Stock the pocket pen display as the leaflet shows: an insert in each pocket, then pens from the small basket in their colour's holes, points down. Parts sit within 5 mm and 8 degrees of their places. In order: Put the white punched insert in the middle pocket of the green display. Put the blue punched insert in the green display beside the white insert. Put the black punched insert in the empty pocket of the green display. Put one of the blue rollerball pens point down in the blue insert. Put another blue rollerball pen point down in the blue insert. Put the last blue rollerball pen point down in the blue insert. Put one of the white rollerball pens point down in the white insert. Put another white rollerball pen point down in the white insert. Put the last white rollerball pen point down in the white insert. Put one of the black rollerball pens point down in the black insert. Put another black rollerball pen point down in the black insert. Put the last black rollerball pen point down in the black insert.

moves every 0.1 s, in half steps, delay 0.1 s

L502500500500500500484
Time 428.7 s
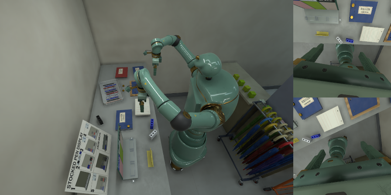C547 R517665482499600500508500600110e562627537 L495665390500600500508500600110e539626335

R502498500 L504506501502506502500
R502498500 L506520499503514503500
L511544496503520503500
L517570495503522505500
L526594495503524505500
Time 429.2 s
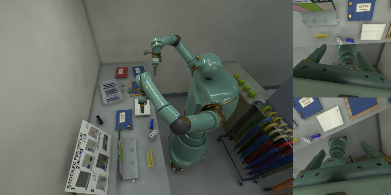C547 R517665482499600500508500600110e562627537 L498674390498600502520499598094e538633329

L532610494503526505500
L534618493505524507500
L534620493505524507500
L534620493503524505500
L532622493503524505500
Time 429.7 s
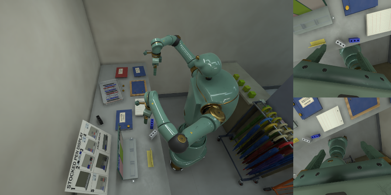C547 R517665482499600500508500600110e562627537 L506705388493600506542497591094e538654318

L532622493503524507500
L532620493502526509500
L529612496502526509500
L525600497502526509500
L515580497503520507500
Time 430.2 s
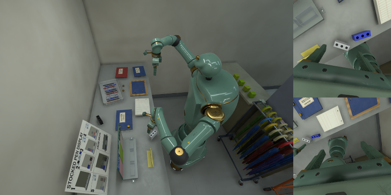C547 R517665482499600500508500600110e562627537 L514736387488599510563499578094e543674313

L509556498501512504500
L502532498500506502500
hold
hold
hold
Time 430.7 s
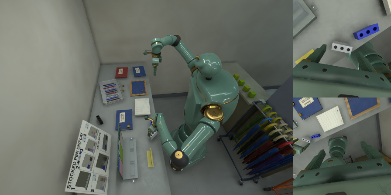C547 R517665482499600500508500600110e562627537 L515744386487599511567500574094e544679312

hold
L500508500
L500518500
L502528500
L502534502502500502500
L502540502
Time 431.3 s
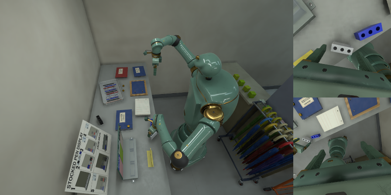C547 R517665482499600500508500600110e562627537 L515750387487598512567500574094e544682313

L500538500
L500530498
L502522500
hold
L500502500
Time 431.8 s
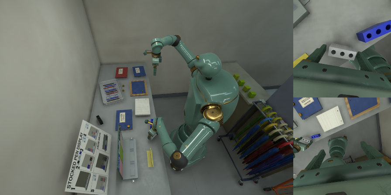C547 R517665482499600500508500600110e562627537 L515757387487598512567500574094e545685314

hold
hold
L502500500500500500460
L502500500500500500460
L500498500500500500460
L500498500500500500490
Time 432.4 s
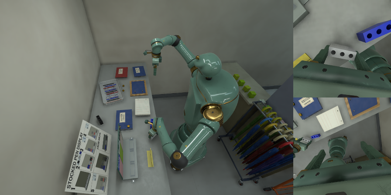C547 R517665482499600500508500600110e562627537 L515757387487598512567500574073e545686314

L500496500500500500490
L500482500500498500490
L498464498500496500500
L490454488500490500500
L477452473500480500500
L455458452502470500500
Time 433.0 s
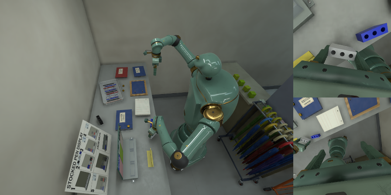C547 R517665482499600500508500600110e562627537 L513750385486598511563500578073e545681311

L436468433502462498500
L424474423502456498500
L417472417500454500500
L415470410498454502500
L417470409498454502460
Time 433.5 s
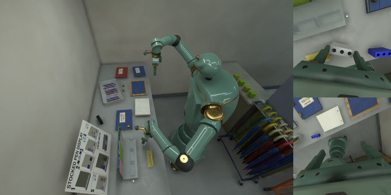C547 R517665482499600500508500600110e562627537 L494742366483598507530498595063e549675307

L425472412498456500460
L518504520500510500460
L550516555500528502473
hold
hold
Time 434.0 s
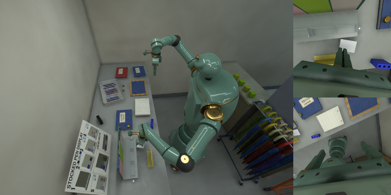C547 R517665482499600500508500600110e562627537 L490740361482598505521499598000e549675307

hold
L503504505498500489540
L506506509496496479540
L504516519495494466540
L502524529493492458540
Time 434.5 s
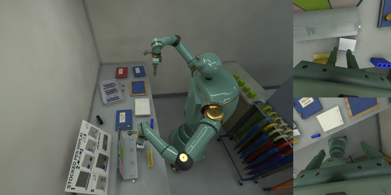C547 R517665482499600501508500600110e562627537 L490741362493600503519499598052e544675312

L502532531491492455540
L503536525490492459515
L503536515494494472500
L503530505
L502518500500500498500
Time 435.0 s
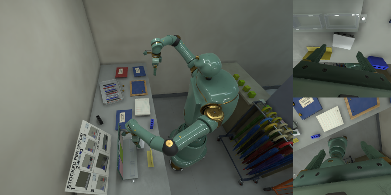C547 R517665482499600501508500600110e562627537 L491750368526596497512500599094e532679328

hold
hold
hold
hold
hold
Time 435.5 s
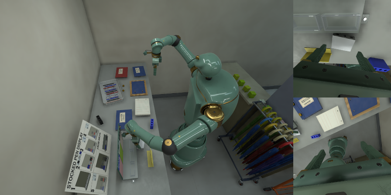C547 R517665482499600500508500600110e562627537 L491752368526596497513499599094e532679328

L502498500
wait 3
L500506498
L500514498
L502526500
L502536500
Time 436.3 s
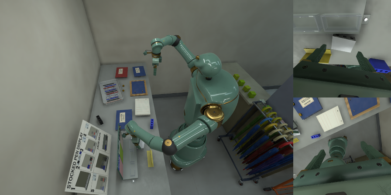C547 R517665482499600500508500600110e562627537 L491755368526596497513499599094e533681329

L500540500
L500538500
L502530500
L502520500
L500508500
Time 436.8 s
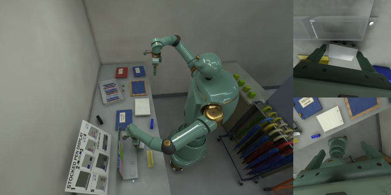C547 R517665482499600500508500600110e562627537 L491764368526596497513499599094e533686331

L500502500
hold
hold
L500498498500500500460
L500498498500500500460
L502498500500500500460
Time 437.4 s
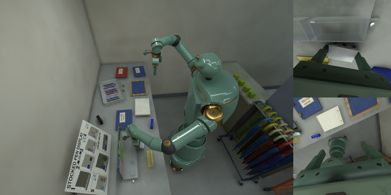C547 R517665482499600500508500600110e562627537 L491764368526596497513499599073e533686331

L502500500500500500490
L500496500500500500490
L500480500500498500490
L501462504500492502500
L505452515500472502500
L506452530502448500500
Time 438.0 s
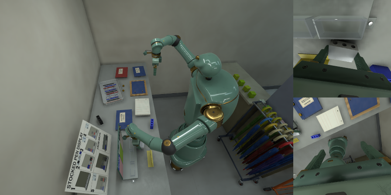C547 R517665482499600500508500600110e562627537 L491759369525597498508500600073e533683329

L508462549504426499500
L509474561505412497500
L509476565505406497500
L505474564504406499500e502476488
L503474564500406500500
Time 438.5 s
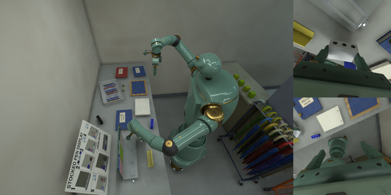C547 R517665482499600500508500600110e562627537 L493750383520596518438498579073e533677326

L501478564498406500500
L503488556498416498500
L503498544499430496500
L503516525500452498500
L501526513500474500500
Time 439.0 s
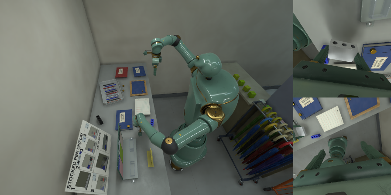C547 R517665482499600500508500600110e562627537 L493747396505597525402500520073e532673327

L502522502500488500500
hold
hold
hold
L500504500
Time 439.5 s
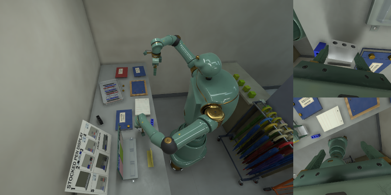C547 R517665482499600500508500600110e562627537 L493751398502597526400500508073e532675328

L500512500
L500522502
L500530502
L498532500
L500530500
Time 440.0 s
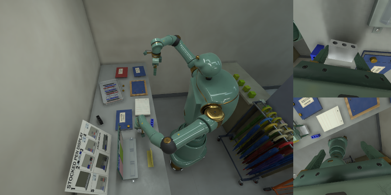C547 R517665482499600500508500600110e562627537 L493758398503597526400501508073e532678329

L500524500
L500520500
L500516500502502502500
L500512500
L502506500500500500500
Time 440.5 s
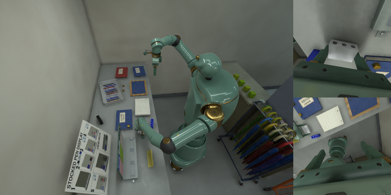C547 R517665482499600500508500600110e562627537 L493763398502596526400500508073e532681330

hold
hold
hold
L500500500500500500516
hold
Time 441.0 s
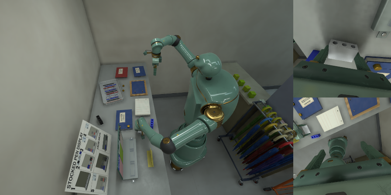C547 R517665482499600500508500600110e562627537 L493764398502597526400500508075e532682331

hold
hold
L502488498
L502470498
L500450498506500499500
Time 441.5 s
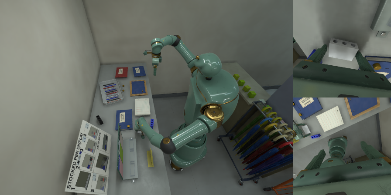C547 R517665482499600500508500600110e562627537 L493761398502597526400500508089e532680330

L498432498515502497500
L498436491532506493500
L495458487553508489500
L495478483559504490505
L501482484552496497500
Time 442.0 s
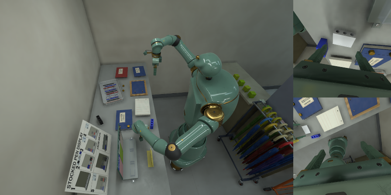C547 R517665482499600500508500600110e562627537 L492748395510582556401503513094e539682319

L506494489537490500500
L505516495520492500500
L502524498510496502500
hold
hold
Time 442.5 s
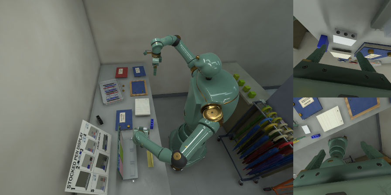C547 R517665482499600500508500600110e562627537 L493750394506570571400500508094e545688315

L502500500
hold
hold
L500508500
L502516500
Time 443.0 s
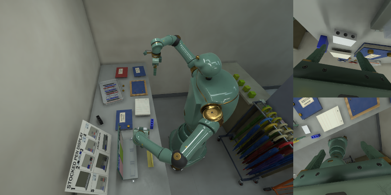C547 R517665482499600500508500600110e562627537 L493751394506570571400500508094e545688315

L502526500
L502534500
L502540500
L500540500
L500532500
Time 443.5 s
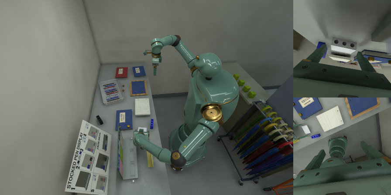C547 R517665482499600500508500600110e562627537 L493760394506570571400500508094e545694318

L500522500
hold
hold
L502498500
hold
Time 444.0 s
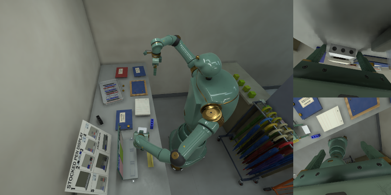C547 R517665482499600500508500600110e562627537 L493763394506570571400500508094e545695319

L500500500500502500460
L500500500500502500460
L502498500500500500460
L502498500
hold
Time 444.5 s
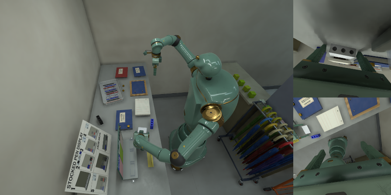C547 R517665482499600500508500600110e562627537 L493763394506571571400500508079e545695319

L500500500500500500460
L500496500500500500490
L500480498498500502490
L499460496496504507490
L494448478484512525500
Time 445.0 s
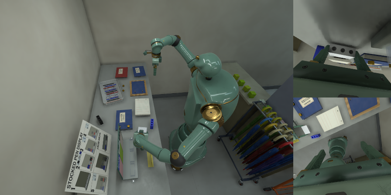C547 R517665482499600500508500600110e562627537 L493759394505572570400498509073e545693317

L486444458472522543500e508440463
L481450435460534555500
L479458418451544559500
L476460409446550560500
L475458407447552558500
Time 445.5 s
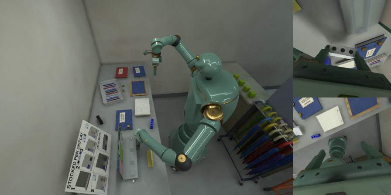C547 R517665482499600500508500600110e562627537 L487747376483589541421463548073e549679307

L473456406445552556500
L472458408441550555500
L468462407439546557500
L464466409437542556500
L466476421441534549500
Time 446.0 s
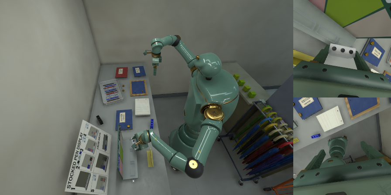C547 R517665482499600500508500600110e562627537 L479736352447585508472474592073e560674299

L472492439447526540500
L484512462459516528500
L494528480474508515500
L499522494
hold
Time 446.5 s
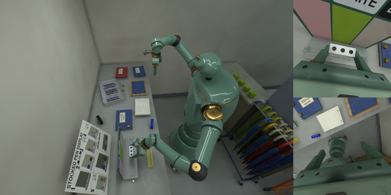C547 R517665482499600500508500600110e562627537 L475739342430571493489500599073e562677298

L500502500500500500500
hold
hold
L500502500497500503500
L500508500497498505500
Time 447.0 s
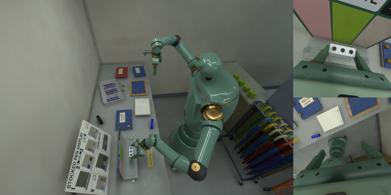C547 R517665482499600500508500600110e562627537 L474739342429570492489500599073e562677298

L500514500
L500518500500500502500
L502520500500500502500
L502518500e493502505
L500514500
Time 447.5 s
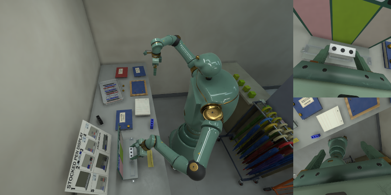C547 R517665482499600501508500600110e562627537 L474744342428569491488501599073e561679299

L500510500
L500508498
L498506498
hold
hold
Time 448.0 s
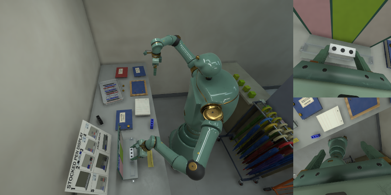C547 R517665482499600500508500600110e562627537 L475746342428569491489501599073e560679300

L498502500
L498510500
L498518500
L498522500
L498520500
L498514500
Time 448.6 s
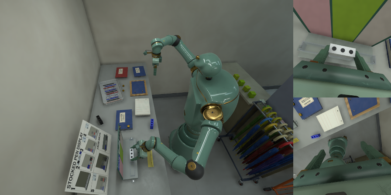C547 R517665482499600500508500600110e562627537 L475749342428569491489501599073e560681300

hold
hold
hold
L500500500500500500500
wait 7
L500500500500500500514
L500500500500500500509
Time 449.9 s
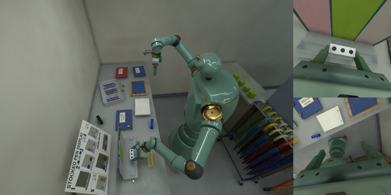C547 R517665482499600500508500600110e562627537 L475751343428569491489501599073e560682301

hold
hold
L502494500
L506480499
L510466502
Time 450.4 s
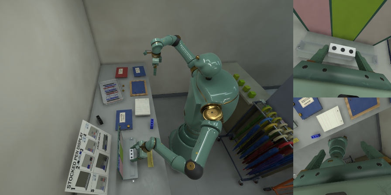C547 R517665482499600500508500600110e562627537 L475750343428569491489501599082e560681300

L518452512501500496500
L525446528502500492500
L534462552501502488500
L541482578502504482512
L548496602502506480500e450506534
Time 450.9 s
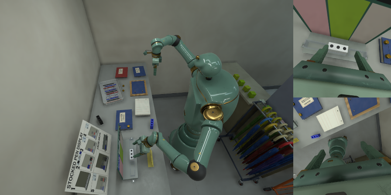C547 R517665482499600501508500600110e562627537 L481740351433574492490501599082e559678300

L555502616503506478500e437508548
L560502621503506478500e431510557
L562500622503508478500e431510565
L562498622500508480500
L563496620500510480500
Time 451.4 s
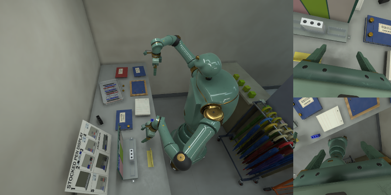C547 R517665482499600501508499600110e562627537 L495740378446584497495500600094e545680311

L561496615500512480500
L559496609500512482500
L550502590499512484500
L539510568501510486500
L522520539502506488500
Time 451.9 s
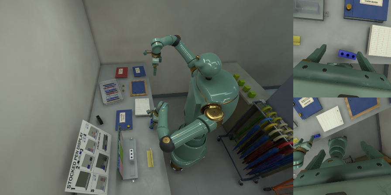C547 R517665482499600501508500600110e562627537 L510740407461592501505501600094e530682334

L510526519502504492500
L505516505
hold
hold
hold
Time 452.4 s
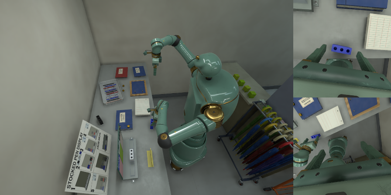C547 R517665482499600500508500600110e562627537 L513744412467594503509500600094e529684339

L500508500
L500516500
L500526502
L500536502
L502540500
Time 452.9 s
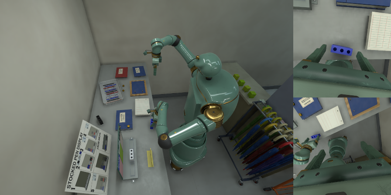C547 R517665482499600500508500600110e562627537 L513748413467594503509500600094e529687339

L502538500
L502530500
L500522500500500502500
L500510500
hold
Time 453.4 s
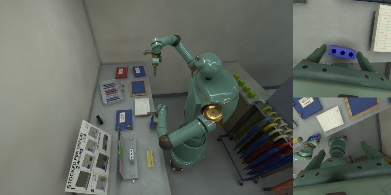C547 R517665482499600500508500600110e562627537 L513757413466594503509500600094e531692340

hold
L502498500500500500460
L502498500500500500460
L500498500500500500460
L500500500500500500490
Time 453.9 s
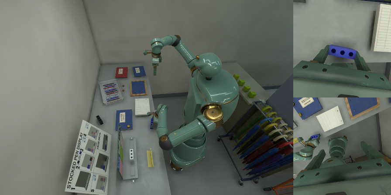C547 R517665482499600500508500600110e562627537 L513757413466594503509500600073e531693340

L500496500500500500490
L500482500500500500490
L499466496
L495456485502498498500
L489454467502496498500
L476462442501496496500
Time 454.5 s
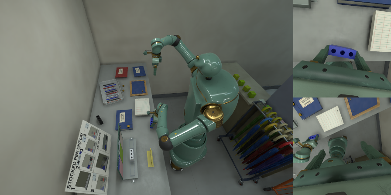C547 R517665482499600500508500600110e562627537 L512749410467594504508499600073e531689338

L464474417501496496500
L456478401501496496500
L454476390500494498500
L452474388500494498500
L453474386
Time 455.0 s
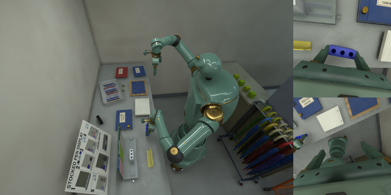C547 R517665482499600500508500600110e562627537 L500742383470595503503498600073e543680314

L453474386500496500500
L453474386500494500500
L453474386498494502500
L453476386498494502500
L455478384498494502500e534478473
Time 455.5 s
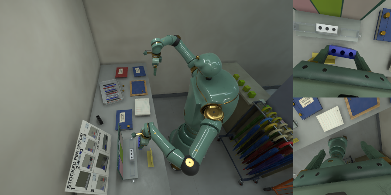C547 R517665482499600500508500600110e562627537 L487735353470595501499498600073e556675302

L457482383497492503500
L463492384497490503500
L470502391497490503500
L477514415497490505500
L484524439497490503500
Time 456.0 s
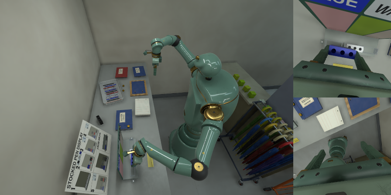C547 R517665482499600500508500600110e562627537 L478734324467594497491500600073e562673297

L493532468
L499534487500498502500
L502524498
hold
hold
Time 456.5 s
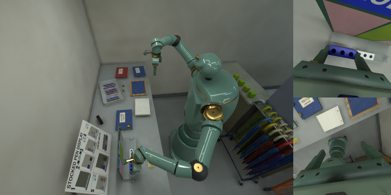C547 R517665482499600500508500600110e562627537 L477741319466594496488500599073e562675298

hold
L502504500500502498500
L502512500
L502518500
L502520500
L502518500
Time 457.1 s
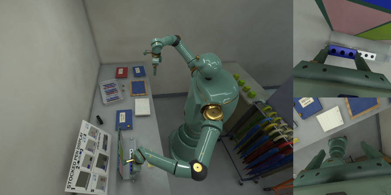C547 R517665482499600501508500600110e562627537 L477744320467594496489500599073e562676298

L502516500
hold
L500502500
L500498500
hold
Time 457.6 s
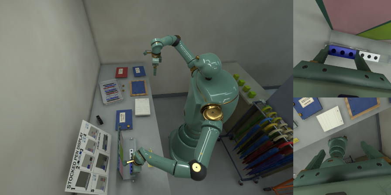C547 R517665482499600500508500600110e562627537 L477747320467594496489500599073e561677298

hold
L500504500
L500510500
L502516500
L502520500
L502520500
L500514500
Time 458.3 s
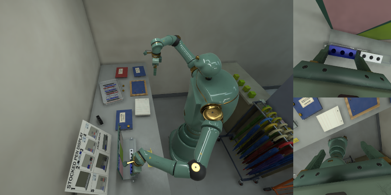C547 R517665482499600500508500600110e562627537 L477751320467594496489500599073e561678299

hold
hold
hold
L502500500500500500514
L502500500500500500509
hold
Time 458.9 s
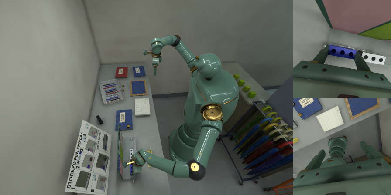C547 R517665482499600500508500600110e562627537 L477752320467594496489500599087e561679299

hold
L500490500
L502476500
L508458500
L514438503
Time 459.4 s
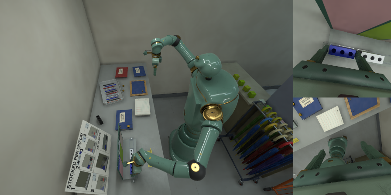C547 R517665482499600501508500600110e562627537 L477750320467594496489500599082e561678299

L527432506
L545436510
L568450516500500498460
L591466523500502498460
L599478525500502498460
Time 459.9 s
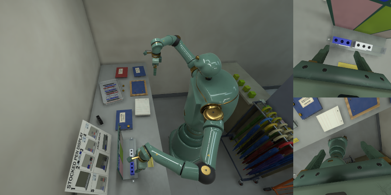C547 R517665482500600500508500600110e562627537 L489734322467594496489500599046e574670292

L592486521500500498460
L572490517500500498478
L552492513
L533494509
L515496505
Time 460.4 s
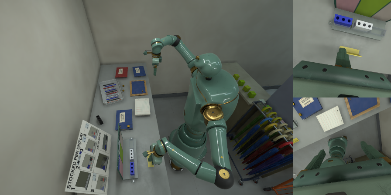C547 R517665482499600500508500600110e562627537 L508730327467594496490500599000e585666289

hold
L500500500
hold
hold
hold
B501497505
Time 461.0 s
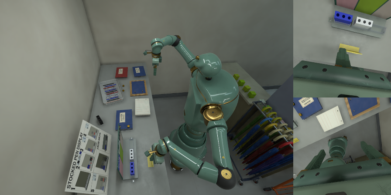C547 R517665482499600501508500600110e562627537 L509730327467595497490500599000e586666289

B502493513
B504488523
B506483532
B507479541
B509475549
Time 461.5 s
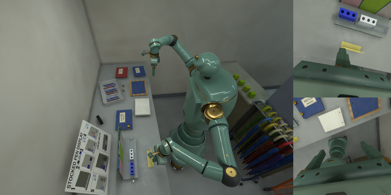C547 R511665479499600500500500600110e549627538 L516730325468595494482500598000e597666293

B511471557
B512467564
B513464569
B515461575
B516459578
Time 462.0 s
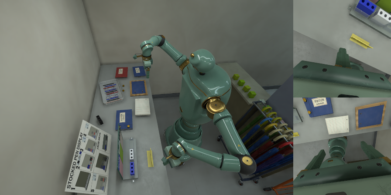C547 R496665470499600500477500597110e518627535 L536730320470594487460500592000e623666309

B516458581
B516458582
B516458583
B516458583
B516458580
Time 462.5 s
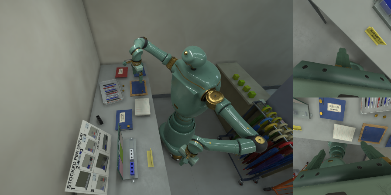C547 R481665454499600500452500588110e488627525 L559730321475594479437500578000e645666331

B515460577
B514463573
B513465567
B512468561
B511472554
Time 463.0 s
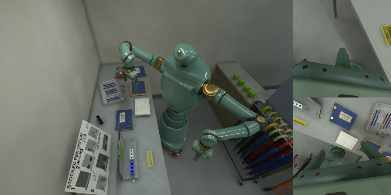C547 R470665433499600500428499569110e454627500 L585730329482594473417500555000e664666367

B509476546
B506480538
B505485529
B503490519
B502495509
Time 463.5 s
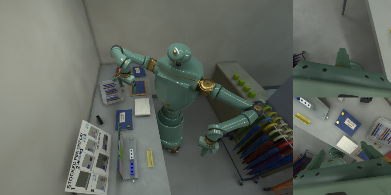C547 R467665422499600500419500558110e442627488 L595730336486594470409500542000e668666382

hold
hold
hold
hold
hold
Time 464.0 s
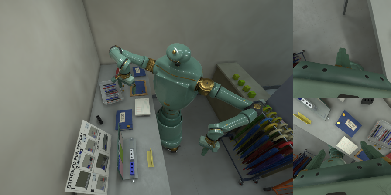C547 R467665421499600500418500557110e442627487 L596730336487595470409500542000e668666383

hold
hold
R502500500
R506502499499496496500
R513506497496494491500e497504503
R520508494495492485500e497504505
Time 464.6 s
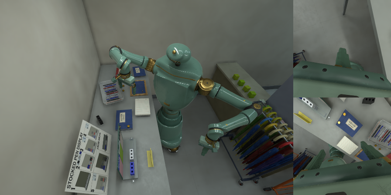C547 R468665421501600499417502556110e442627487 L596730336486595470409500542000e668666383

R528508492492490480500e493512505
R535508487489488475500e491516506
R544508487488488471500e490516508
R552504485485488466500e490516510
R559498482482490461500e489518512
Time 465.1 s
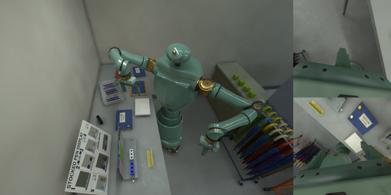C547 R478668417526596490415528545110e439631489 L596730336486595470409500542000e668666383

R564490479479492455500e487522512
R569480476478496448500e487524514
R569464474476502442500e486526517
R563452471476508438500e486530519
R555438465477516434500e486532517
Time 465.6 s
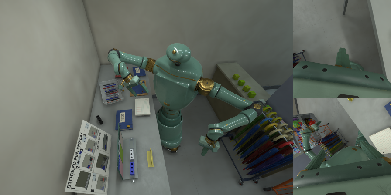C547 R496661410566570473439572534110e436637493 L596730336486595470409500542000e668666383

R539426459478524430500e487530522
R518418453481532426500e486532526
R493416447487540426500e487534524
R465422444493548427500e489534524
R437434440499554428500e490532529
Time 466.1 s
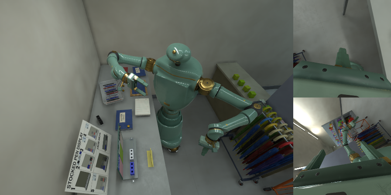C547 R498641397580514442505595530110e433644498 L596730336486594470409500542000e668666383

R410456440509560430500e492532527
R391482444516562434500e494530527
R377514452523564438500e492532527
R373544465533564442500e496528530
R374576479540564447500e496528528
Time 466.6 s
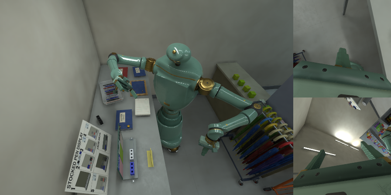C547 R473638384542491410565572523110e432650503 L596730336486594470409500542000e668666383

R382602496547560451500e498524528
R397618515552554456500e499524526
R415630535555548461500e500518527
R436640550558542465500e501516525
R454634562560536470500e501512525
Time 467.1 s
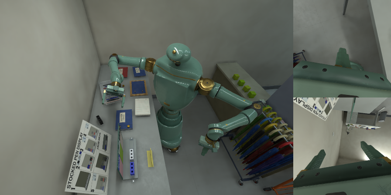C547 R444671389493532405596529503110e432657512 L596730336486594470409500542000e668665383

R472630574559528474500e502516521
R487616579556522475500e502514519
R499602582554516479500e501514513
R507586581549512482500
R512572576545508483500
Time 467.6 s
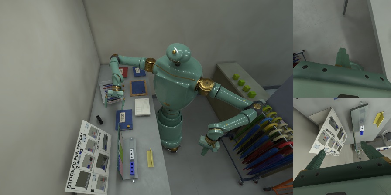C547 R441698408489571430599510494110e432660517 L596730336487595470409500542000e668666383

R516556569540506486500
R516546561533504489500
R512534548526500491500
R511524537520500494500
R507514524513500497500
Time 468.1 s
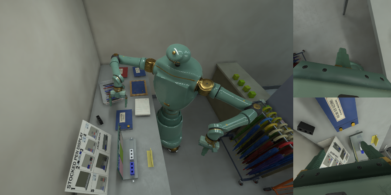C547 R444711423495589454600501492110e433661520 L596730336487595470409500542000e668667383

R504506511
R502502502502500498500
hold
hold
hold
R500498502501512496484
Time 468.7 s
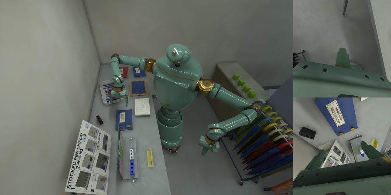C547 R445712425496591458600500491110e433661520 L596730336487595470409500542000e668667383

R498500502500526490500
R494502501502544482500
R486506499501562476500
R474512499500576471500
R464518498500584469500
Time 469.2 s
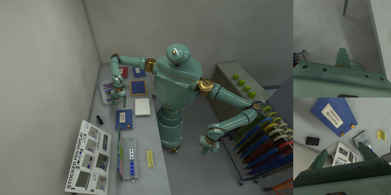C547 R443713425494592460588486455094e432661519 L596730336486595470409500542000e668667383

R458520497500588469500
R456522497498590471500
R454524494496590472500
R452524494496590472500
R450526494496590472500
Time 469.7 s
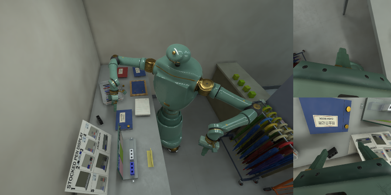C547 R431719424488593466521468407094e432663515 L596730336487595470409500542000e668667383

R450528494496592472500
R450528496493592474500
R450528496493590474500
R452528494493590474500e498498471
R452528494495590474500
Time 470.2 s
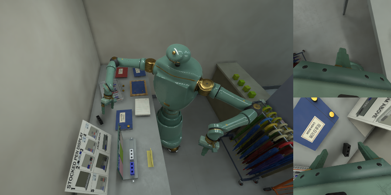C547 R419726423485595471445468423094e431664511 L596730336487595470409500542000e668667383

R454526494495592476500
R456528495495592476500
R457524493494592478500
R456524495496592479500
R460526498496592481500
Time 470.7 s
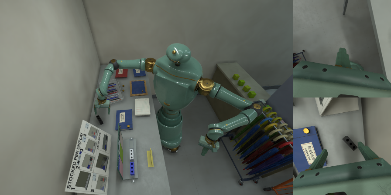C547 R407734421485597480402484495094e431665502 L596730336487595470409500542000e668666383

R464526496495590483500e502500460
R470526498495584485500
R476522499496572489500
R485526501498552491500
R494526501499532496500
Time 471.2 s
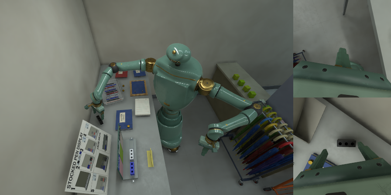C547 R398741420486598487426498567094e431666492 L596730336487595470409500542000e668666383

R498516500500516500500
R500504500500504500500
hold
hold
R494504507500500502500
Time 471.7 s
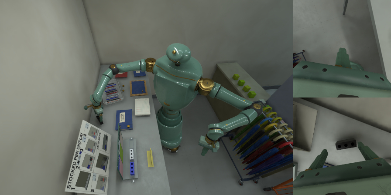C547 R397744420487599489437500577094e432668490 L596730336487595470409500542000e668666383

R492510510500502502500
R491522512
R492534510
R495540505
R498540502
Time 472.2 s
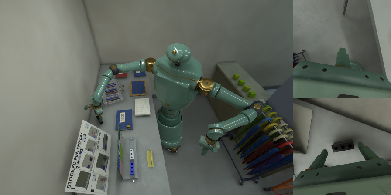C547 R395749422486598489437500578094e432670490 L596730336486595470409500542000e668666383

R500532502
R500522502
R502512500
hold
hold
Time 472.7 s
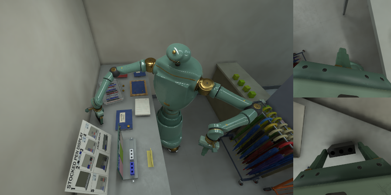C547 R395757422486598489437500578094e432674488 L596730336487595470409500542000e668666383

R500498502
R500498502500502500500
hold
R500500500500500500460
R500500500500500500460
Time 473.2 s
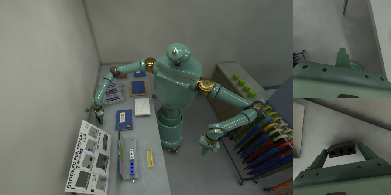C547 R395757422486598489438500578076e432674488 L596730336487595470409500542000e668666383

R500498500500500500460
R500498500500500500490
R500490500500500500490
R502472500500500500490
R511456496500506502500
R525448487500512502500e497464505
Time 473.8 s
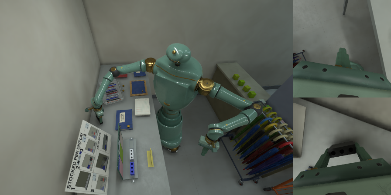C547 R395753422486598489438500579073e432672490 L596730336487595470409500542000e668666383

R548450475500518500500e498460489
R578456461502524500500
R599466456502528502500
R614474455500526502500
R621478458500522500500
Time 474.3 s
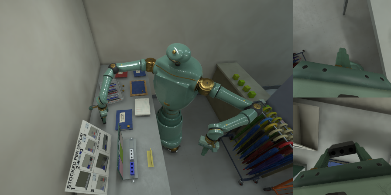C547 R410743415481598492454498589073e432664486 L596730336487595470409500542000e668666383

R625480461500518500500
R625482459500516498500
R624482455500514498500e529472429
R617482447500514498500e540472417
R609482437500512498500
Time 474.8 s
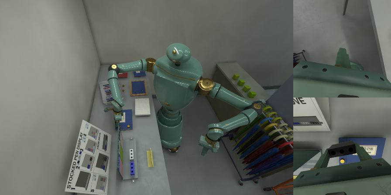C547 R442738403479598495469499595073e437657472 L596730336487595470409500542000e668666383

R598480423499512496500
R585480408499512496500
R569484398499512496500
R553490397499512496500
R536502409499510496500
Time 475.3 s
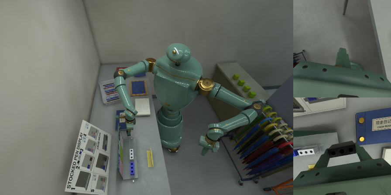C547 R466733381481598497481499598073e454655447 L596730336487595470409500542000e668666383

R522518433498508498500
R511532459498506500500
R502538482498504502500
R499532496498502502500
R498516502
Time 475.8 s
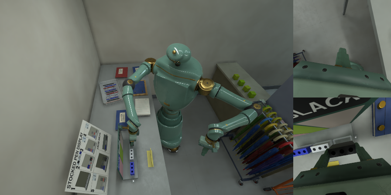C547 R472739365482598499489499599073e469665435 L596730336487595470409500542000e668666383

hold
hold
hold
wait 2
R498498502
hold
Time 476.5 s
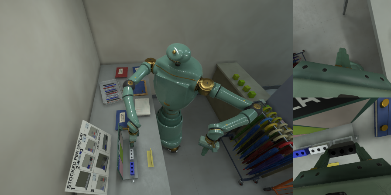C547 R472740365482598498489500599073e469665435 L596730336487595470409500542000e668666383

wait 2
R498502502
R493506503
R493512503498500502500
R498516502
R500518502
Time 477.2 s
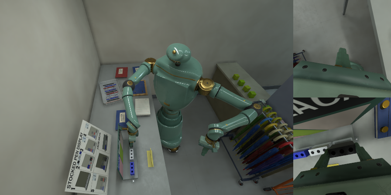C547 R471742366482598498489500599073e468666435 L596730336487595470409500542000e668666383

R502518500
R500514500
R500510500
R500506502
hold
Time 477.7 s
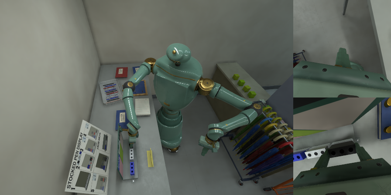C547 R471746365482598497488501599073e469669435 L596730336487595470409500542000e668666383

hold
hold
R500504500
R500510500
R500516502
R500520502
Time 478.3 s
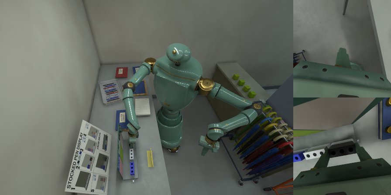C547 R471748366482598497488501599073e469670435 L596730336487595470409500542000e668666383

R500520500
R500514500
R500506500
hold
hold
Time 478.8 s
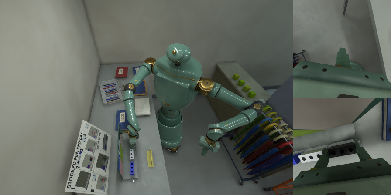C547 R471752366482598497488501599073e470673435 L596730336486595470409500542000e668666383

R500498502500498500514
R500498502500500500509
R500500500500500500500
R500500500
R502496500
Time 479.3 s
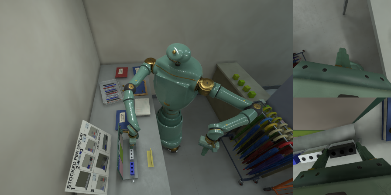C547 R470752366482598497488501599082e470673435 L596730336487595470409500542000e668666383

R502480502
R501462504
R500448510500500498500
R499444522503498497500e472452517
R490450545503496497500
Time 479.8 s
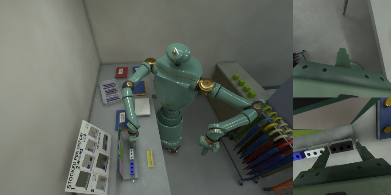C547 R471744367483598497488501599082e467668436 L596730336486595470409500542000e668666383

R481460570503496495460
R471474596502496492460
R465486615502494492460
R459494624503494495473
R455500625505494495500
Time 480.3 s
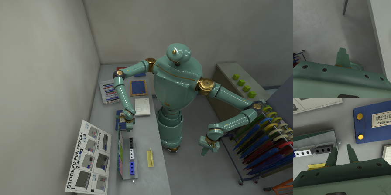C547 R463736393488599497483500598015e445655458 L596730336486595470409500542000e668666383

R451504625506494493500
R445506623504494491500
R438508618504494491500
R431510612506492491500
R421512604507492487500
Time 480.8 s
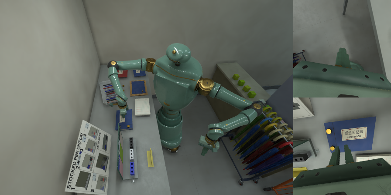C547 R448738424495600500476499597015e432657490 L596730336486595470409500542000e668666383

R412514598507492485500
R408516595507492485500
R410514595505492485500
R415512601505494485500e508510577
R421510604505496485500
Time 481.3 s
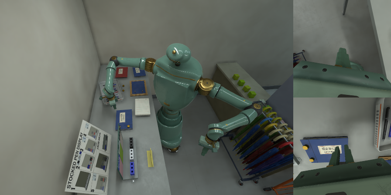C547 R425741450510599505469498595015e432662515 L596730336486595470409500542000e668666383

R428508607505496485500
R433510613508496483500
R437510613508496483500
R442512608505496485500
R454516592505498487500
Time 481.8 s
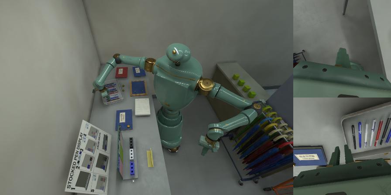C547 R409744476524597509466499594015e435665526 L596730336486595470409500542000e668666383

R466522575504498489500
R480528545504498493500
R492532519503498497500
R497522505
hold
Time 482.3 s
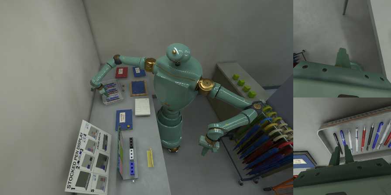C547 R403750490532594512464500593015e435667527 L596730336487595470409500542000e668666383

hold
hold
hold
R495504505
R492512510
R494526509
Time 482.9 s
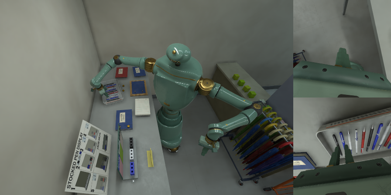C547 R402751491532594512464500593015e435668526 L596730336486595470409500542000e668666383

R497540503
R500542500
R500536500
R500528500
R500522500
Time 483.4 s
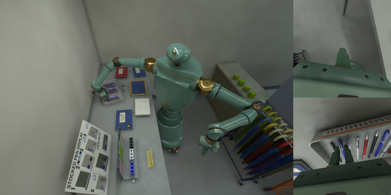C547 R401762491532594512464500593015e433672522 L596730336487595470409500542000e668666383

R500512500
hold
hold
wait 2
R500500500500500500485
hold
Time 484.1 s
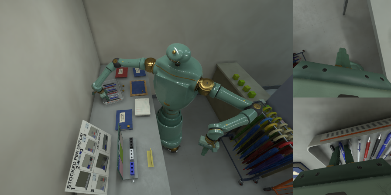C547 R401763491532594512464500593015e433672521 L596730336487595470409500542000e668666383

hold
hold
R502488500
R502470500498500500500
R507452487494498501500
R515440466489494504500
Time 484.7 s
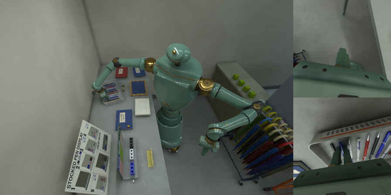C547 R402759491531594511464501593009e434670524 L596730336487595470409500542000e668666383

R526438436482490506500
R540446408480490506500
R550452388478490506500
R554458381478490508500
R556460379478490510500
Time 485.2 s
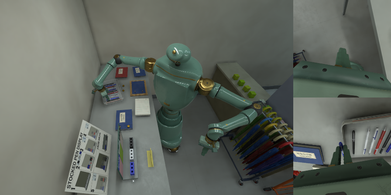C547 R411745469525597498456513589009e435666527 L596730336487595470409500542000e668666383

R560462380479490510500e491486467
R564464381479490512500e489484457
R568466383479488512500
R571468386477488513500
R577468389476486515500
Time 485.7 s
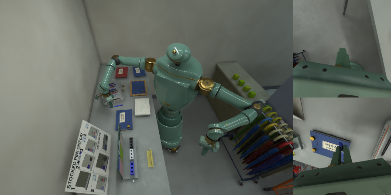C547 R427736437515597482445523580009e432663515 L596730336487595470409500542000e668666383

R580468390478484518500
R582470393477484520500e495484425
R582470393477484522500
R580472392477484522500
R575472387479484522500
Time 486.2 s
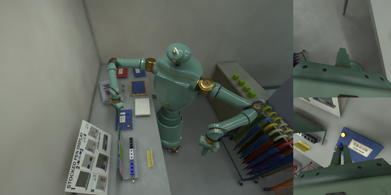C547 R448728408501593464430526566009e431660495 L596730336487595470409500542000e668666383

R570474384481484521500
R564472381481484521500
R561474378481486521500
R555474375481486521500e550494390
R551476374483486521500
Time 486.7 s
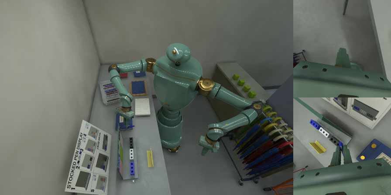C547 R464721380491586450418522553009e437659471 L596730336487595470409500542000e668666383

R550474372483488521500
R548474371483488521500
R544476370483488521500
R540478369481488523500
R535484374481490523500e600520423
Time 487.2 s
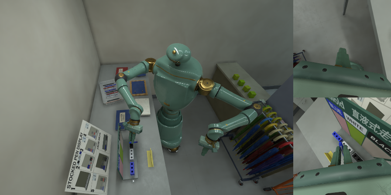C547 R477714342481575436409511539009e460661441 L596730336487595470409500542000e668666383

R524492385483490523500
R512498406488492518500
R500510434492496510500
R494512462494498507500
R493506484
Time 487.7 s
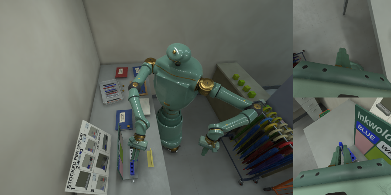C547 R482714318476565428405501532009e483668428 L596730336487595470409500542000e668666383

hold
hold
hold
R495496497487502503500
R488492491474502509500
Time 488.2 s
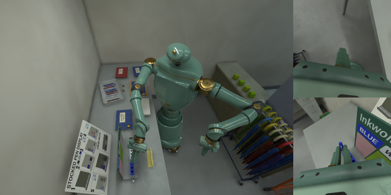C547 R481714316475561425405500532009e483669428 L596730336486595470409500542000e668666383

R482490488462500514500
R482494488455500517500
R489512494467500513500
R497530497482498506500
R498542502
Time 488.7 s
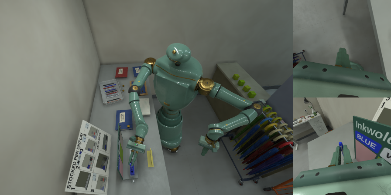C547 R478714314469535411405498532009e479674431 L596730336487595470409500542000e668666383

R499546504e513526499
R499546504
R500542502
R500538502
R500530502
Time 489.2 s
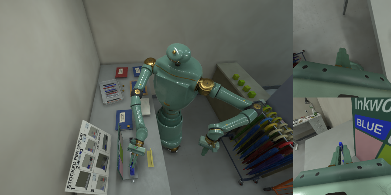C547 R477727314470533411405499531009e483684431 L596730336487595470409500542000e668666383

R498518502
hold
hold
R500502502
hold
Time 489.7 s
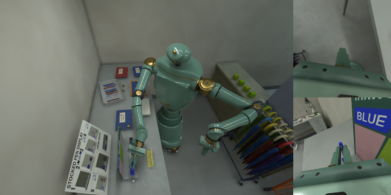C547 R477729314470533410405499531009e485685431 L596730336486595470409500542000e668666383

hold
R500500500500500500500
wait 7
R500500500500500500515
R500500500500500500510
hold
hold
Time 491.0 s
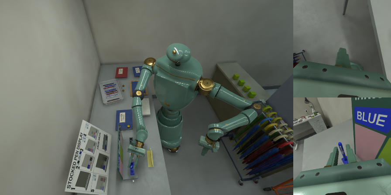C547 R477729314470533410405499531019e485685430 L596730336487595470409500542000e668666383

hold
R502494511500500498500
R506486528503502497500
R503482554506502491500
R498484579512500484500
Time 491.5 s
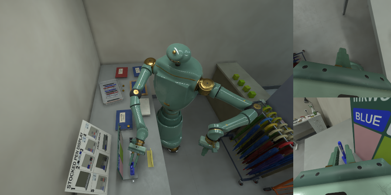C547 R478727320470536412405501532019e475683434 L596730336486595470409500542000e668666383

R488492604515502479500e391464559
R479502620518504475496e395466572
R469510628520504474500e401472583
R462514629519504476500e412476590
R459516628519504476500e423476594
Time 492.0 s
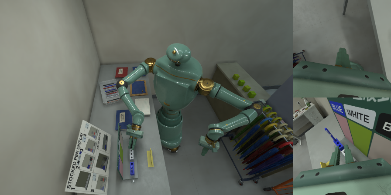C547 R473728347477553418408515536015e453676449 L596730336486595470409500542000e668666383

R457516628521506478500e432476598
R455516627521506478500e442474602
R451516627521506480500e451474604
R447516624521506480500e458472610
R445516623521506480500e468472612
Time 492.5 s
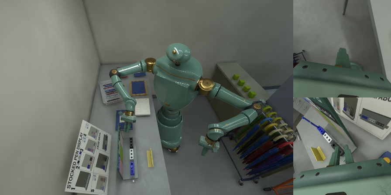C547 R461733381485570430414525544015e436670475 L596730336486595470409500542000e668666383

R443514623523506480500
R443514623523506480500
R441514622522506482500
R439514622522506482500
R437514622522506482500
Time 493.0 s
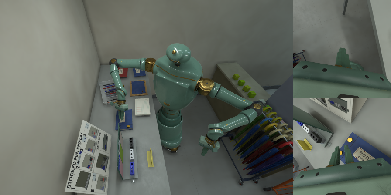C547 R445737416496585447422531555015e431664512 L596730336486595470409500542000e668666383

R437512622522508482500
R437512622524508485500
R437512622524508485500
R437514624524508485500
R437512624524510485500
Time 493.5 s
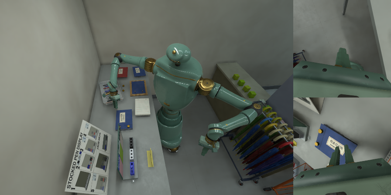C547 R429740449506593465431530566015e438666536 L596730336486595470409500542000e668666383

R437512624524510485500
R439512624524510485500
R441512624524512485500
R442510627525514487500
R444512627525514487500e513506515
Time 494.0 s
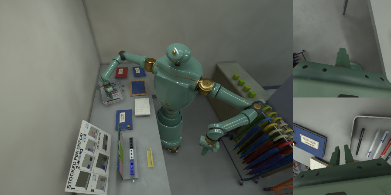C547 R415743478516597481441525577015e444668545 L596730336486595470409500542000e668666383

R444512627525514487500e507506508
R444512627525514487500e500504498
R446512628527516487500e494500491
R453514617529516490500
R462516600528516492500
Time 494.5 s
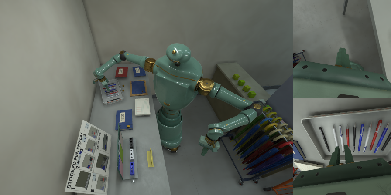C547 R399746514528596502456511589015e444668546 L596730336486595470409500542000e668666383

R472520574524512495500
R484526546517508495500
R492522521511504498500
hold
hold
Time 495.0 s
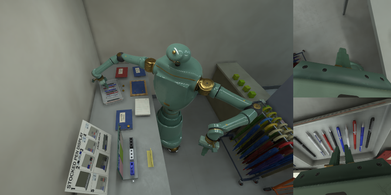C547 R395751524532594512463501593015e440668539 L596730336487595470409500542000e668666383

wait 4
R502500500
hold
R502500500
hold
hold
R502508500500502500500
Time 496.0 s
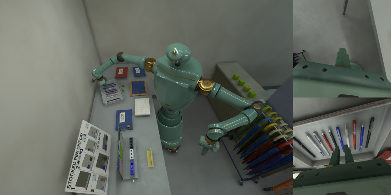C547 R396751524531594512463500593015e440668540 L596730336487595470409500542000e668666383

R502518498
R502528498
R500536498
R500538500500502500500
R500534500
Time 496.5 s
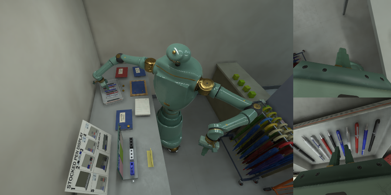C547 R396759524532594512464500593015e438670535 L596730336487595470409500542000e668666383

R500526500
R500520500
hold
R500504500
hold
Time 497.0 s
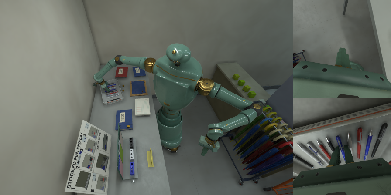C547 R396763524532594512464500593015e437671532 L596730336486595470409500542000e668666383

hold
R502500502500500500485
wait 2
R500500500
R500490498
R500472498
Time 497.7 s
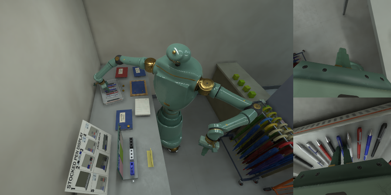C547 R396763524532594512464500593009e437671533 L596730336487595470409500542000e668666383

R504456489496496501500
R513446470489492504500
R526448444483490505500
R539458414480490506500
R548468391478488506500
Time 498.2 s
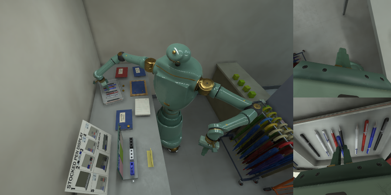C547 R400752515528596505459507591009e442668542 L596730336487595470409500542000e668666383

R554474381478488506500
R557478377480488506500
R559480376480488508500
R561480378480490508500
R563480378480490508500
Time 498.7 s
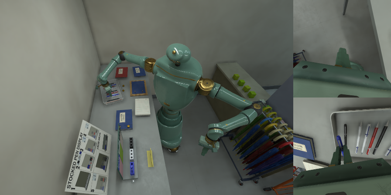C547 R414746484521597491448518584009e443668544 L596730336487595470409500542000e668666383

R563482378482490508500
R563482378482490508500
R563482378482490508500
R564482381484490509500
R564480381484492509500e471488422
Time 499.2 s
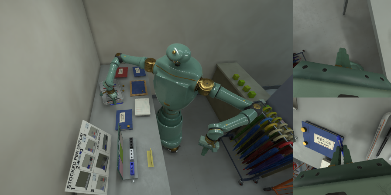C547 R431741449513596477438526574009e436667530 L596730336487595470409500542000e668666383

R565480379483492511500
R565478379483492511500
R566480381483490511500
R564480381483490513500
R564480381483490513500
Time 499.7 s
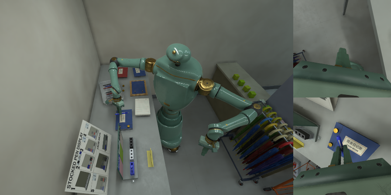C547 R447735417504593464429528565009e431664505 L596730336487595470409500542000e668666383

R562480380485492513500
R562478380485492513500e513492388
R562478380483490515500e524492387
R560478380482490517500
R558478379484490517500
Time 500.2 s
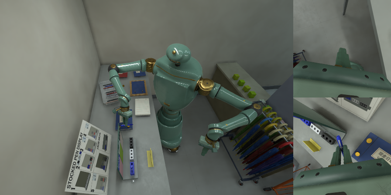C547 R462729385495587451420526555009e435662476 L596730336487595470409500542000e668666383

R557476377484490517500
R553476376484488519500
R551474376483488523500
R547474375482488525500e578502404
R543474374482486527500e584504412
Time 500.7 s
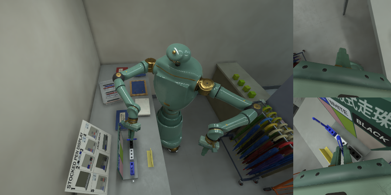C547 R475723352485578439411517543009e451663449 L596730336487595470409500542000e668666383

R538476379482486527500e586512424
R530482390482488527500e585520436
R517490412484490525500e576522449
R505502438490494518500e561522464
R500508463494496509500
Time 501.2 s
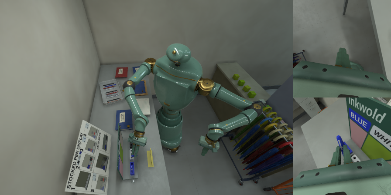C547 R481718327477566429406502533009e469666435 L596730336487595470409500542000e668666383

hold
R500502498
R500500500500500502500
hold
hold
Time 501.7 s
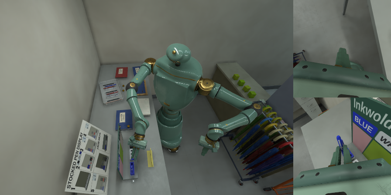C547 R481719324475564427405500532009e474669432 L596730336487595470409500542000e668666383

R495496495489500504500
R486492487474500509500
R480492479460500514500
R478496477455500517500
R487512485467500513500
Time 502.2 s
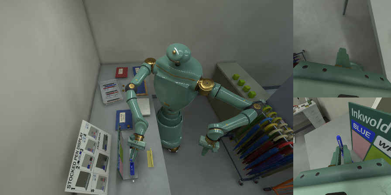C547 R477718320471542414405499532009e472675433 L596730336487595470409500542000e668666383

R495528497482500506500e507538504
R500540502e510528500
R499544504e513528499
R499546504e515530499
R500544502e518528500
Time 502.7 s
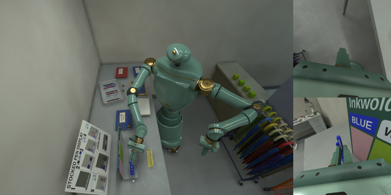C547 R476727319470534411405498532009e474682434 L596730336487595470409500542000e668666383

R500540502
R500530502
R500516502
hold
R500502502
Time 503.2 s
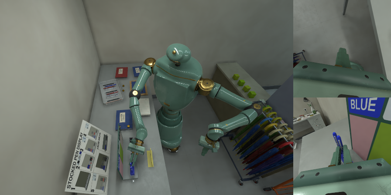C547 R477734319470534411405498532009e478688434 L596730336486595470409500542000e668666383

hold
R498502502502500500515
R498502502502500500510
hold
hold
R502496502
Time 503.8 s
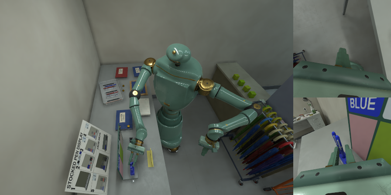C547 R476735319470534411405498532019e478688434 L596730336487595470409500542000e668666383

R505488515500500502500
R507480534503498505500
R503478562512492511500e426462529
R494480587523488519500e414444539
R481490608530482523500e407436554
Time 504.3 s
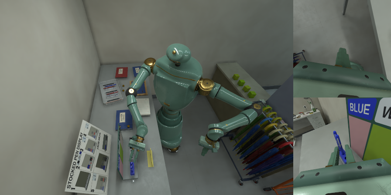C547 R477732329471538412404491528019e464681440 L596730336486595470409500542000e668666383

R472498621532478523497e408432566
R465504627532476523507e420434571
R461508627530476523500e431436573
R459510628528476520500e438438581
R457510628529476518500e448448583
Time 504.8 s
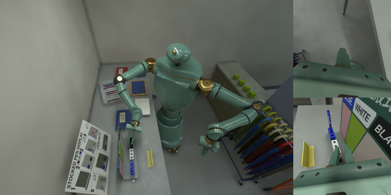C547 R470732358477554419406468506016e446667455 L596730336486595470409500542000e668666383

R455510627526476520500e448466599
R455512625524476519500e452492612
R451510625524476519500e456508630
R449512624524476519500e467512634
R449512626523476519500e481514639
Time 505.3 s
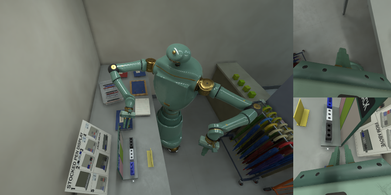C547 R456735395483570430416453474016e431662491 L596730336486595470409500542000e668666383

R449512624521476519500e494518646
R447512624521474519500e508518645
R447512624521474519500e524518640
R447512624521476519500e535516632
R445512625521476519500e547512626
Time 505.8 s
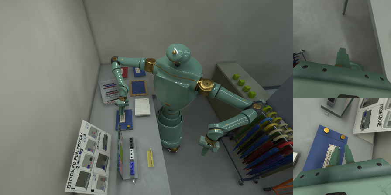C547 R444738424485579440431448449016e433666521 L596730336486595470409500542000e668666383

R445512625521474517500
R445510625521474517500
R445512625521474517500
R445512625521474517500
R444512627521472517500e567504569
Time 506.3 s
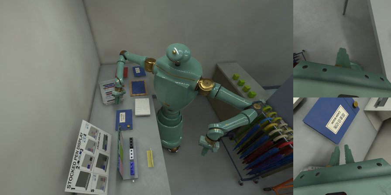C547 R429742461485587454456452424016e452669555 L596730336486595470409500542000e668666383

R446510628521472515500e565502561
R448508628521472515500e559498549
R448508628521472515500e553496540
R450508630523472515500e548500533
R450508630523472515500e543498528
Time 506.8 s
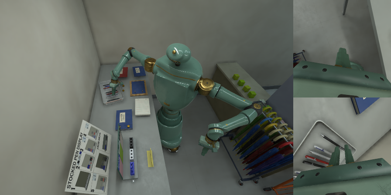C547 R416744494484593466484464408016e467669568 L596730336486595470409500542000e668666383

R452506629522472513500e538502522
R452506629522470513500
R454506629524468513500
R457508626526468512500
R462510613527468510500e511516504
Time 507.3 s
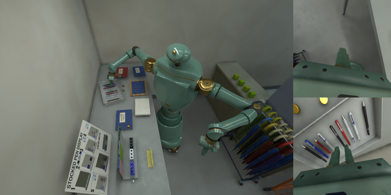C547 R405746525482596479512481403016e474669572 L596730336486595470409500542000e668666383

R468512591523470507500e506524501
R481520561518476504500e498516498
R489526532514484503500e491512494
R496518511508492502500e495504497
Re495500497
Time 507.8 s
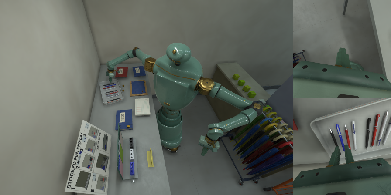C547 R398751546481598492536499407016e474674572 L596730336487595470409500542000e668666383

R500498502 Le500502500
Re502506500
hold
hold
R500508498
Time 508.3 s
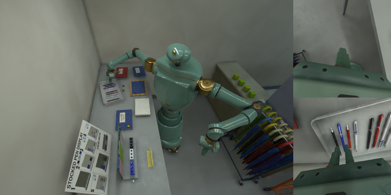C547 R398751546480598492537500407016e474674572 L596730336487595470409500542000e668666383

R501518496
R501528496500502500500
R500536498
R500538498
R500534500
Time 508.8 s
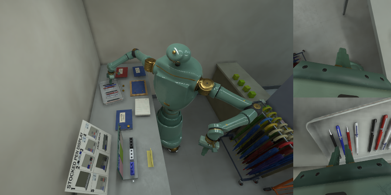C547 R398757545481598492536500407016e473675571 L596730336487595470409500542000e668666383

R500526500
R500518500
R500510500
hold
hold
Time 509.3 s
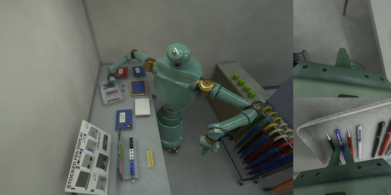C547 R398764545481598492536500407016e471677569 L596730336487595470409500542000e668666383

hold
R500498500500500500484
hold
hold
hold
R502490500
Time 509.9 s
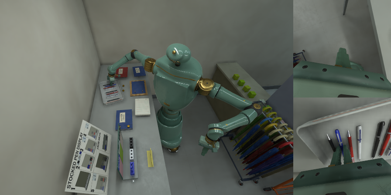C547 R398763545480598492536500407009e471677569 L596730336487595470409500542000e668666383

R502472498500502500500
R504458489496508499500e513490507
R511450470488518498500e516488510
R519452441483526494500e507484506
R531460412480532490500e500482502
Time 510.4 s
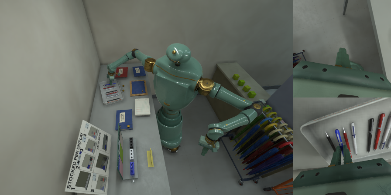C547 R399754540480597489527494404009e474673571 L596730336486594470409500542000e668666383

R538470389478534487500e489484496
R542476378479534485500e478486489
R545480375481532484500e469490483
R547482373481532484500e465492480
R549482373483530486500e460492475
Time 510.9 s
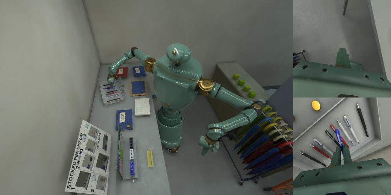C547 R408747514485597478498478403009e470670570 L596730336487595470409500542000e668666383

R549482375483530486500e455492470
R551482376483530486500e451494463
R552482378485530485500e448500458
R552480378485530485500e443500449
R550478378484528486500e441496440
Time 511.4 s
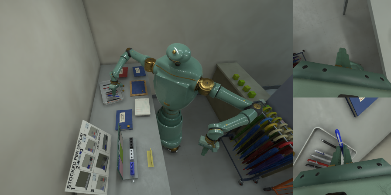C547 R423742477489594467464466413009e454669558 L596730336487595470409500542000e668666383

R552480378484528486500e439494430
R554480379484530486500
R554478381484530486500
R554476381485528485500
R554478381485528485500
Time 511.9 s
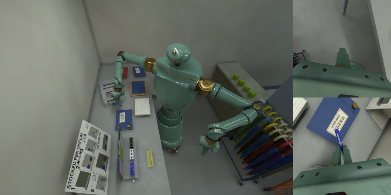C547 R436737445490590458439461431009e438667535 L596730336487595470409500542000e668666383

R554478381484528486500
R552478380483528486500e470490379
R552478380483530484500
R552478380483530484500
R552478380483528486500
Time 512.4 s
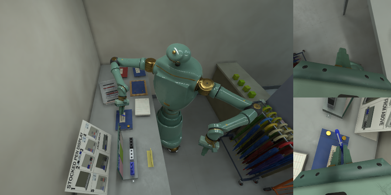C547 R449732416489585449421461453009e431665509 L596730336487595470409500542000e668666383

R550478380481528486500
R552478380481528484500
R550478380481528484500e530512386
R548480379479530485500e537514391
R548480379477530485500e546522397
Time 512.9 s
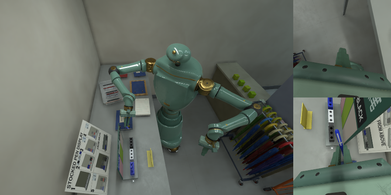C547 R464726380485577438406469485009e437668472 L596730336487595470409500542000e668666383

R548480379475530484500e553528403
R546480379473530484500e563532407
R544484379471530484500e570538413
R537486385469530481500e573540424
R530490396470528479500e572540438
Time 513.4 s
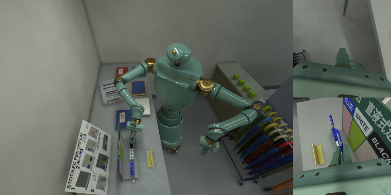C547 R476722350478565427403482513009e450674451 L596730336487595470409500542000e668666383

R517496418473522482500e561532454
R502506443482514488500
R493508466489506494500
hold
hold
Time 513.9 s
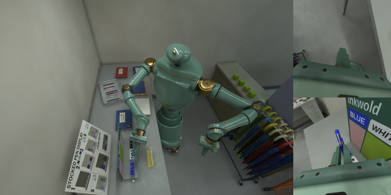C547 R481722330474553420405500531009e464682440 L596730336487595470409500542000e668666383

R496500501
R496500501500502500500
hold
hold
R493496492489500506500
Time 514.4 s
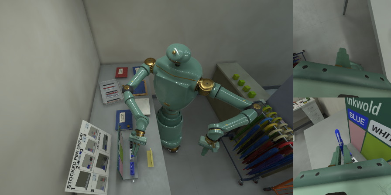C547 R480722330473553420405500532009e464682440 L596730336487595470409500542000e668666383

R487494485475500511500
R480494477462500516500
R478498477455500517500
R486516487467500513500e517546508
R497532497482500506500e518532504
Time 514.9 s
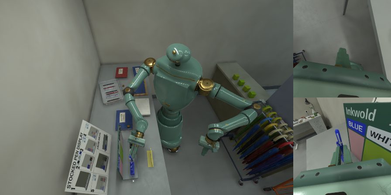C547 R476722325469527409405498532009e467692442 L596730336487595470409500542000e668666383

R500540502
R499544504
R499546504
R500546502
R498538502
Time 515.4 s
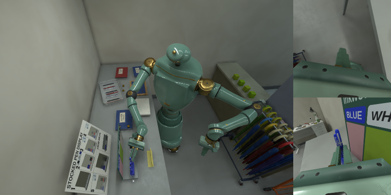C547 R476733326469521407405498532009e472699442 L596730336487595470409500542000e668666383

R498530502
R498518502
hold
hold
R500500500500500500500
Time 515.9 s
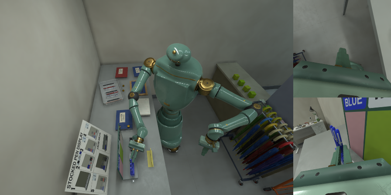C547 R477738326469521407405498531009e474701442 L596730336486594470409500542000e668666383

hold
hold
hold
R498500500500500500514
R498500500500500500510
hold
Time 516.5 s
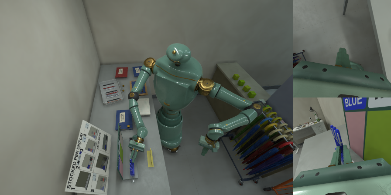C547 R476738326469521407405498531022e474701442 L596730336486595470409500542000e668666383

hold
R502496502
R503492515502500498500
R504484529505500497500
R499480555509500488500
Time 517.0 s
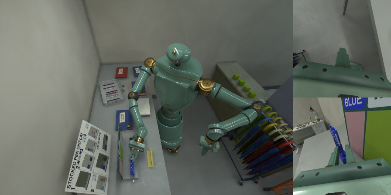C547 R477737327469522408405499531019e470701444 L596730336486595470409500542000e668666383

R493482580513500478500e418488558
R480488602517500469500e406480576
R467494616522500466496e408476589
R460500622524502466500e414470596
R457504624524502466500e424464598
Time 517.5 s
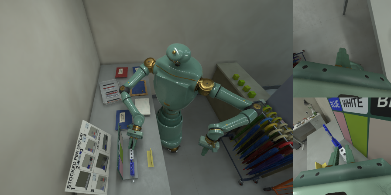C547 R472735352476542413407517533015e447696465 L596730336486595470409500542000e668666383

R453506623523504468500e433458602
R452506623525504470500e444454603
R452508623526504473500e453450605
R449510624526504475500e465446605
R447510624526504475500
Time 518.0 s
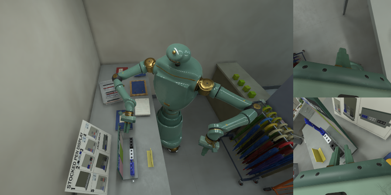C547 R459737385488565425415533542015e434684493 L596730336486595470409500542000e668666383

R445510623527504477500
R444510621527506477500
R442510621527506479500
R444510621527506479500
R443512623529506480500
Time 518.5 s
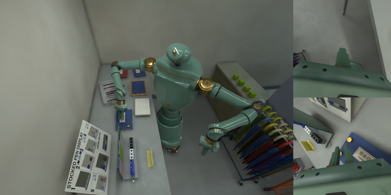C547 R446739414498581441424537553015e432674515 L596730336486595470409500542000e668666383

R441512622528506481500
R441512622528506481500
R441510624530508482500
R443510623530510484500
R443510623530510484500
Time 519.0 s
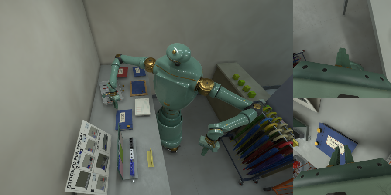C547 R429742450511593465436534569015e439668538 L596730336486595470409500542000e668666383

R443510625530512484500
R445510625530514484500
R444510627532516484500
R445510625534516485500
R447510624533518487500
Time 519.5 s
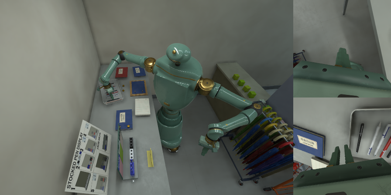C547 R415745482523597488449522583015e443666544 L596730336486595470409500542000e668666383

R456512613533518489500
R464516595533518491500
R476522564528514494500
R486526536519508496500
R494520517511504498500
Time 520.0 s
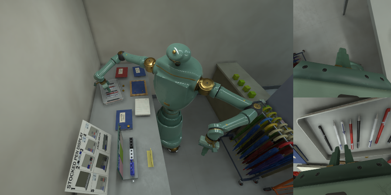C547 R406749506531595509463503593015e441668541 L596730336486595470409500542000e668666383

hold
R502500502502500500500
hold
R500500500
R500506498
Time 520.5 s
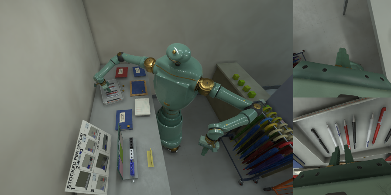C547 R405751507532594512464500593015e441668540 L596730336487595470409500542000e668666383

R503512497
R503524497
R502536498
R500540500
R500536502
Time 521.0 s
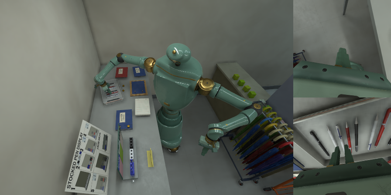C547 R406756506532594512464500593015e440670538 L596730336486595470409500542000e668666383

R500528500
R500520500
R500512500
hold
hold
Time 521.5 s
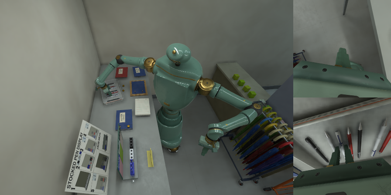C547 R406763506532594512464500593015e438672535 L596730336487595470409500542000e668666383

hold
R500500500500500500485
hold
hold
hold
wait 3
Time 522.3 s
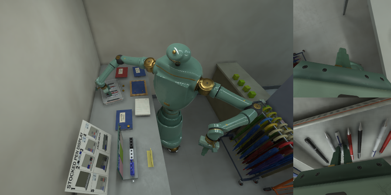C547 R406763506532594512464500593009e438672535 L596730336487595470409500542000e668666383

hold
R502492500
R502476500
R504458493497498503500
R511444476490496508500
R522442454485494511500
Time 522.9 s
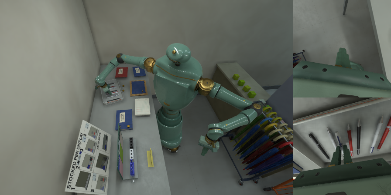C547 R406757505530595511463501593009e439670538 L596730336487595470409500542000e668666383

R534448425481492514500
R545456403478490516500
R554464391478490516500
R557468385478490516500
R559472384480490516500
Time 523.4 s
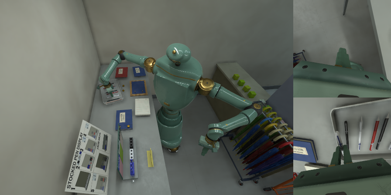C547 R418744479514599494454512588009e442666543 L596730336487595470409500542000e668666383

R559474384482492517500
R559476384482492517500
R559478384485492515500
R561478386485492513500e470512428
R561478386485492513500e472512420
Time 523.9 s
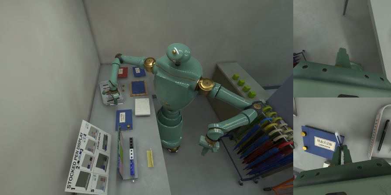C547 R434738448500598480445516582009e436670530 L596730336487595470409500542000e668666383

R559478386486494516500
R561480386486494516500
R559480386486494516500
R559480386486494516500
R559480384488494516500
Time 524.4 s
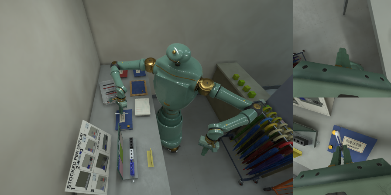C547 R449733417487594468438517577009e431674502 L596730336487595470409500542000e668666383

R559480386488492516500
R559480386488492518500e524500378
R559480386488494518500
R557478385488494518500
R555480385486492519500
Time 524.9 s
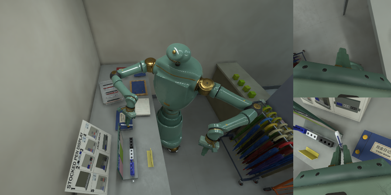C547 R465727385475587458431514571009e439675469 L596730336487595470409500542000e668666383

R555480385485492521500
R555480385487494524500
R553478384486494526500
R546480387486492528500
R536484399486492528500e582498432
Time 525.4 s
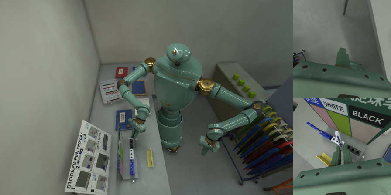C547 R479722354460574446424506565009e459675443 L596730336487595470409500542000e668666383

R522492417487494524500e570498449
R502500441490496518500
R489508465496498511500
R489506485
hold
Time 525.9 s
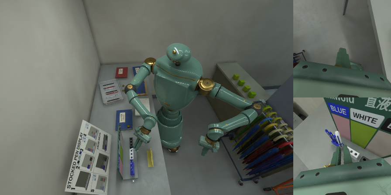C547 R482721340452564440422500563009e470676435 L596730336487595470409500542000e668666383

hold
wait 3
R498500502
hold
hold
R500500502
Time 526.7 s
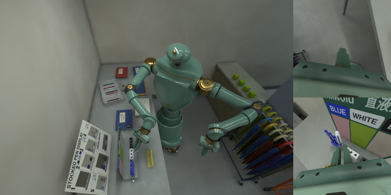C547 R481722340452564440422500563009e470676435 L596730336487595470409500542000e668666383

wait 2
R493496496491500506500
R483492492480500516500
R474490486470500524500
R469490483463500531500
R478506489470500526500
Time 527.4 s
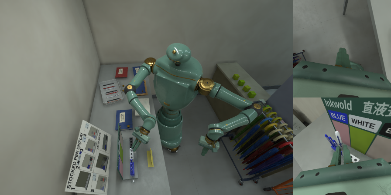C547 R478721338446551433422500563009e470678436 L596730336486595470409500542000e668666383

R490526498483500515500e508522500
R498538502
R500544502
R500546502
R500546502
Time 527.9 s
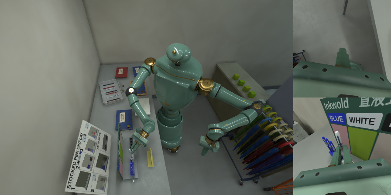C547 R474729337441533427422499563009e473686436 L596730336487595470409500542000e668666383

R500540502
R500532502
R500520502
hold
hold
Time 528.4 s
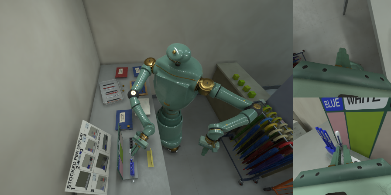C547 R475737337441533426422499562009e475690436 L596730336487595470409500542000e668666383

hold
R500500502502500500514
R500500502500500502510
Re500494498
R502498502500500500500
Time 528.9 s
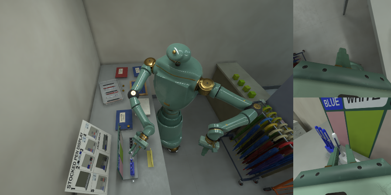C547 R474737337441533426422499562019e475690436 L596730336487595470409500542000e668666383

R505492505502500500500
R512486519504498501500
R514480538513494507500
R505480562528488512500
R492482584541482517500e427456536
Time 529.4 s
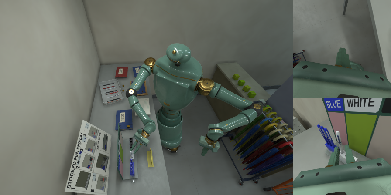C547 R477735343442536427420492559019e471688438 L596730336486595470409500542000e668666383

R476490605549474521500e414442551
R461498614551468519500e409436564
R452504619549466519500e412436575
R448508620547466518500e423440582
R444510619545464518500e431442592
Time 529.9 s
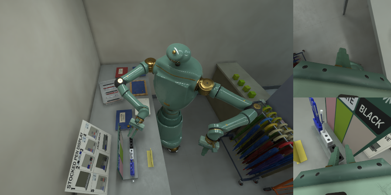C547 R468734371453558433413458526019e449674452 L596730336486595470409500542000e668666383

R442512619543462517500e440448600
R440516618541462517500e452454600
R437518615537462518500e458470612
R435516615535462518500e465494627
R435516615535462518500e475512638
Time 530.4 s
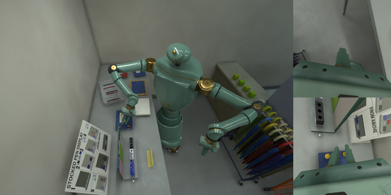C547 R451738405464575445422443473019e432662487 L596730336486595470409500542000e668666383

R434518617533460519500e488516645
R434518617533460519500e500516643
R436518617533460519500e514514638
R438516618531460519500e527514633
R440514620531458519500e539512627
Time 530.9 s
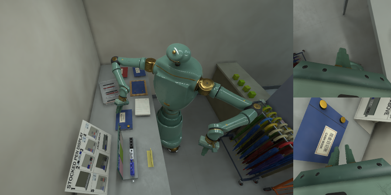C547 R434743436469585457450447432019e434666524 L596730336486595470409500542000e668666383

R442512621531458519500
R446510621531460519500
R449508624531460519500
R455506627531458519500e569512590
R460504629533458517500e570512582
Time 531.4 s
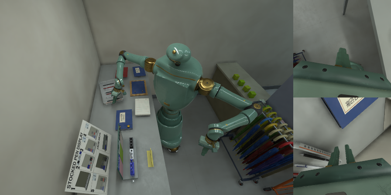C547 R421746470469590470488465407019e449669553 L596730336486595470409500542000e668666383

R462504629533456517500
R466504622534456515500
R473508609534458513500
R481512582529462510500e528492520
R488520548522472505500e510498508
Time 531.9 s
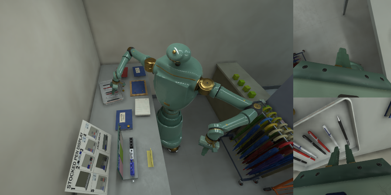C547 R413748499467593484528494404019e464667566 L596730336486595470409500542000e668666383

R495522523514484501500
R498514508506492501500
R500504502502498500500
hold
hold
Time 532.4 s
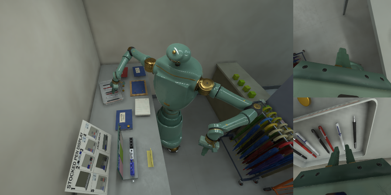C547 R412751502468594488535500406019e463667566 L596730336487595470409500542000e668666383

hold
hold
R502498498
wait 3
R498508502
R498518502
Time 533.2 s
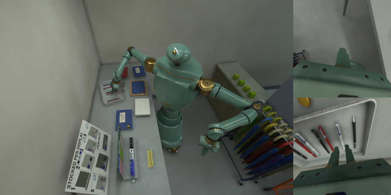C547 R413751502468594488535500406019e463667565 L596730336487595470409500542000e668666383

R498528502
R498536500
R498538500
R498534500
R500526502
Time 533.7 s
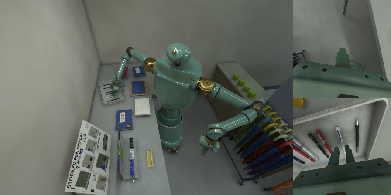C547 R412760502468594488535500406019e458668562 L596730336487595470409500542000e668666383

R502518500
R502510500
hold
hold
hold
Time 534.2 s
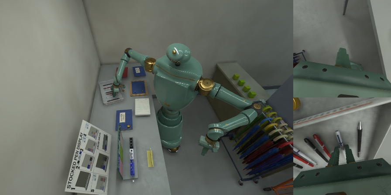C547 R412763502468594488535500406019e457668561 L596730336487595470409500542000e668666383

R500498500500498500481
hold
hold
hold
R500490500500502500500
R500474500498502500500
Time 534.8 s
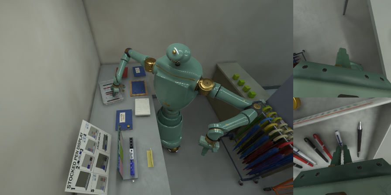C547 R412763502468594488536500407009e458668561 L596730336487595470409500542000e668666383

R504456491494508499500
R510446473487518495500
R519446447482530490500e500502500
R530456416479538485500e479508483
R537464393475540482500e457508460
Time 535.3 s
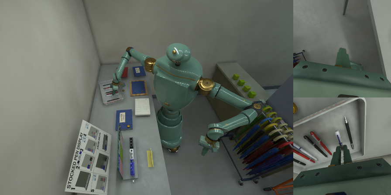C547 R415751494470594483519488403009e458668562 L596730336486594470409500542000e668666383

R541470384475540482500e448504448
R546472381475542482500e442500437
R550474382476542481500
R554474383476540481500
R554472383477540481500
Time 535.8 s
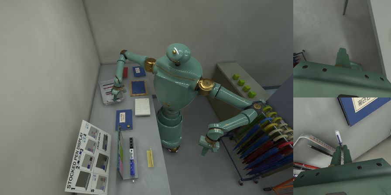C547 R425744466475593473482469407009e446668549 L596730336487595470409500542000e668666383

R555472385477540481500
R557472385476540481500e456484397
R559472388476540479500e465484396
R557470387478540479500
R559472388478540479500
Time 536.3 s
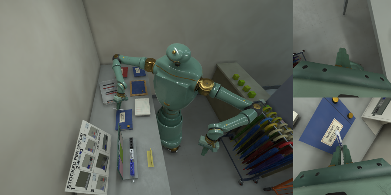C547 R439736435478590462445457428009e433665523 L596730336487595470409500542000e668666383

R559470388476540481500
R559470388476540479500
R559472388474538478500
R557472387474538478500e514498395
R557472387474538476500
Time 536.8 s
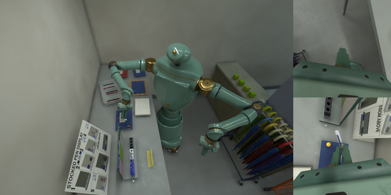C547 R456728401479584450415459467009e432664486 L596730336487595470409500542000e668666383

R557472387474536476500
R557476385472536476500
R555478385470536475500
R553480386469536475500
R546482391469534475500
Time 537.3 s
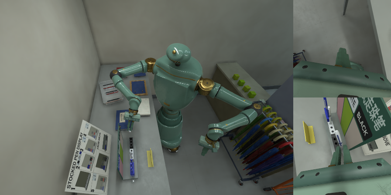C547 R470723373478576439404474503009e440667465 L596730336487595470409500542000e668666383

R537488402469530473500e550532437
R523496421474524476500
R506504444483516484500
R494508468490510492500
R492504488
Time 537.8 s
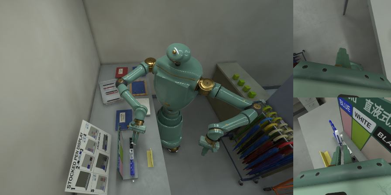C547 R479721350476565428405498530009e452675449 L596730336487595470409500542000e668666383

hold
hold
hold
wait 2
R498500502
hold
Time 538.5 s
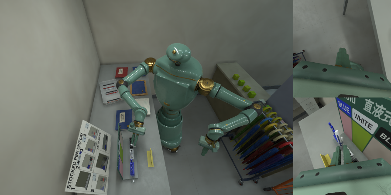C547 R478721348476564427405500532009e453676449 L596730336486595470409500542000e668666383

hold
hold
R493496492489500504500
R487494485476500509500
R480496477462500514500
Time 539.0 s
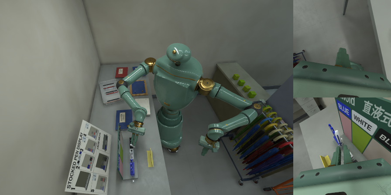C547 R477721347474560424405500532009e453677449 L596730336486595470409500542000e668666383

R478500477455500517500e501552515
R486516487465500513500e506548511
R497532497482500506500
R500540502
R500544502
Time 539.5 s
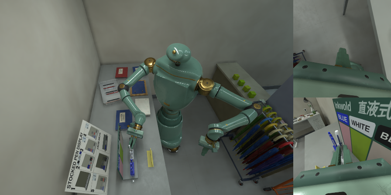C547 R474725343470535412405498532009e454688452 L596730336486595470409500542000e668666383

R500544502
R499544504
R499540504e510518500
R500530502e509512498
R500518502e505506497
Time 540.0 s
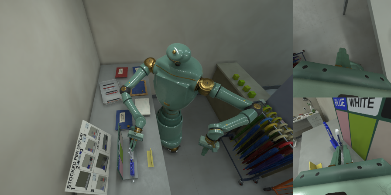C547 R474737343470535411405499532009e457695453 L596730336486595470409500542000e668666383

hold
hold
R498500500500500500514
R498500500500500500510
hold
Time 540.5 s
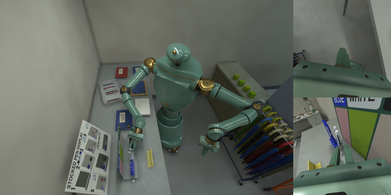C547 R474738343470535411405499532020e457696452 L596730336486595470409500542000e668666383

hold
R503496505500500502500
R505488517501500504500
R505482536507498508500
R497480565517490516500
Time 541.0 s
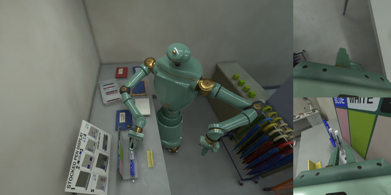C547 R474736347469536412405495531019e454695455 L596730336486595470409500542000e668666383

R483484588526482524500e438448550
R467490607531476529500e429434567
R454498619533472529500e429428583
R449506624533470529500e437428595
R447506624531470527500e450430600
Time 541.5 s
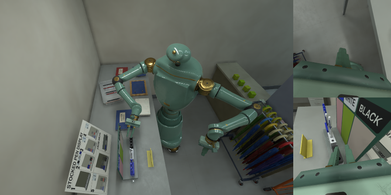C547 R465735375477552418406466505019e437679474 L596730336486595470409500542000e668666383

R445508623531470527500e462438604
R443510625529470527500e470440612
R443512625527470526500e481452619
R443512623525470526500e495478630
R443512625525470526500e509500643
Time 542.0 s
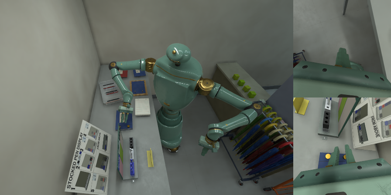C547 R452737405483566427418449473019e431667498 L596730336486595470409500542000e668666383

R442512627525470526500e522506646
R441514626525470526500e534504638
R441514624525470526500e545504626
R441512624525470526500
R441512626525470526500
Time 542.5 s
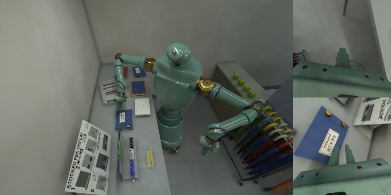C547 R437741438485578440443443441019e438668534 L596730336486595470409500542000e668666383

R440512628523470525500
R440514628523470525500
R442512629526472524500e565498571
R444510631528472524500e563494560
R445508634528472524500e561492552
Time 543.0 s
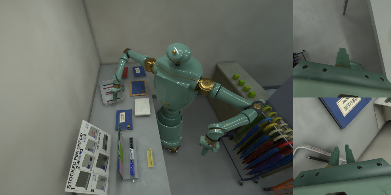C547 R421744475481587455478452415019e458668562 L596730336486594470409500542000e668666383

R445508634528472524500e554488542
R447506634528472522500e552492536
R449504634530472523500e549492531
R453504635530474521500e544492526
R456504632532474521500e537492520
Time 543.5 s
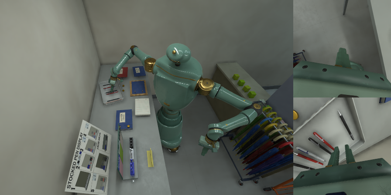C547 R409746507474592470507471404019e470666570 L596730336487595470409500542000e668666383

R461506618533472517500e526492514
R469510598532472515500e515496507
R478518563525478509500
R489524534515486505500
R496518511508494502500
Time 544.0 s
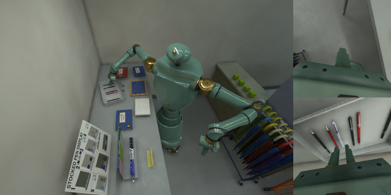C547 R401749532468594487532497405019e475665573 L596730336486595470409500542000e668666383

R500506502504498501500
R500500500
hold
R500500500
R502508500500498500500
R502516500
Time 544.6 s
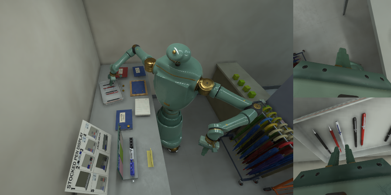C547 R401751533468594489533500406019e474665572 L596730336487595470409500542000e668666383

R502528500500498500500
R502536500500498500500e489516494
R500536500e489518494
R500532500
R502526500
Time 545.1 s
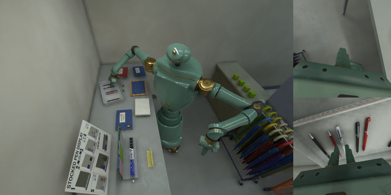C547 R401759533468594488535500406019e471668571 L596730336486594470409500542000e668666383

R502520500
R500510500
hold
hold
hold
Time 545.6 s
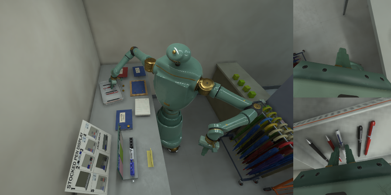C547 R401763533468594488535500406019e470669570 L596730336487595470409500542000e668666383

hold
R502500500
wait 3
R500500500500500500481
hold
hold
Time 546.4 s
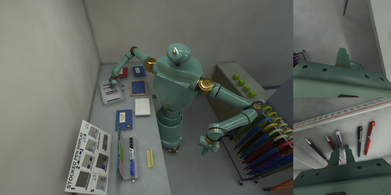C547 R402763533468594488535500406009e470669570 L596730336487595470409500542000e668666383

hold
R500488500498500500500
R502470498
R507454487495508497500e516488510
R515444468488518491500e518490510
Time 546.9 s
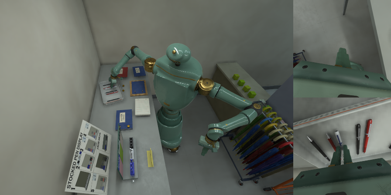C547 R402758532468594487533498406009e472667571 L596730336487595470409500542000e668666383

R525446440481528486500
R538454408478534479500
R547464385477536475500e469486483
R553472374477534473500e463496480
R554474372479534473500e455500472
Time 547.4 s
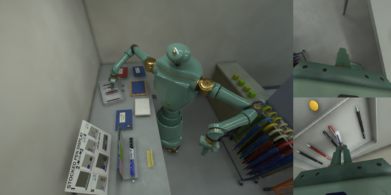C547 R411747511478595478505479402009e470664570 L596730336487595470409500542000e668666383

R556476373481536475500e450504465
R558478373483536476500
R558476373482536478500
R557476375482536478500
R557478377484536478500
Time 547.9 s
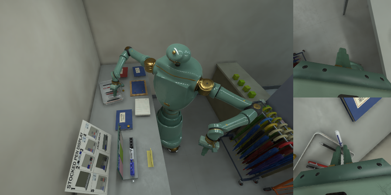C547 R426740474489594467464465413009e454665558 L596730336487595470409500542000e668666383

R557478375484536478500
R557478375484536478500
R557478377484536480500
R559478378484538480500e447508403
R559478378484538480500e453502394
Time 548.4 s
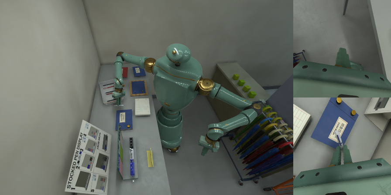C547 R441734441493590457432465436009e438668535 L596730336487595470409500542000e668666383

R557476377484536480500e460502387
R556478379482536480500e472504382
R557478377482538480500
R557476377481538482500
R556476379481538482500
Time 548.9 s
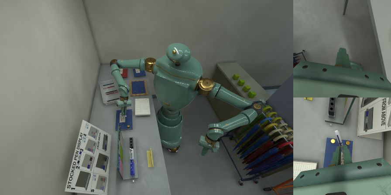C547 R456729408491584446409471469009e431669502 L596730336487595470409500542000e668666383

R558478379481538482500
R558478379479538483500
R556478379477538485500e536516379
R556478381475540484500
R551480386473540484500
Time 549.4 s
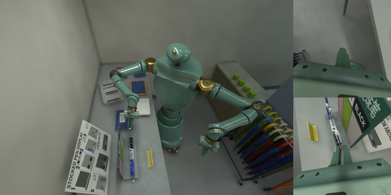C547 R471723378484575436402482503009e436672475 L596730336487595470409500542000e668666383

R542486397473536482500
R528494416475530482500
R509504439483520486500
R495506464489510494500
R493504486
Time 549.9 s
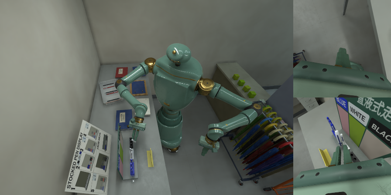C547 R479722355476565428405500531009e450681454 L596730336487595470409500542000e668666383

R496500499498502500500
R498500502
hold
R493498496493500503500
R488494487482500506500e496508507
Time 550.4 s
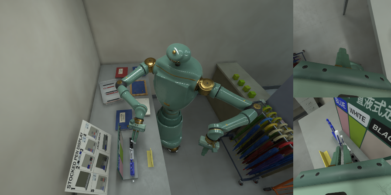C547 R479722354476564427405500532009e450681454 L596730336486595470409500542000e668666383

R480494479469500512500
R475494472458500516500
R478506477460500516500
R488522489475500511500
R496536499489500504500e509528506
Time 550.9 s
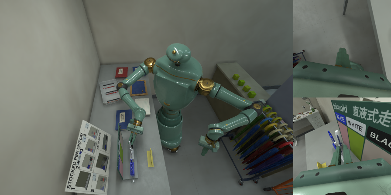C547 R473723348470536412405498532009e451691457 L596730336487595470409500542000e668666383

R500542502e507520504
R499546504e510522502
R499548504e510522502
R500542502
R500536502
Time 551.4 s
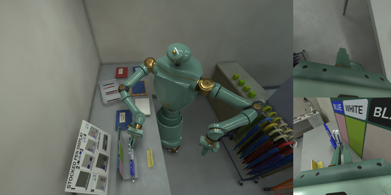C547 R473734349470535411405499532009e453696458 L596730336487595470409500542000e668666383

R500524502
R500510502
hold
hold
R500502502502500500515
R500502502502500500510
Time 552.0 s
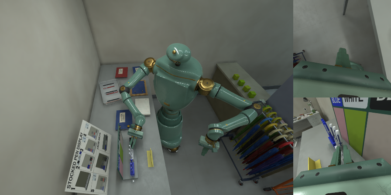C547 R473738349470534411405499532009e454699458 L596730336486595470409500542000e668666383

hold
R500498500
R502492509
R507484524500500498500
R502482547506502489500
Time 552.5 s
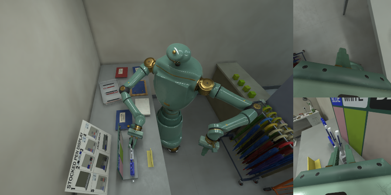C547 R473738350470535411405499532019e454699458 L596730336486595470409500542000e668666383

R489486571513504476500e455476550
R472494592521504468500e442464570
R456504609524506462500e436460589
R445510617526510463500e440456600
R442514621528510463500e451454604
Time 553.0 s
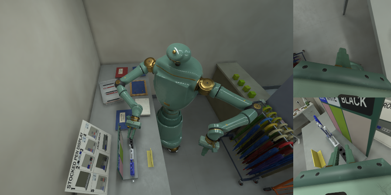C547 R467737373478555420409517537019e438690479 L596730336486595470409500542000e668666383

R440512620528510465500e461448606
R440514620527510467500e471446606
R440514620529510471500e480444604
R439512622529510471500
R441512622528512473500
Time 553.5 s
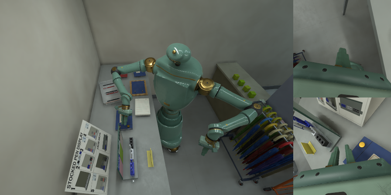C547 R453740402489576436419531550019e432679502 L596730336486595470409500542000e668666383

R439512622528512473500
R439512622530512476500
R439510622530512476500
R441510624532512476500
R439510624534512476500
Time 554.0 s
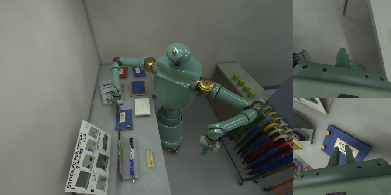C547 R437743434503591458433533567019e435671527 L596730336486595470409500542000e668666383

R439508624533514478500
R439508624533516478500
R439508626537518479500
R441508624539518480500
R447508616539518482500
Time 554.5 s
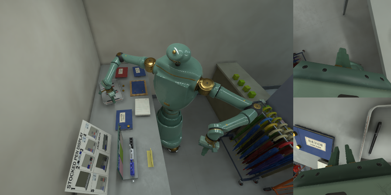C547 R420746471521597488451521585019e440668539 L596730336486595470409500542000e668666383

R455512599538518484500
R466518573533514489500
R481526543524510493500
R492522521515506497500
R496510507506502499500
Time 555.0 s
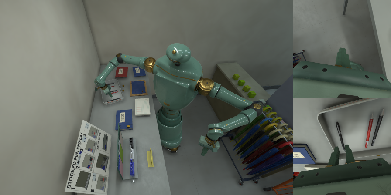C547 R412750490532594511464502593019e438670535 L596730336487595470409500542000e668666383

R500502502
hold
R500500500
R501502496
R502504490500502500500
R504514489
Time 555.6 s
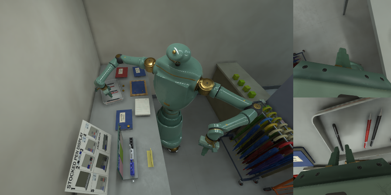C547 R412751490532594512464500593019e437670534 L596730336487595470409500542000e668666383

R503532495
R500542498
R500540500e494506482
R500532500
R500524498
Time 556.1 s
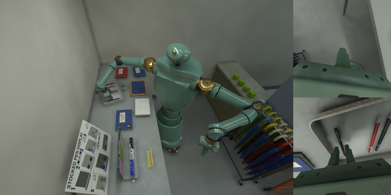C547 R412760489532594512465500594019e436672529 L596730336487595470409500542000e668666383

R500516502
R500506502
R500500500
hold
hold
R500500500500500500481
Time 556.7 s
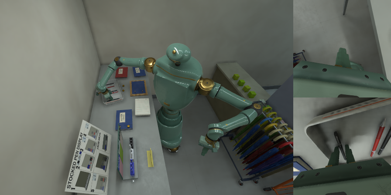C547 R412763489532594512465500594019e436673528 L596730336487595470409500542000e668666383

hold
hold
hold
R500490500
R500474500
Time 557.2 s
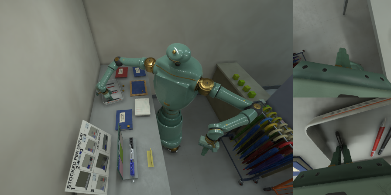C547 R412762489532594512465500594009e436673529 L596730336487595470409500542000e668666383

R503456497498500502500
R506444491495498505500
R515442477490494508500
R530448455485492511500
R544458429481492512500
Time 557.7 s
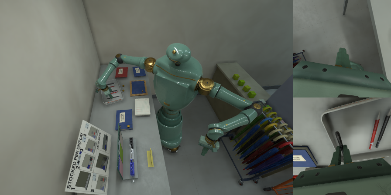C547 R414751485527596507463504593009e438669534 L596730336487595470409500542000e668666383

R556466408478490516500
R563472395478490518500
R568476394480490518500
R568476392480490518500
R566478391480490518500
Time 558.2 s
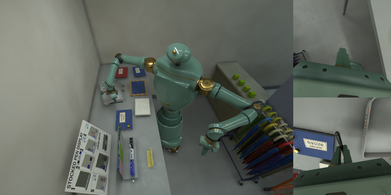C547 R430743459511599491453513587009e437668534 L596730336487595470409500542000e668666383

R566478391482490519500e477502434
R566478391481490521500
R564476391481490521500
R564476393483492521500
R564474393483492521500
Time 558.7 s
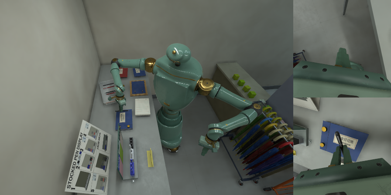C547 R446737430494597475442517580009e432670515 L596730336487595470409500542000e668666383

R564474391483490521500
R564474391483490523500
R562472392482492525500e523496374
R562470392482492527500
R560470392484490527500
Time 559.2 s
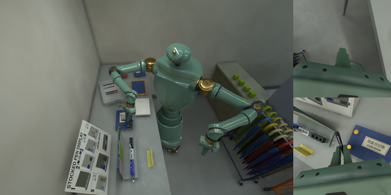C547 R465729398474587459432514572009e435670477 L596730336487595470409500542000e668666383

R560472390484490529500
R556470391481490531500
R550472400483490531500
R537478412483492531500
R519488430486494526500e548502445
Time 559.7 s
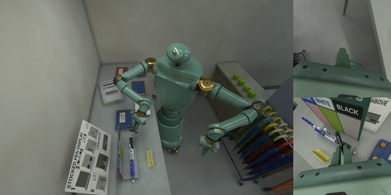C547 R479721370457570444423504564009e450670450 L596730336487595470409500542000e668666383

R500502451492496517500
R488506471496498509500
hold
hold
hold
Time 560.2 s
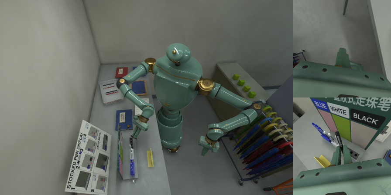C547 R478722363452564440422500562009e454671446 L596730336487595470409500542000e668666383

hold
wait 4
R489496496490500508500
R480492490480500518500
R470492486468500526500
R469494483463500531500e504526501
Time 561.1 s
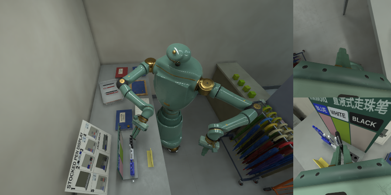C547 R476721362448557436422499562009e454672447 L596730336487595470409500542000e668666383

R478510489473500523500
R492530498487500512500
R498542502495500505500
R502544502
R502544502e511520496
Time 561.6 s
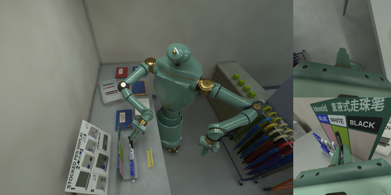C547 R471727359441534427422499562009e456682447 L596730336487595470409500542000e668666383

R499544504e511518496
R497538503e509518498
R500532502e509518498
R500518500
R500506502
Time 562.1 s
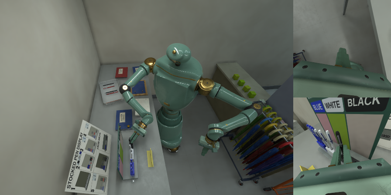C547 R472737359441534427422499562009e458686446 L596730336487595470409500542000e668666383

hold
hold
R500502502502500500515
R500502502502500500510
hold
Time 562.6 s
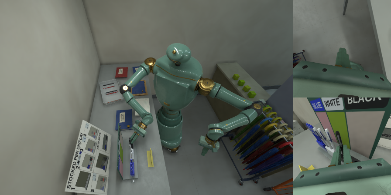C547 R472737360441534426421499562023e458686446 L596730336486595470409500542000e668666383

hold
R502496502
R509488514500500498500
R514482530503500495500
R505484554507500485500e465484529
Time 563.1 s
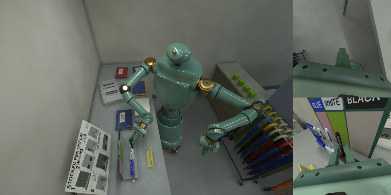C547 R472737361441534427422499562019e458686447 L596730336486595470409500542000e668666383

R488488575513500478500e445474550
R468496595518500471500e429466575
R450504610523500468500e422460600
R441508616523500468500e424456617
R438512618523500468500e436456628
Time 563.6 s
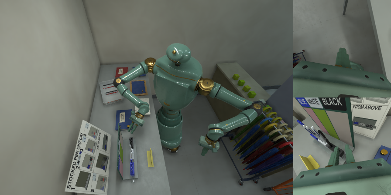C547 R467735382451555433422507562019e443679463 L596730336486595470409500542000e668666383

R436514617523500468500e451462637
R434514617525500470500e464462642
R434516619525502470500e480466643
R434516619524504472500e495474638
R434516619524504472500e508482635
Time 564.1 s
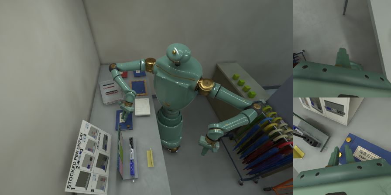C547 R449739416472581449426515566019e431667507 L596730336486594470409500542000e668666383

R434516617524504474500e517484622
R432514617524504474500
R430516618523506476500
R432516618523506476500
R432516620523506478500
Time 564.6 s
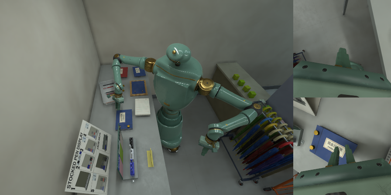C547 R431744448491595469433517572019e438666535 L596730336486595470409500542000e668666383

R434514621523508480500
R435514621523508480500
R435512623522508482500
R435510625522508484500
R437508626521508486500
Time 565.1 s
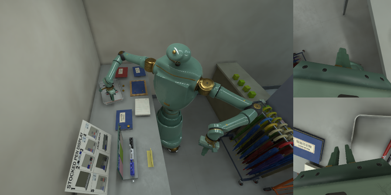C547 R415747479507599488440514579019e444668546 L596730336486595470409500542000e668666383

R441506626519510488500
R442504627516510491500e513506515
R444502629513510495500e515508515
R446498628511512496500e513504515
R450496628511512498500e508502510
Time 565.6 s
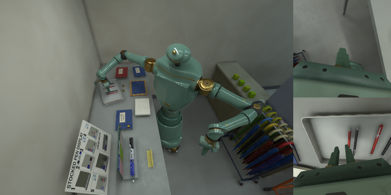C547 R400748512516599500448509585019e448669551 L596730336486594470409500542000e668666383

R454496631510512500500e509502508
R457496626508514502500e500504500
R462500611508514502500
R473506588508510500500
R482516557509508498500
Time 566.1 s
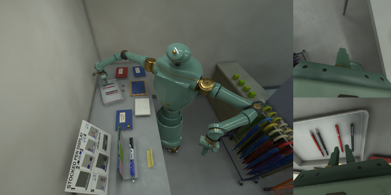C547 R390747541518598504458504591019e448669551 L596730336486594470409500542000e668666383

R489522532509506498500
R495516515
R499506506
hold
hold
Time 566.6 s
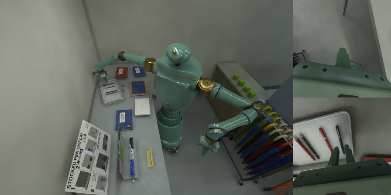C547 R388751549520598508462500592019e444669545 L596730336487595470409500542000e668666383

hold
hold
hold
R502498498
hold
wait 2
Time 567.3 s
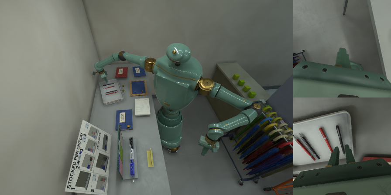C547 R388751549519598508462500592019e444669546 L596730336487595470409500542000e668666383

R500508500
R502516498500502500500
R502528498500504500500
R502536500
R500536500
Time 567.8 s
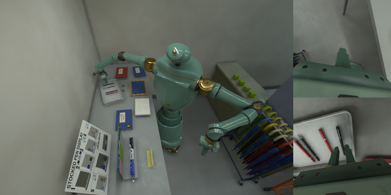C547 R388754549520598508463500593019e443669544 L596730336486595470409500542000e668666383

R500532500
R500526500e495514485
R500520502e500514492
R500510502
hold
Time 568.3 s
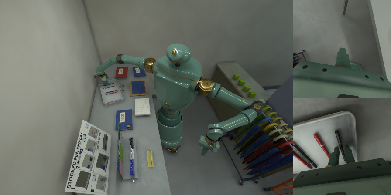C547 R388763549520598507463500593019e440672538 L596730336487595470409500542000e668666383

R500500500
hold
R500500500500502500481
hold
hold
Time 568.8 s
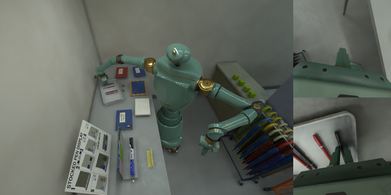C547 R388763549520598507464500593009e439673537 L596730336487595470409500542000e668666383

hold
R500496500
R500480500500498502500
R503462497
R510450480496496501500
R517448457492494500500e527478547
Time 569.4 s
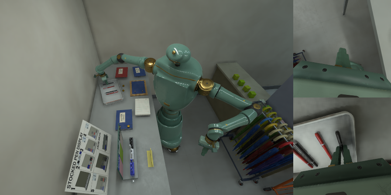C547 R388758548518598507463500593009e443669545 L596730336487595470409500542000e668666383

R528458426490490498500e523478536 Le500496500
R542470400491488494500
R551480386491488494500
R555482377489488494500
R559486376487490495500
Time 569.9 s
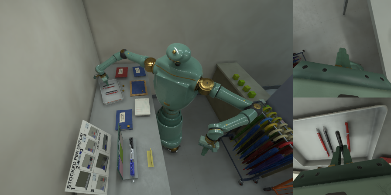C547 R396750528519598502456507589009e447666551 L596730336487595470409500542000e668666383

R561486376486490497500
R563486376486492499500
R563486376485492501500
R565484377485494503500
R566482379484494507500
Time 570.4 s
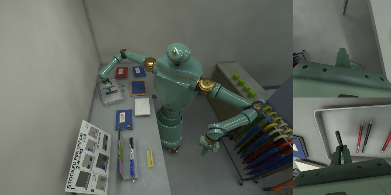C547 R413746492519598492447517583009e446665548 L596730336487595470409500542000e668666383

R566480379484496509500
R568480380481496510500
R568480380481496510500
R568478382483496513500
R570478382483496515500
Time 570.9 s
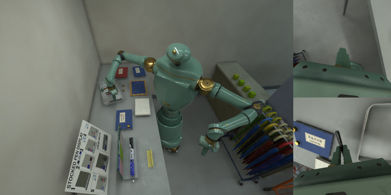C547 R430740460509597478442523578009e440667539 L596730336487595470409500542000e668666383

R570478384482496517500e468504430
R570476384480496518500
R567474385481498521500
R571476386481498521500
R569476386481496523500
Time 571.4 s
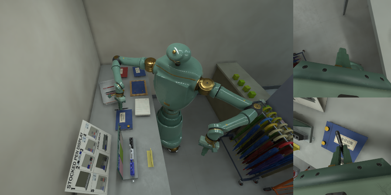C547 R445735432495593465436524573009e433668521 L596730336487595470409500542000e668666383

R569476386481496524500e491502369
R569474386482498527500e504502356
R569472388481498531500e521508351
R569472388480496535500e538508351
R567472387480496539500e554506352
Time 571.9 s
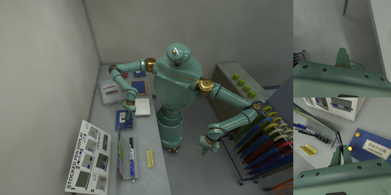C547 R465727398472580448428518567009e435670478 L596730336487595470409500542000e668666383

R564474391481496541500e566508361
R553478403481496541500e570510384
R540484417484496537500
R517494438488498526500
R500506459494498517500
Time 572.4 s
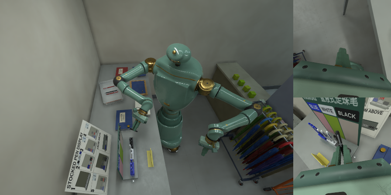C547 R477721374451559436422504563009e448672453 L596730336487595470409500542000e668666383

R494508480
hold
R500502500500500500500
hold
R498500500498500502500
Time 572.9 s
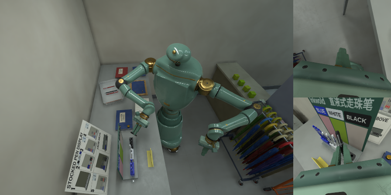C547 R478721368447553434422500562009e452674449 L596730336486595470409500542000e668666383

R491496496490500508500
R481492492480500518500e502510500
R472492486469502528500e507520497
R469496483463502531500e509530498
R480514490473500523500
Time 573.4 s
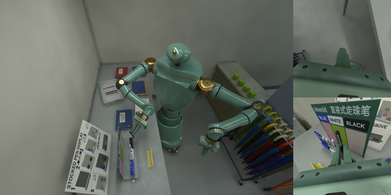C547 R473720366441533427422499563009e453678449 L596730336487595470409500542000e668666383

R492530498485498511500
R499540504
R501544504
R500546502500500500500e509540506
R500544502
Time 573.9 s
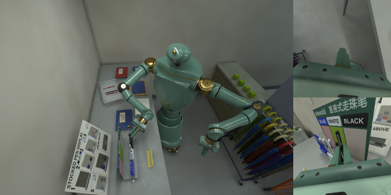C547 R471729365439520423422499562009e455687450 L596730336486595470409500542000e668666383

R500540502
R500530502
R500518502
hold
hold
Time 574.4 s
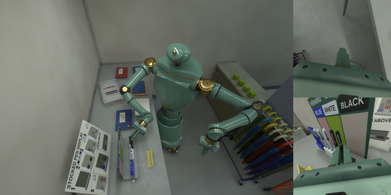C547 R471737365439520423422499562009e457692450 L596730336486594470409500542000e668666383

hold
R500502500502500500515
R500502500502500500510
hold
hold
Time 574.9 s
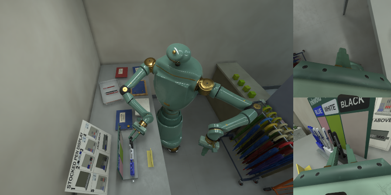C547 R471738365439520423422498562019e457692450 L596730336487595470409500542000e668666383

R503494505
R509488516504500501500
R512484529509498504500
R502488547522494511500e472476519
R484496564536490516500e457456528
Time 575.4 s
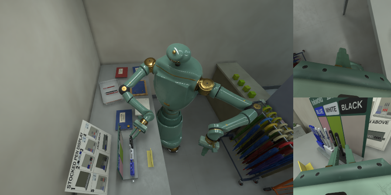C547 R473735370440523424421494561019e455691451 L596730336486595470409500542000e668666383

R459508579545484518500e443440545
R440518590551478519500e436426560
R430522600553474519500e434428578
R427524603553474519496e437454605
R427522603552472517500e443478633
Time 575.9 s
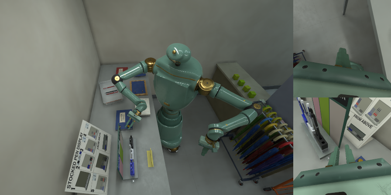C547 R458740395448548430416455531017e438674471 L596730336486595470409500542000e668666383

R429518605550470517500e457488644
R432516606549468519500e470490651
R434514607547466518500e487490649
R434512609548466516500e500486643
R436510611546464516500e515484634
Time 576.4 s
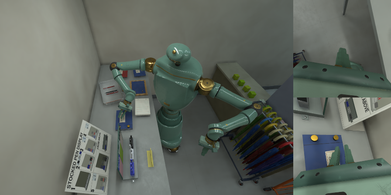C547 R441744421457569442422439487015e431671503 L596730336486595470409500542000e668666383

R439508612546462516500e524484626
R441506614543462517500
R443506617542460515500
R444504619542458515500
R448504620540458515500
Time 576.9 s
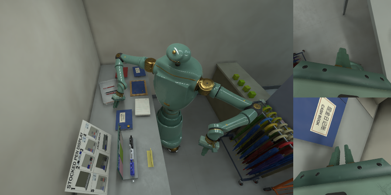C547 R424746455465585461446447434015e442668542 L596730336486595470409500542000e668666383

R450502620538458514500
R453500623536456514500
R455500623536456514500e563498571
R459500626534456515500
R463500625532454515500
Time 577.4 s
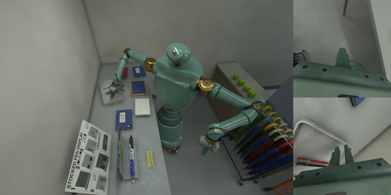C547 R414746484467591475479467408015e455668559 L596730336486594470409500542000e668666383

R469500626530452514500e563484548
R472500621528452512500e557486539
R477504608529454510500e543486528
R482510586527460508500e525488516
R489518553520470504500
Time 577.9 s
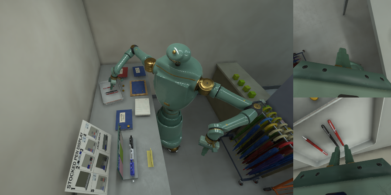C547 R406748517467593485526494404015e471664571 L596730336486594470409500542000e668666383

R494524527514480501500
R498516510
hold
hold
hold
R500508500500498500500
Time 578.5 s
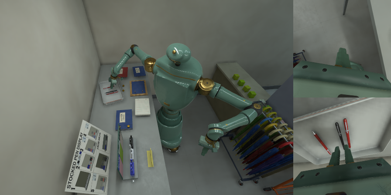C547 R406751520468594488534500406015e470664570 L596730336486595470409500542000e668666383

R500518500
R498528502
R498536502
R500536500e486512491
R500532500e491514494
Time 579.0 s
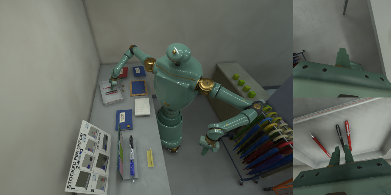C547 R405757521468594488535500406015e468665569 L596730336486595470409500542000e668666383

R500526500
R500520500
hold
R502502502
R502500500
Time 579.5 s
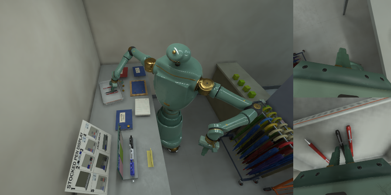C547 R405763520468594488535500406015e465667567 L596730336487595470409500542000e668666383

hold
R500500500500500500485
hold
hold
hold
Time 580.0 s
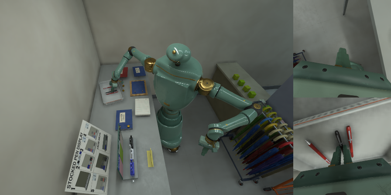C547 R405763521468594488535500406009e465667567 L596730336487595470409500542000e668666383

R500496500
R500480500500502500500
R503462497496506499500
R510446480489516494500e520494512
R521440459484526486500
R535446430480536479500
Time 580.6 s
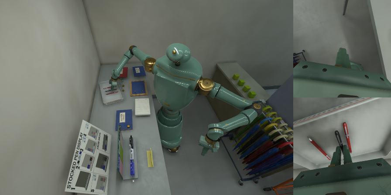C547 R406756519469594486530496405009e468666569 L596730336487595470409500542000e668666383

R547458404477542473500e475492484
R555466387478546469500e459500473
R558470379480546469500e450502465
R559472378480544471500e448506458
R559474378481544475500e448508456
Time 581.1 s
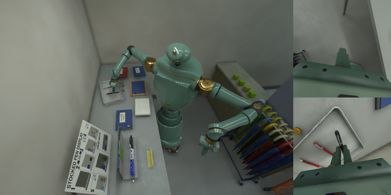C547 R420744491485596477484475405009e459665562 L596730336487595470409500542000e668666383

R557474377481544475500
R557474377483544476500
R557474377482544478500
R556474379482542480500
R556474379480542479500
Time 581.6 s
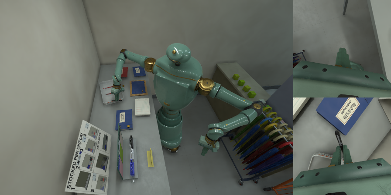C547 R433738461492594467446468422009e446666549 L596730336487595470409500542000e668666383

R556474379480544477500
R556472379480544477500
R558472379480544479500e464502392
R560472380478544479500e471498386
R560472382477544481500
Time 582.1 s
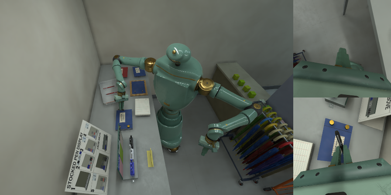C547 R448731429493589455415470456009e433668523 L596730336487595470409500542000e668666383

R563474387476544481500
R567472387473544482500
R570470390469546483500
R569472394467546483500
R563478405465544480500e531530392
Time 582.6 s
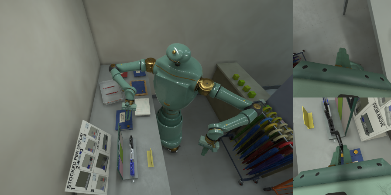C547 R467723395483576438402482505009e433672483 L596730336487595470409500542000e668666383

R550484417467538481500
R526494436477526485500
R506506454486516489500
R495508476
R495502493496502499500
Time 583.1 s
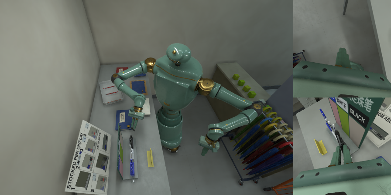C547 R476721377476565428405499531009e439678469 L596730336487595470409500542000e668666383

hold
hold
R498500502
hold
R498500502
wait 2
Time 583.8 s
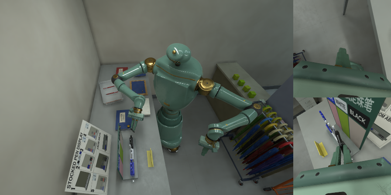C547 R475722376476564427405500532009e439679469 L596730336487595470409500542000e668666383

hold
R493496494489500504500
R485494485476500509500
R478496477460500514500
R476500477455500517500e506548522
R486516487467500513500e507540516
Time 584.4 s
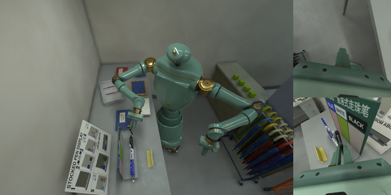C547 R472721373471547416405499532009e440687473 L596730336486595470409500542000e668666383

R495532497482500506500
R500542502
R500544502
R502544502
R500544502
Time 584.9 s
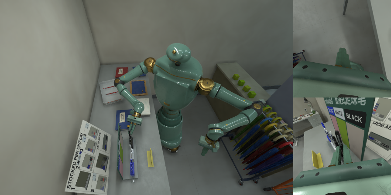C547 R470729372470535411405499532009e442693475 L596730336487595470409500542000e668666383

R500538502e507514497
R500530502
R500518502
hold
hold
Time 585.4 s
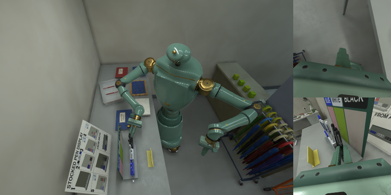C547 R471738372470534411405499532009e443697475 L596730336486595470409500542000e668666383

hold
R500502502502500500515
R500502502502500500510
hold
R500498500
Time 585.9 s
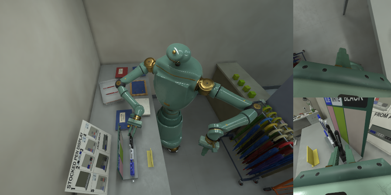C547 R470739372470535411405499532019e443697475 L596730336487595470409500542000e668666383

R503494507
R506486520
R512474539502500498500
R519462557507500497500e481484531
R522456568511500496500e479476530
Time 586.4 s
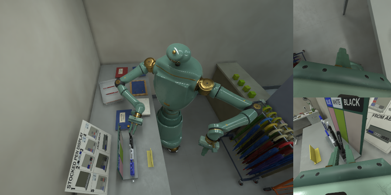C547 R472735378470537412405499532019e442697478 L596730336486595470409500542000e668666383

R524454570515500495500e480474528
R522458562517500495540e485476521
R517470546517500495540e489478512
R511482527511500496540
R504494511504500499540
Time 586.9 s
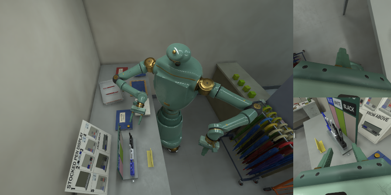C547 R478725393472549418405499531073e437691484 L596730336486595470409500542000e668666383

R502498502502500498533
hold
hold
hold
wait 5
L500500500500500500540
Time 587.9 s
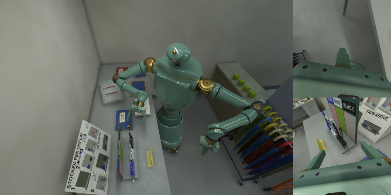C547 R478725394473551418405499531110e437690485 L596730336487595470409500542000e668666383

L500500500500500500540
L500498502500500500540
L500498502500500500540
R502498500 L502498500500500500540
L502500500500500500531
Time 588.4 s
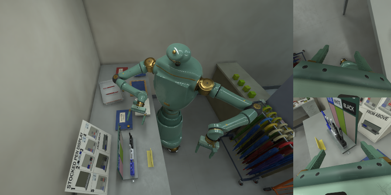C547 R478725394473551418405499531110e437690484 L596730336487595470409500542092e668666383

hold
hold
hold
hold
hold
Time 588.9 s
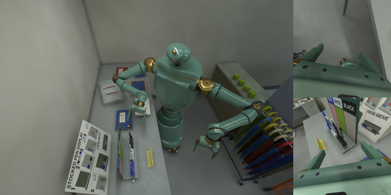C547 R478725394473551418405499531110e437690484 L596730336487595470409500542110e668666383

hold
hold
hold
hold
hold
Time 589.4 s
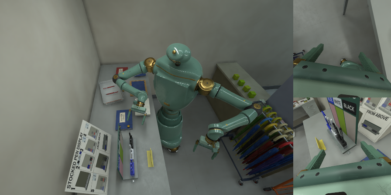C547 R478725394473551418405499531110e437690484 L596730336487595470409500542110e668666383

done
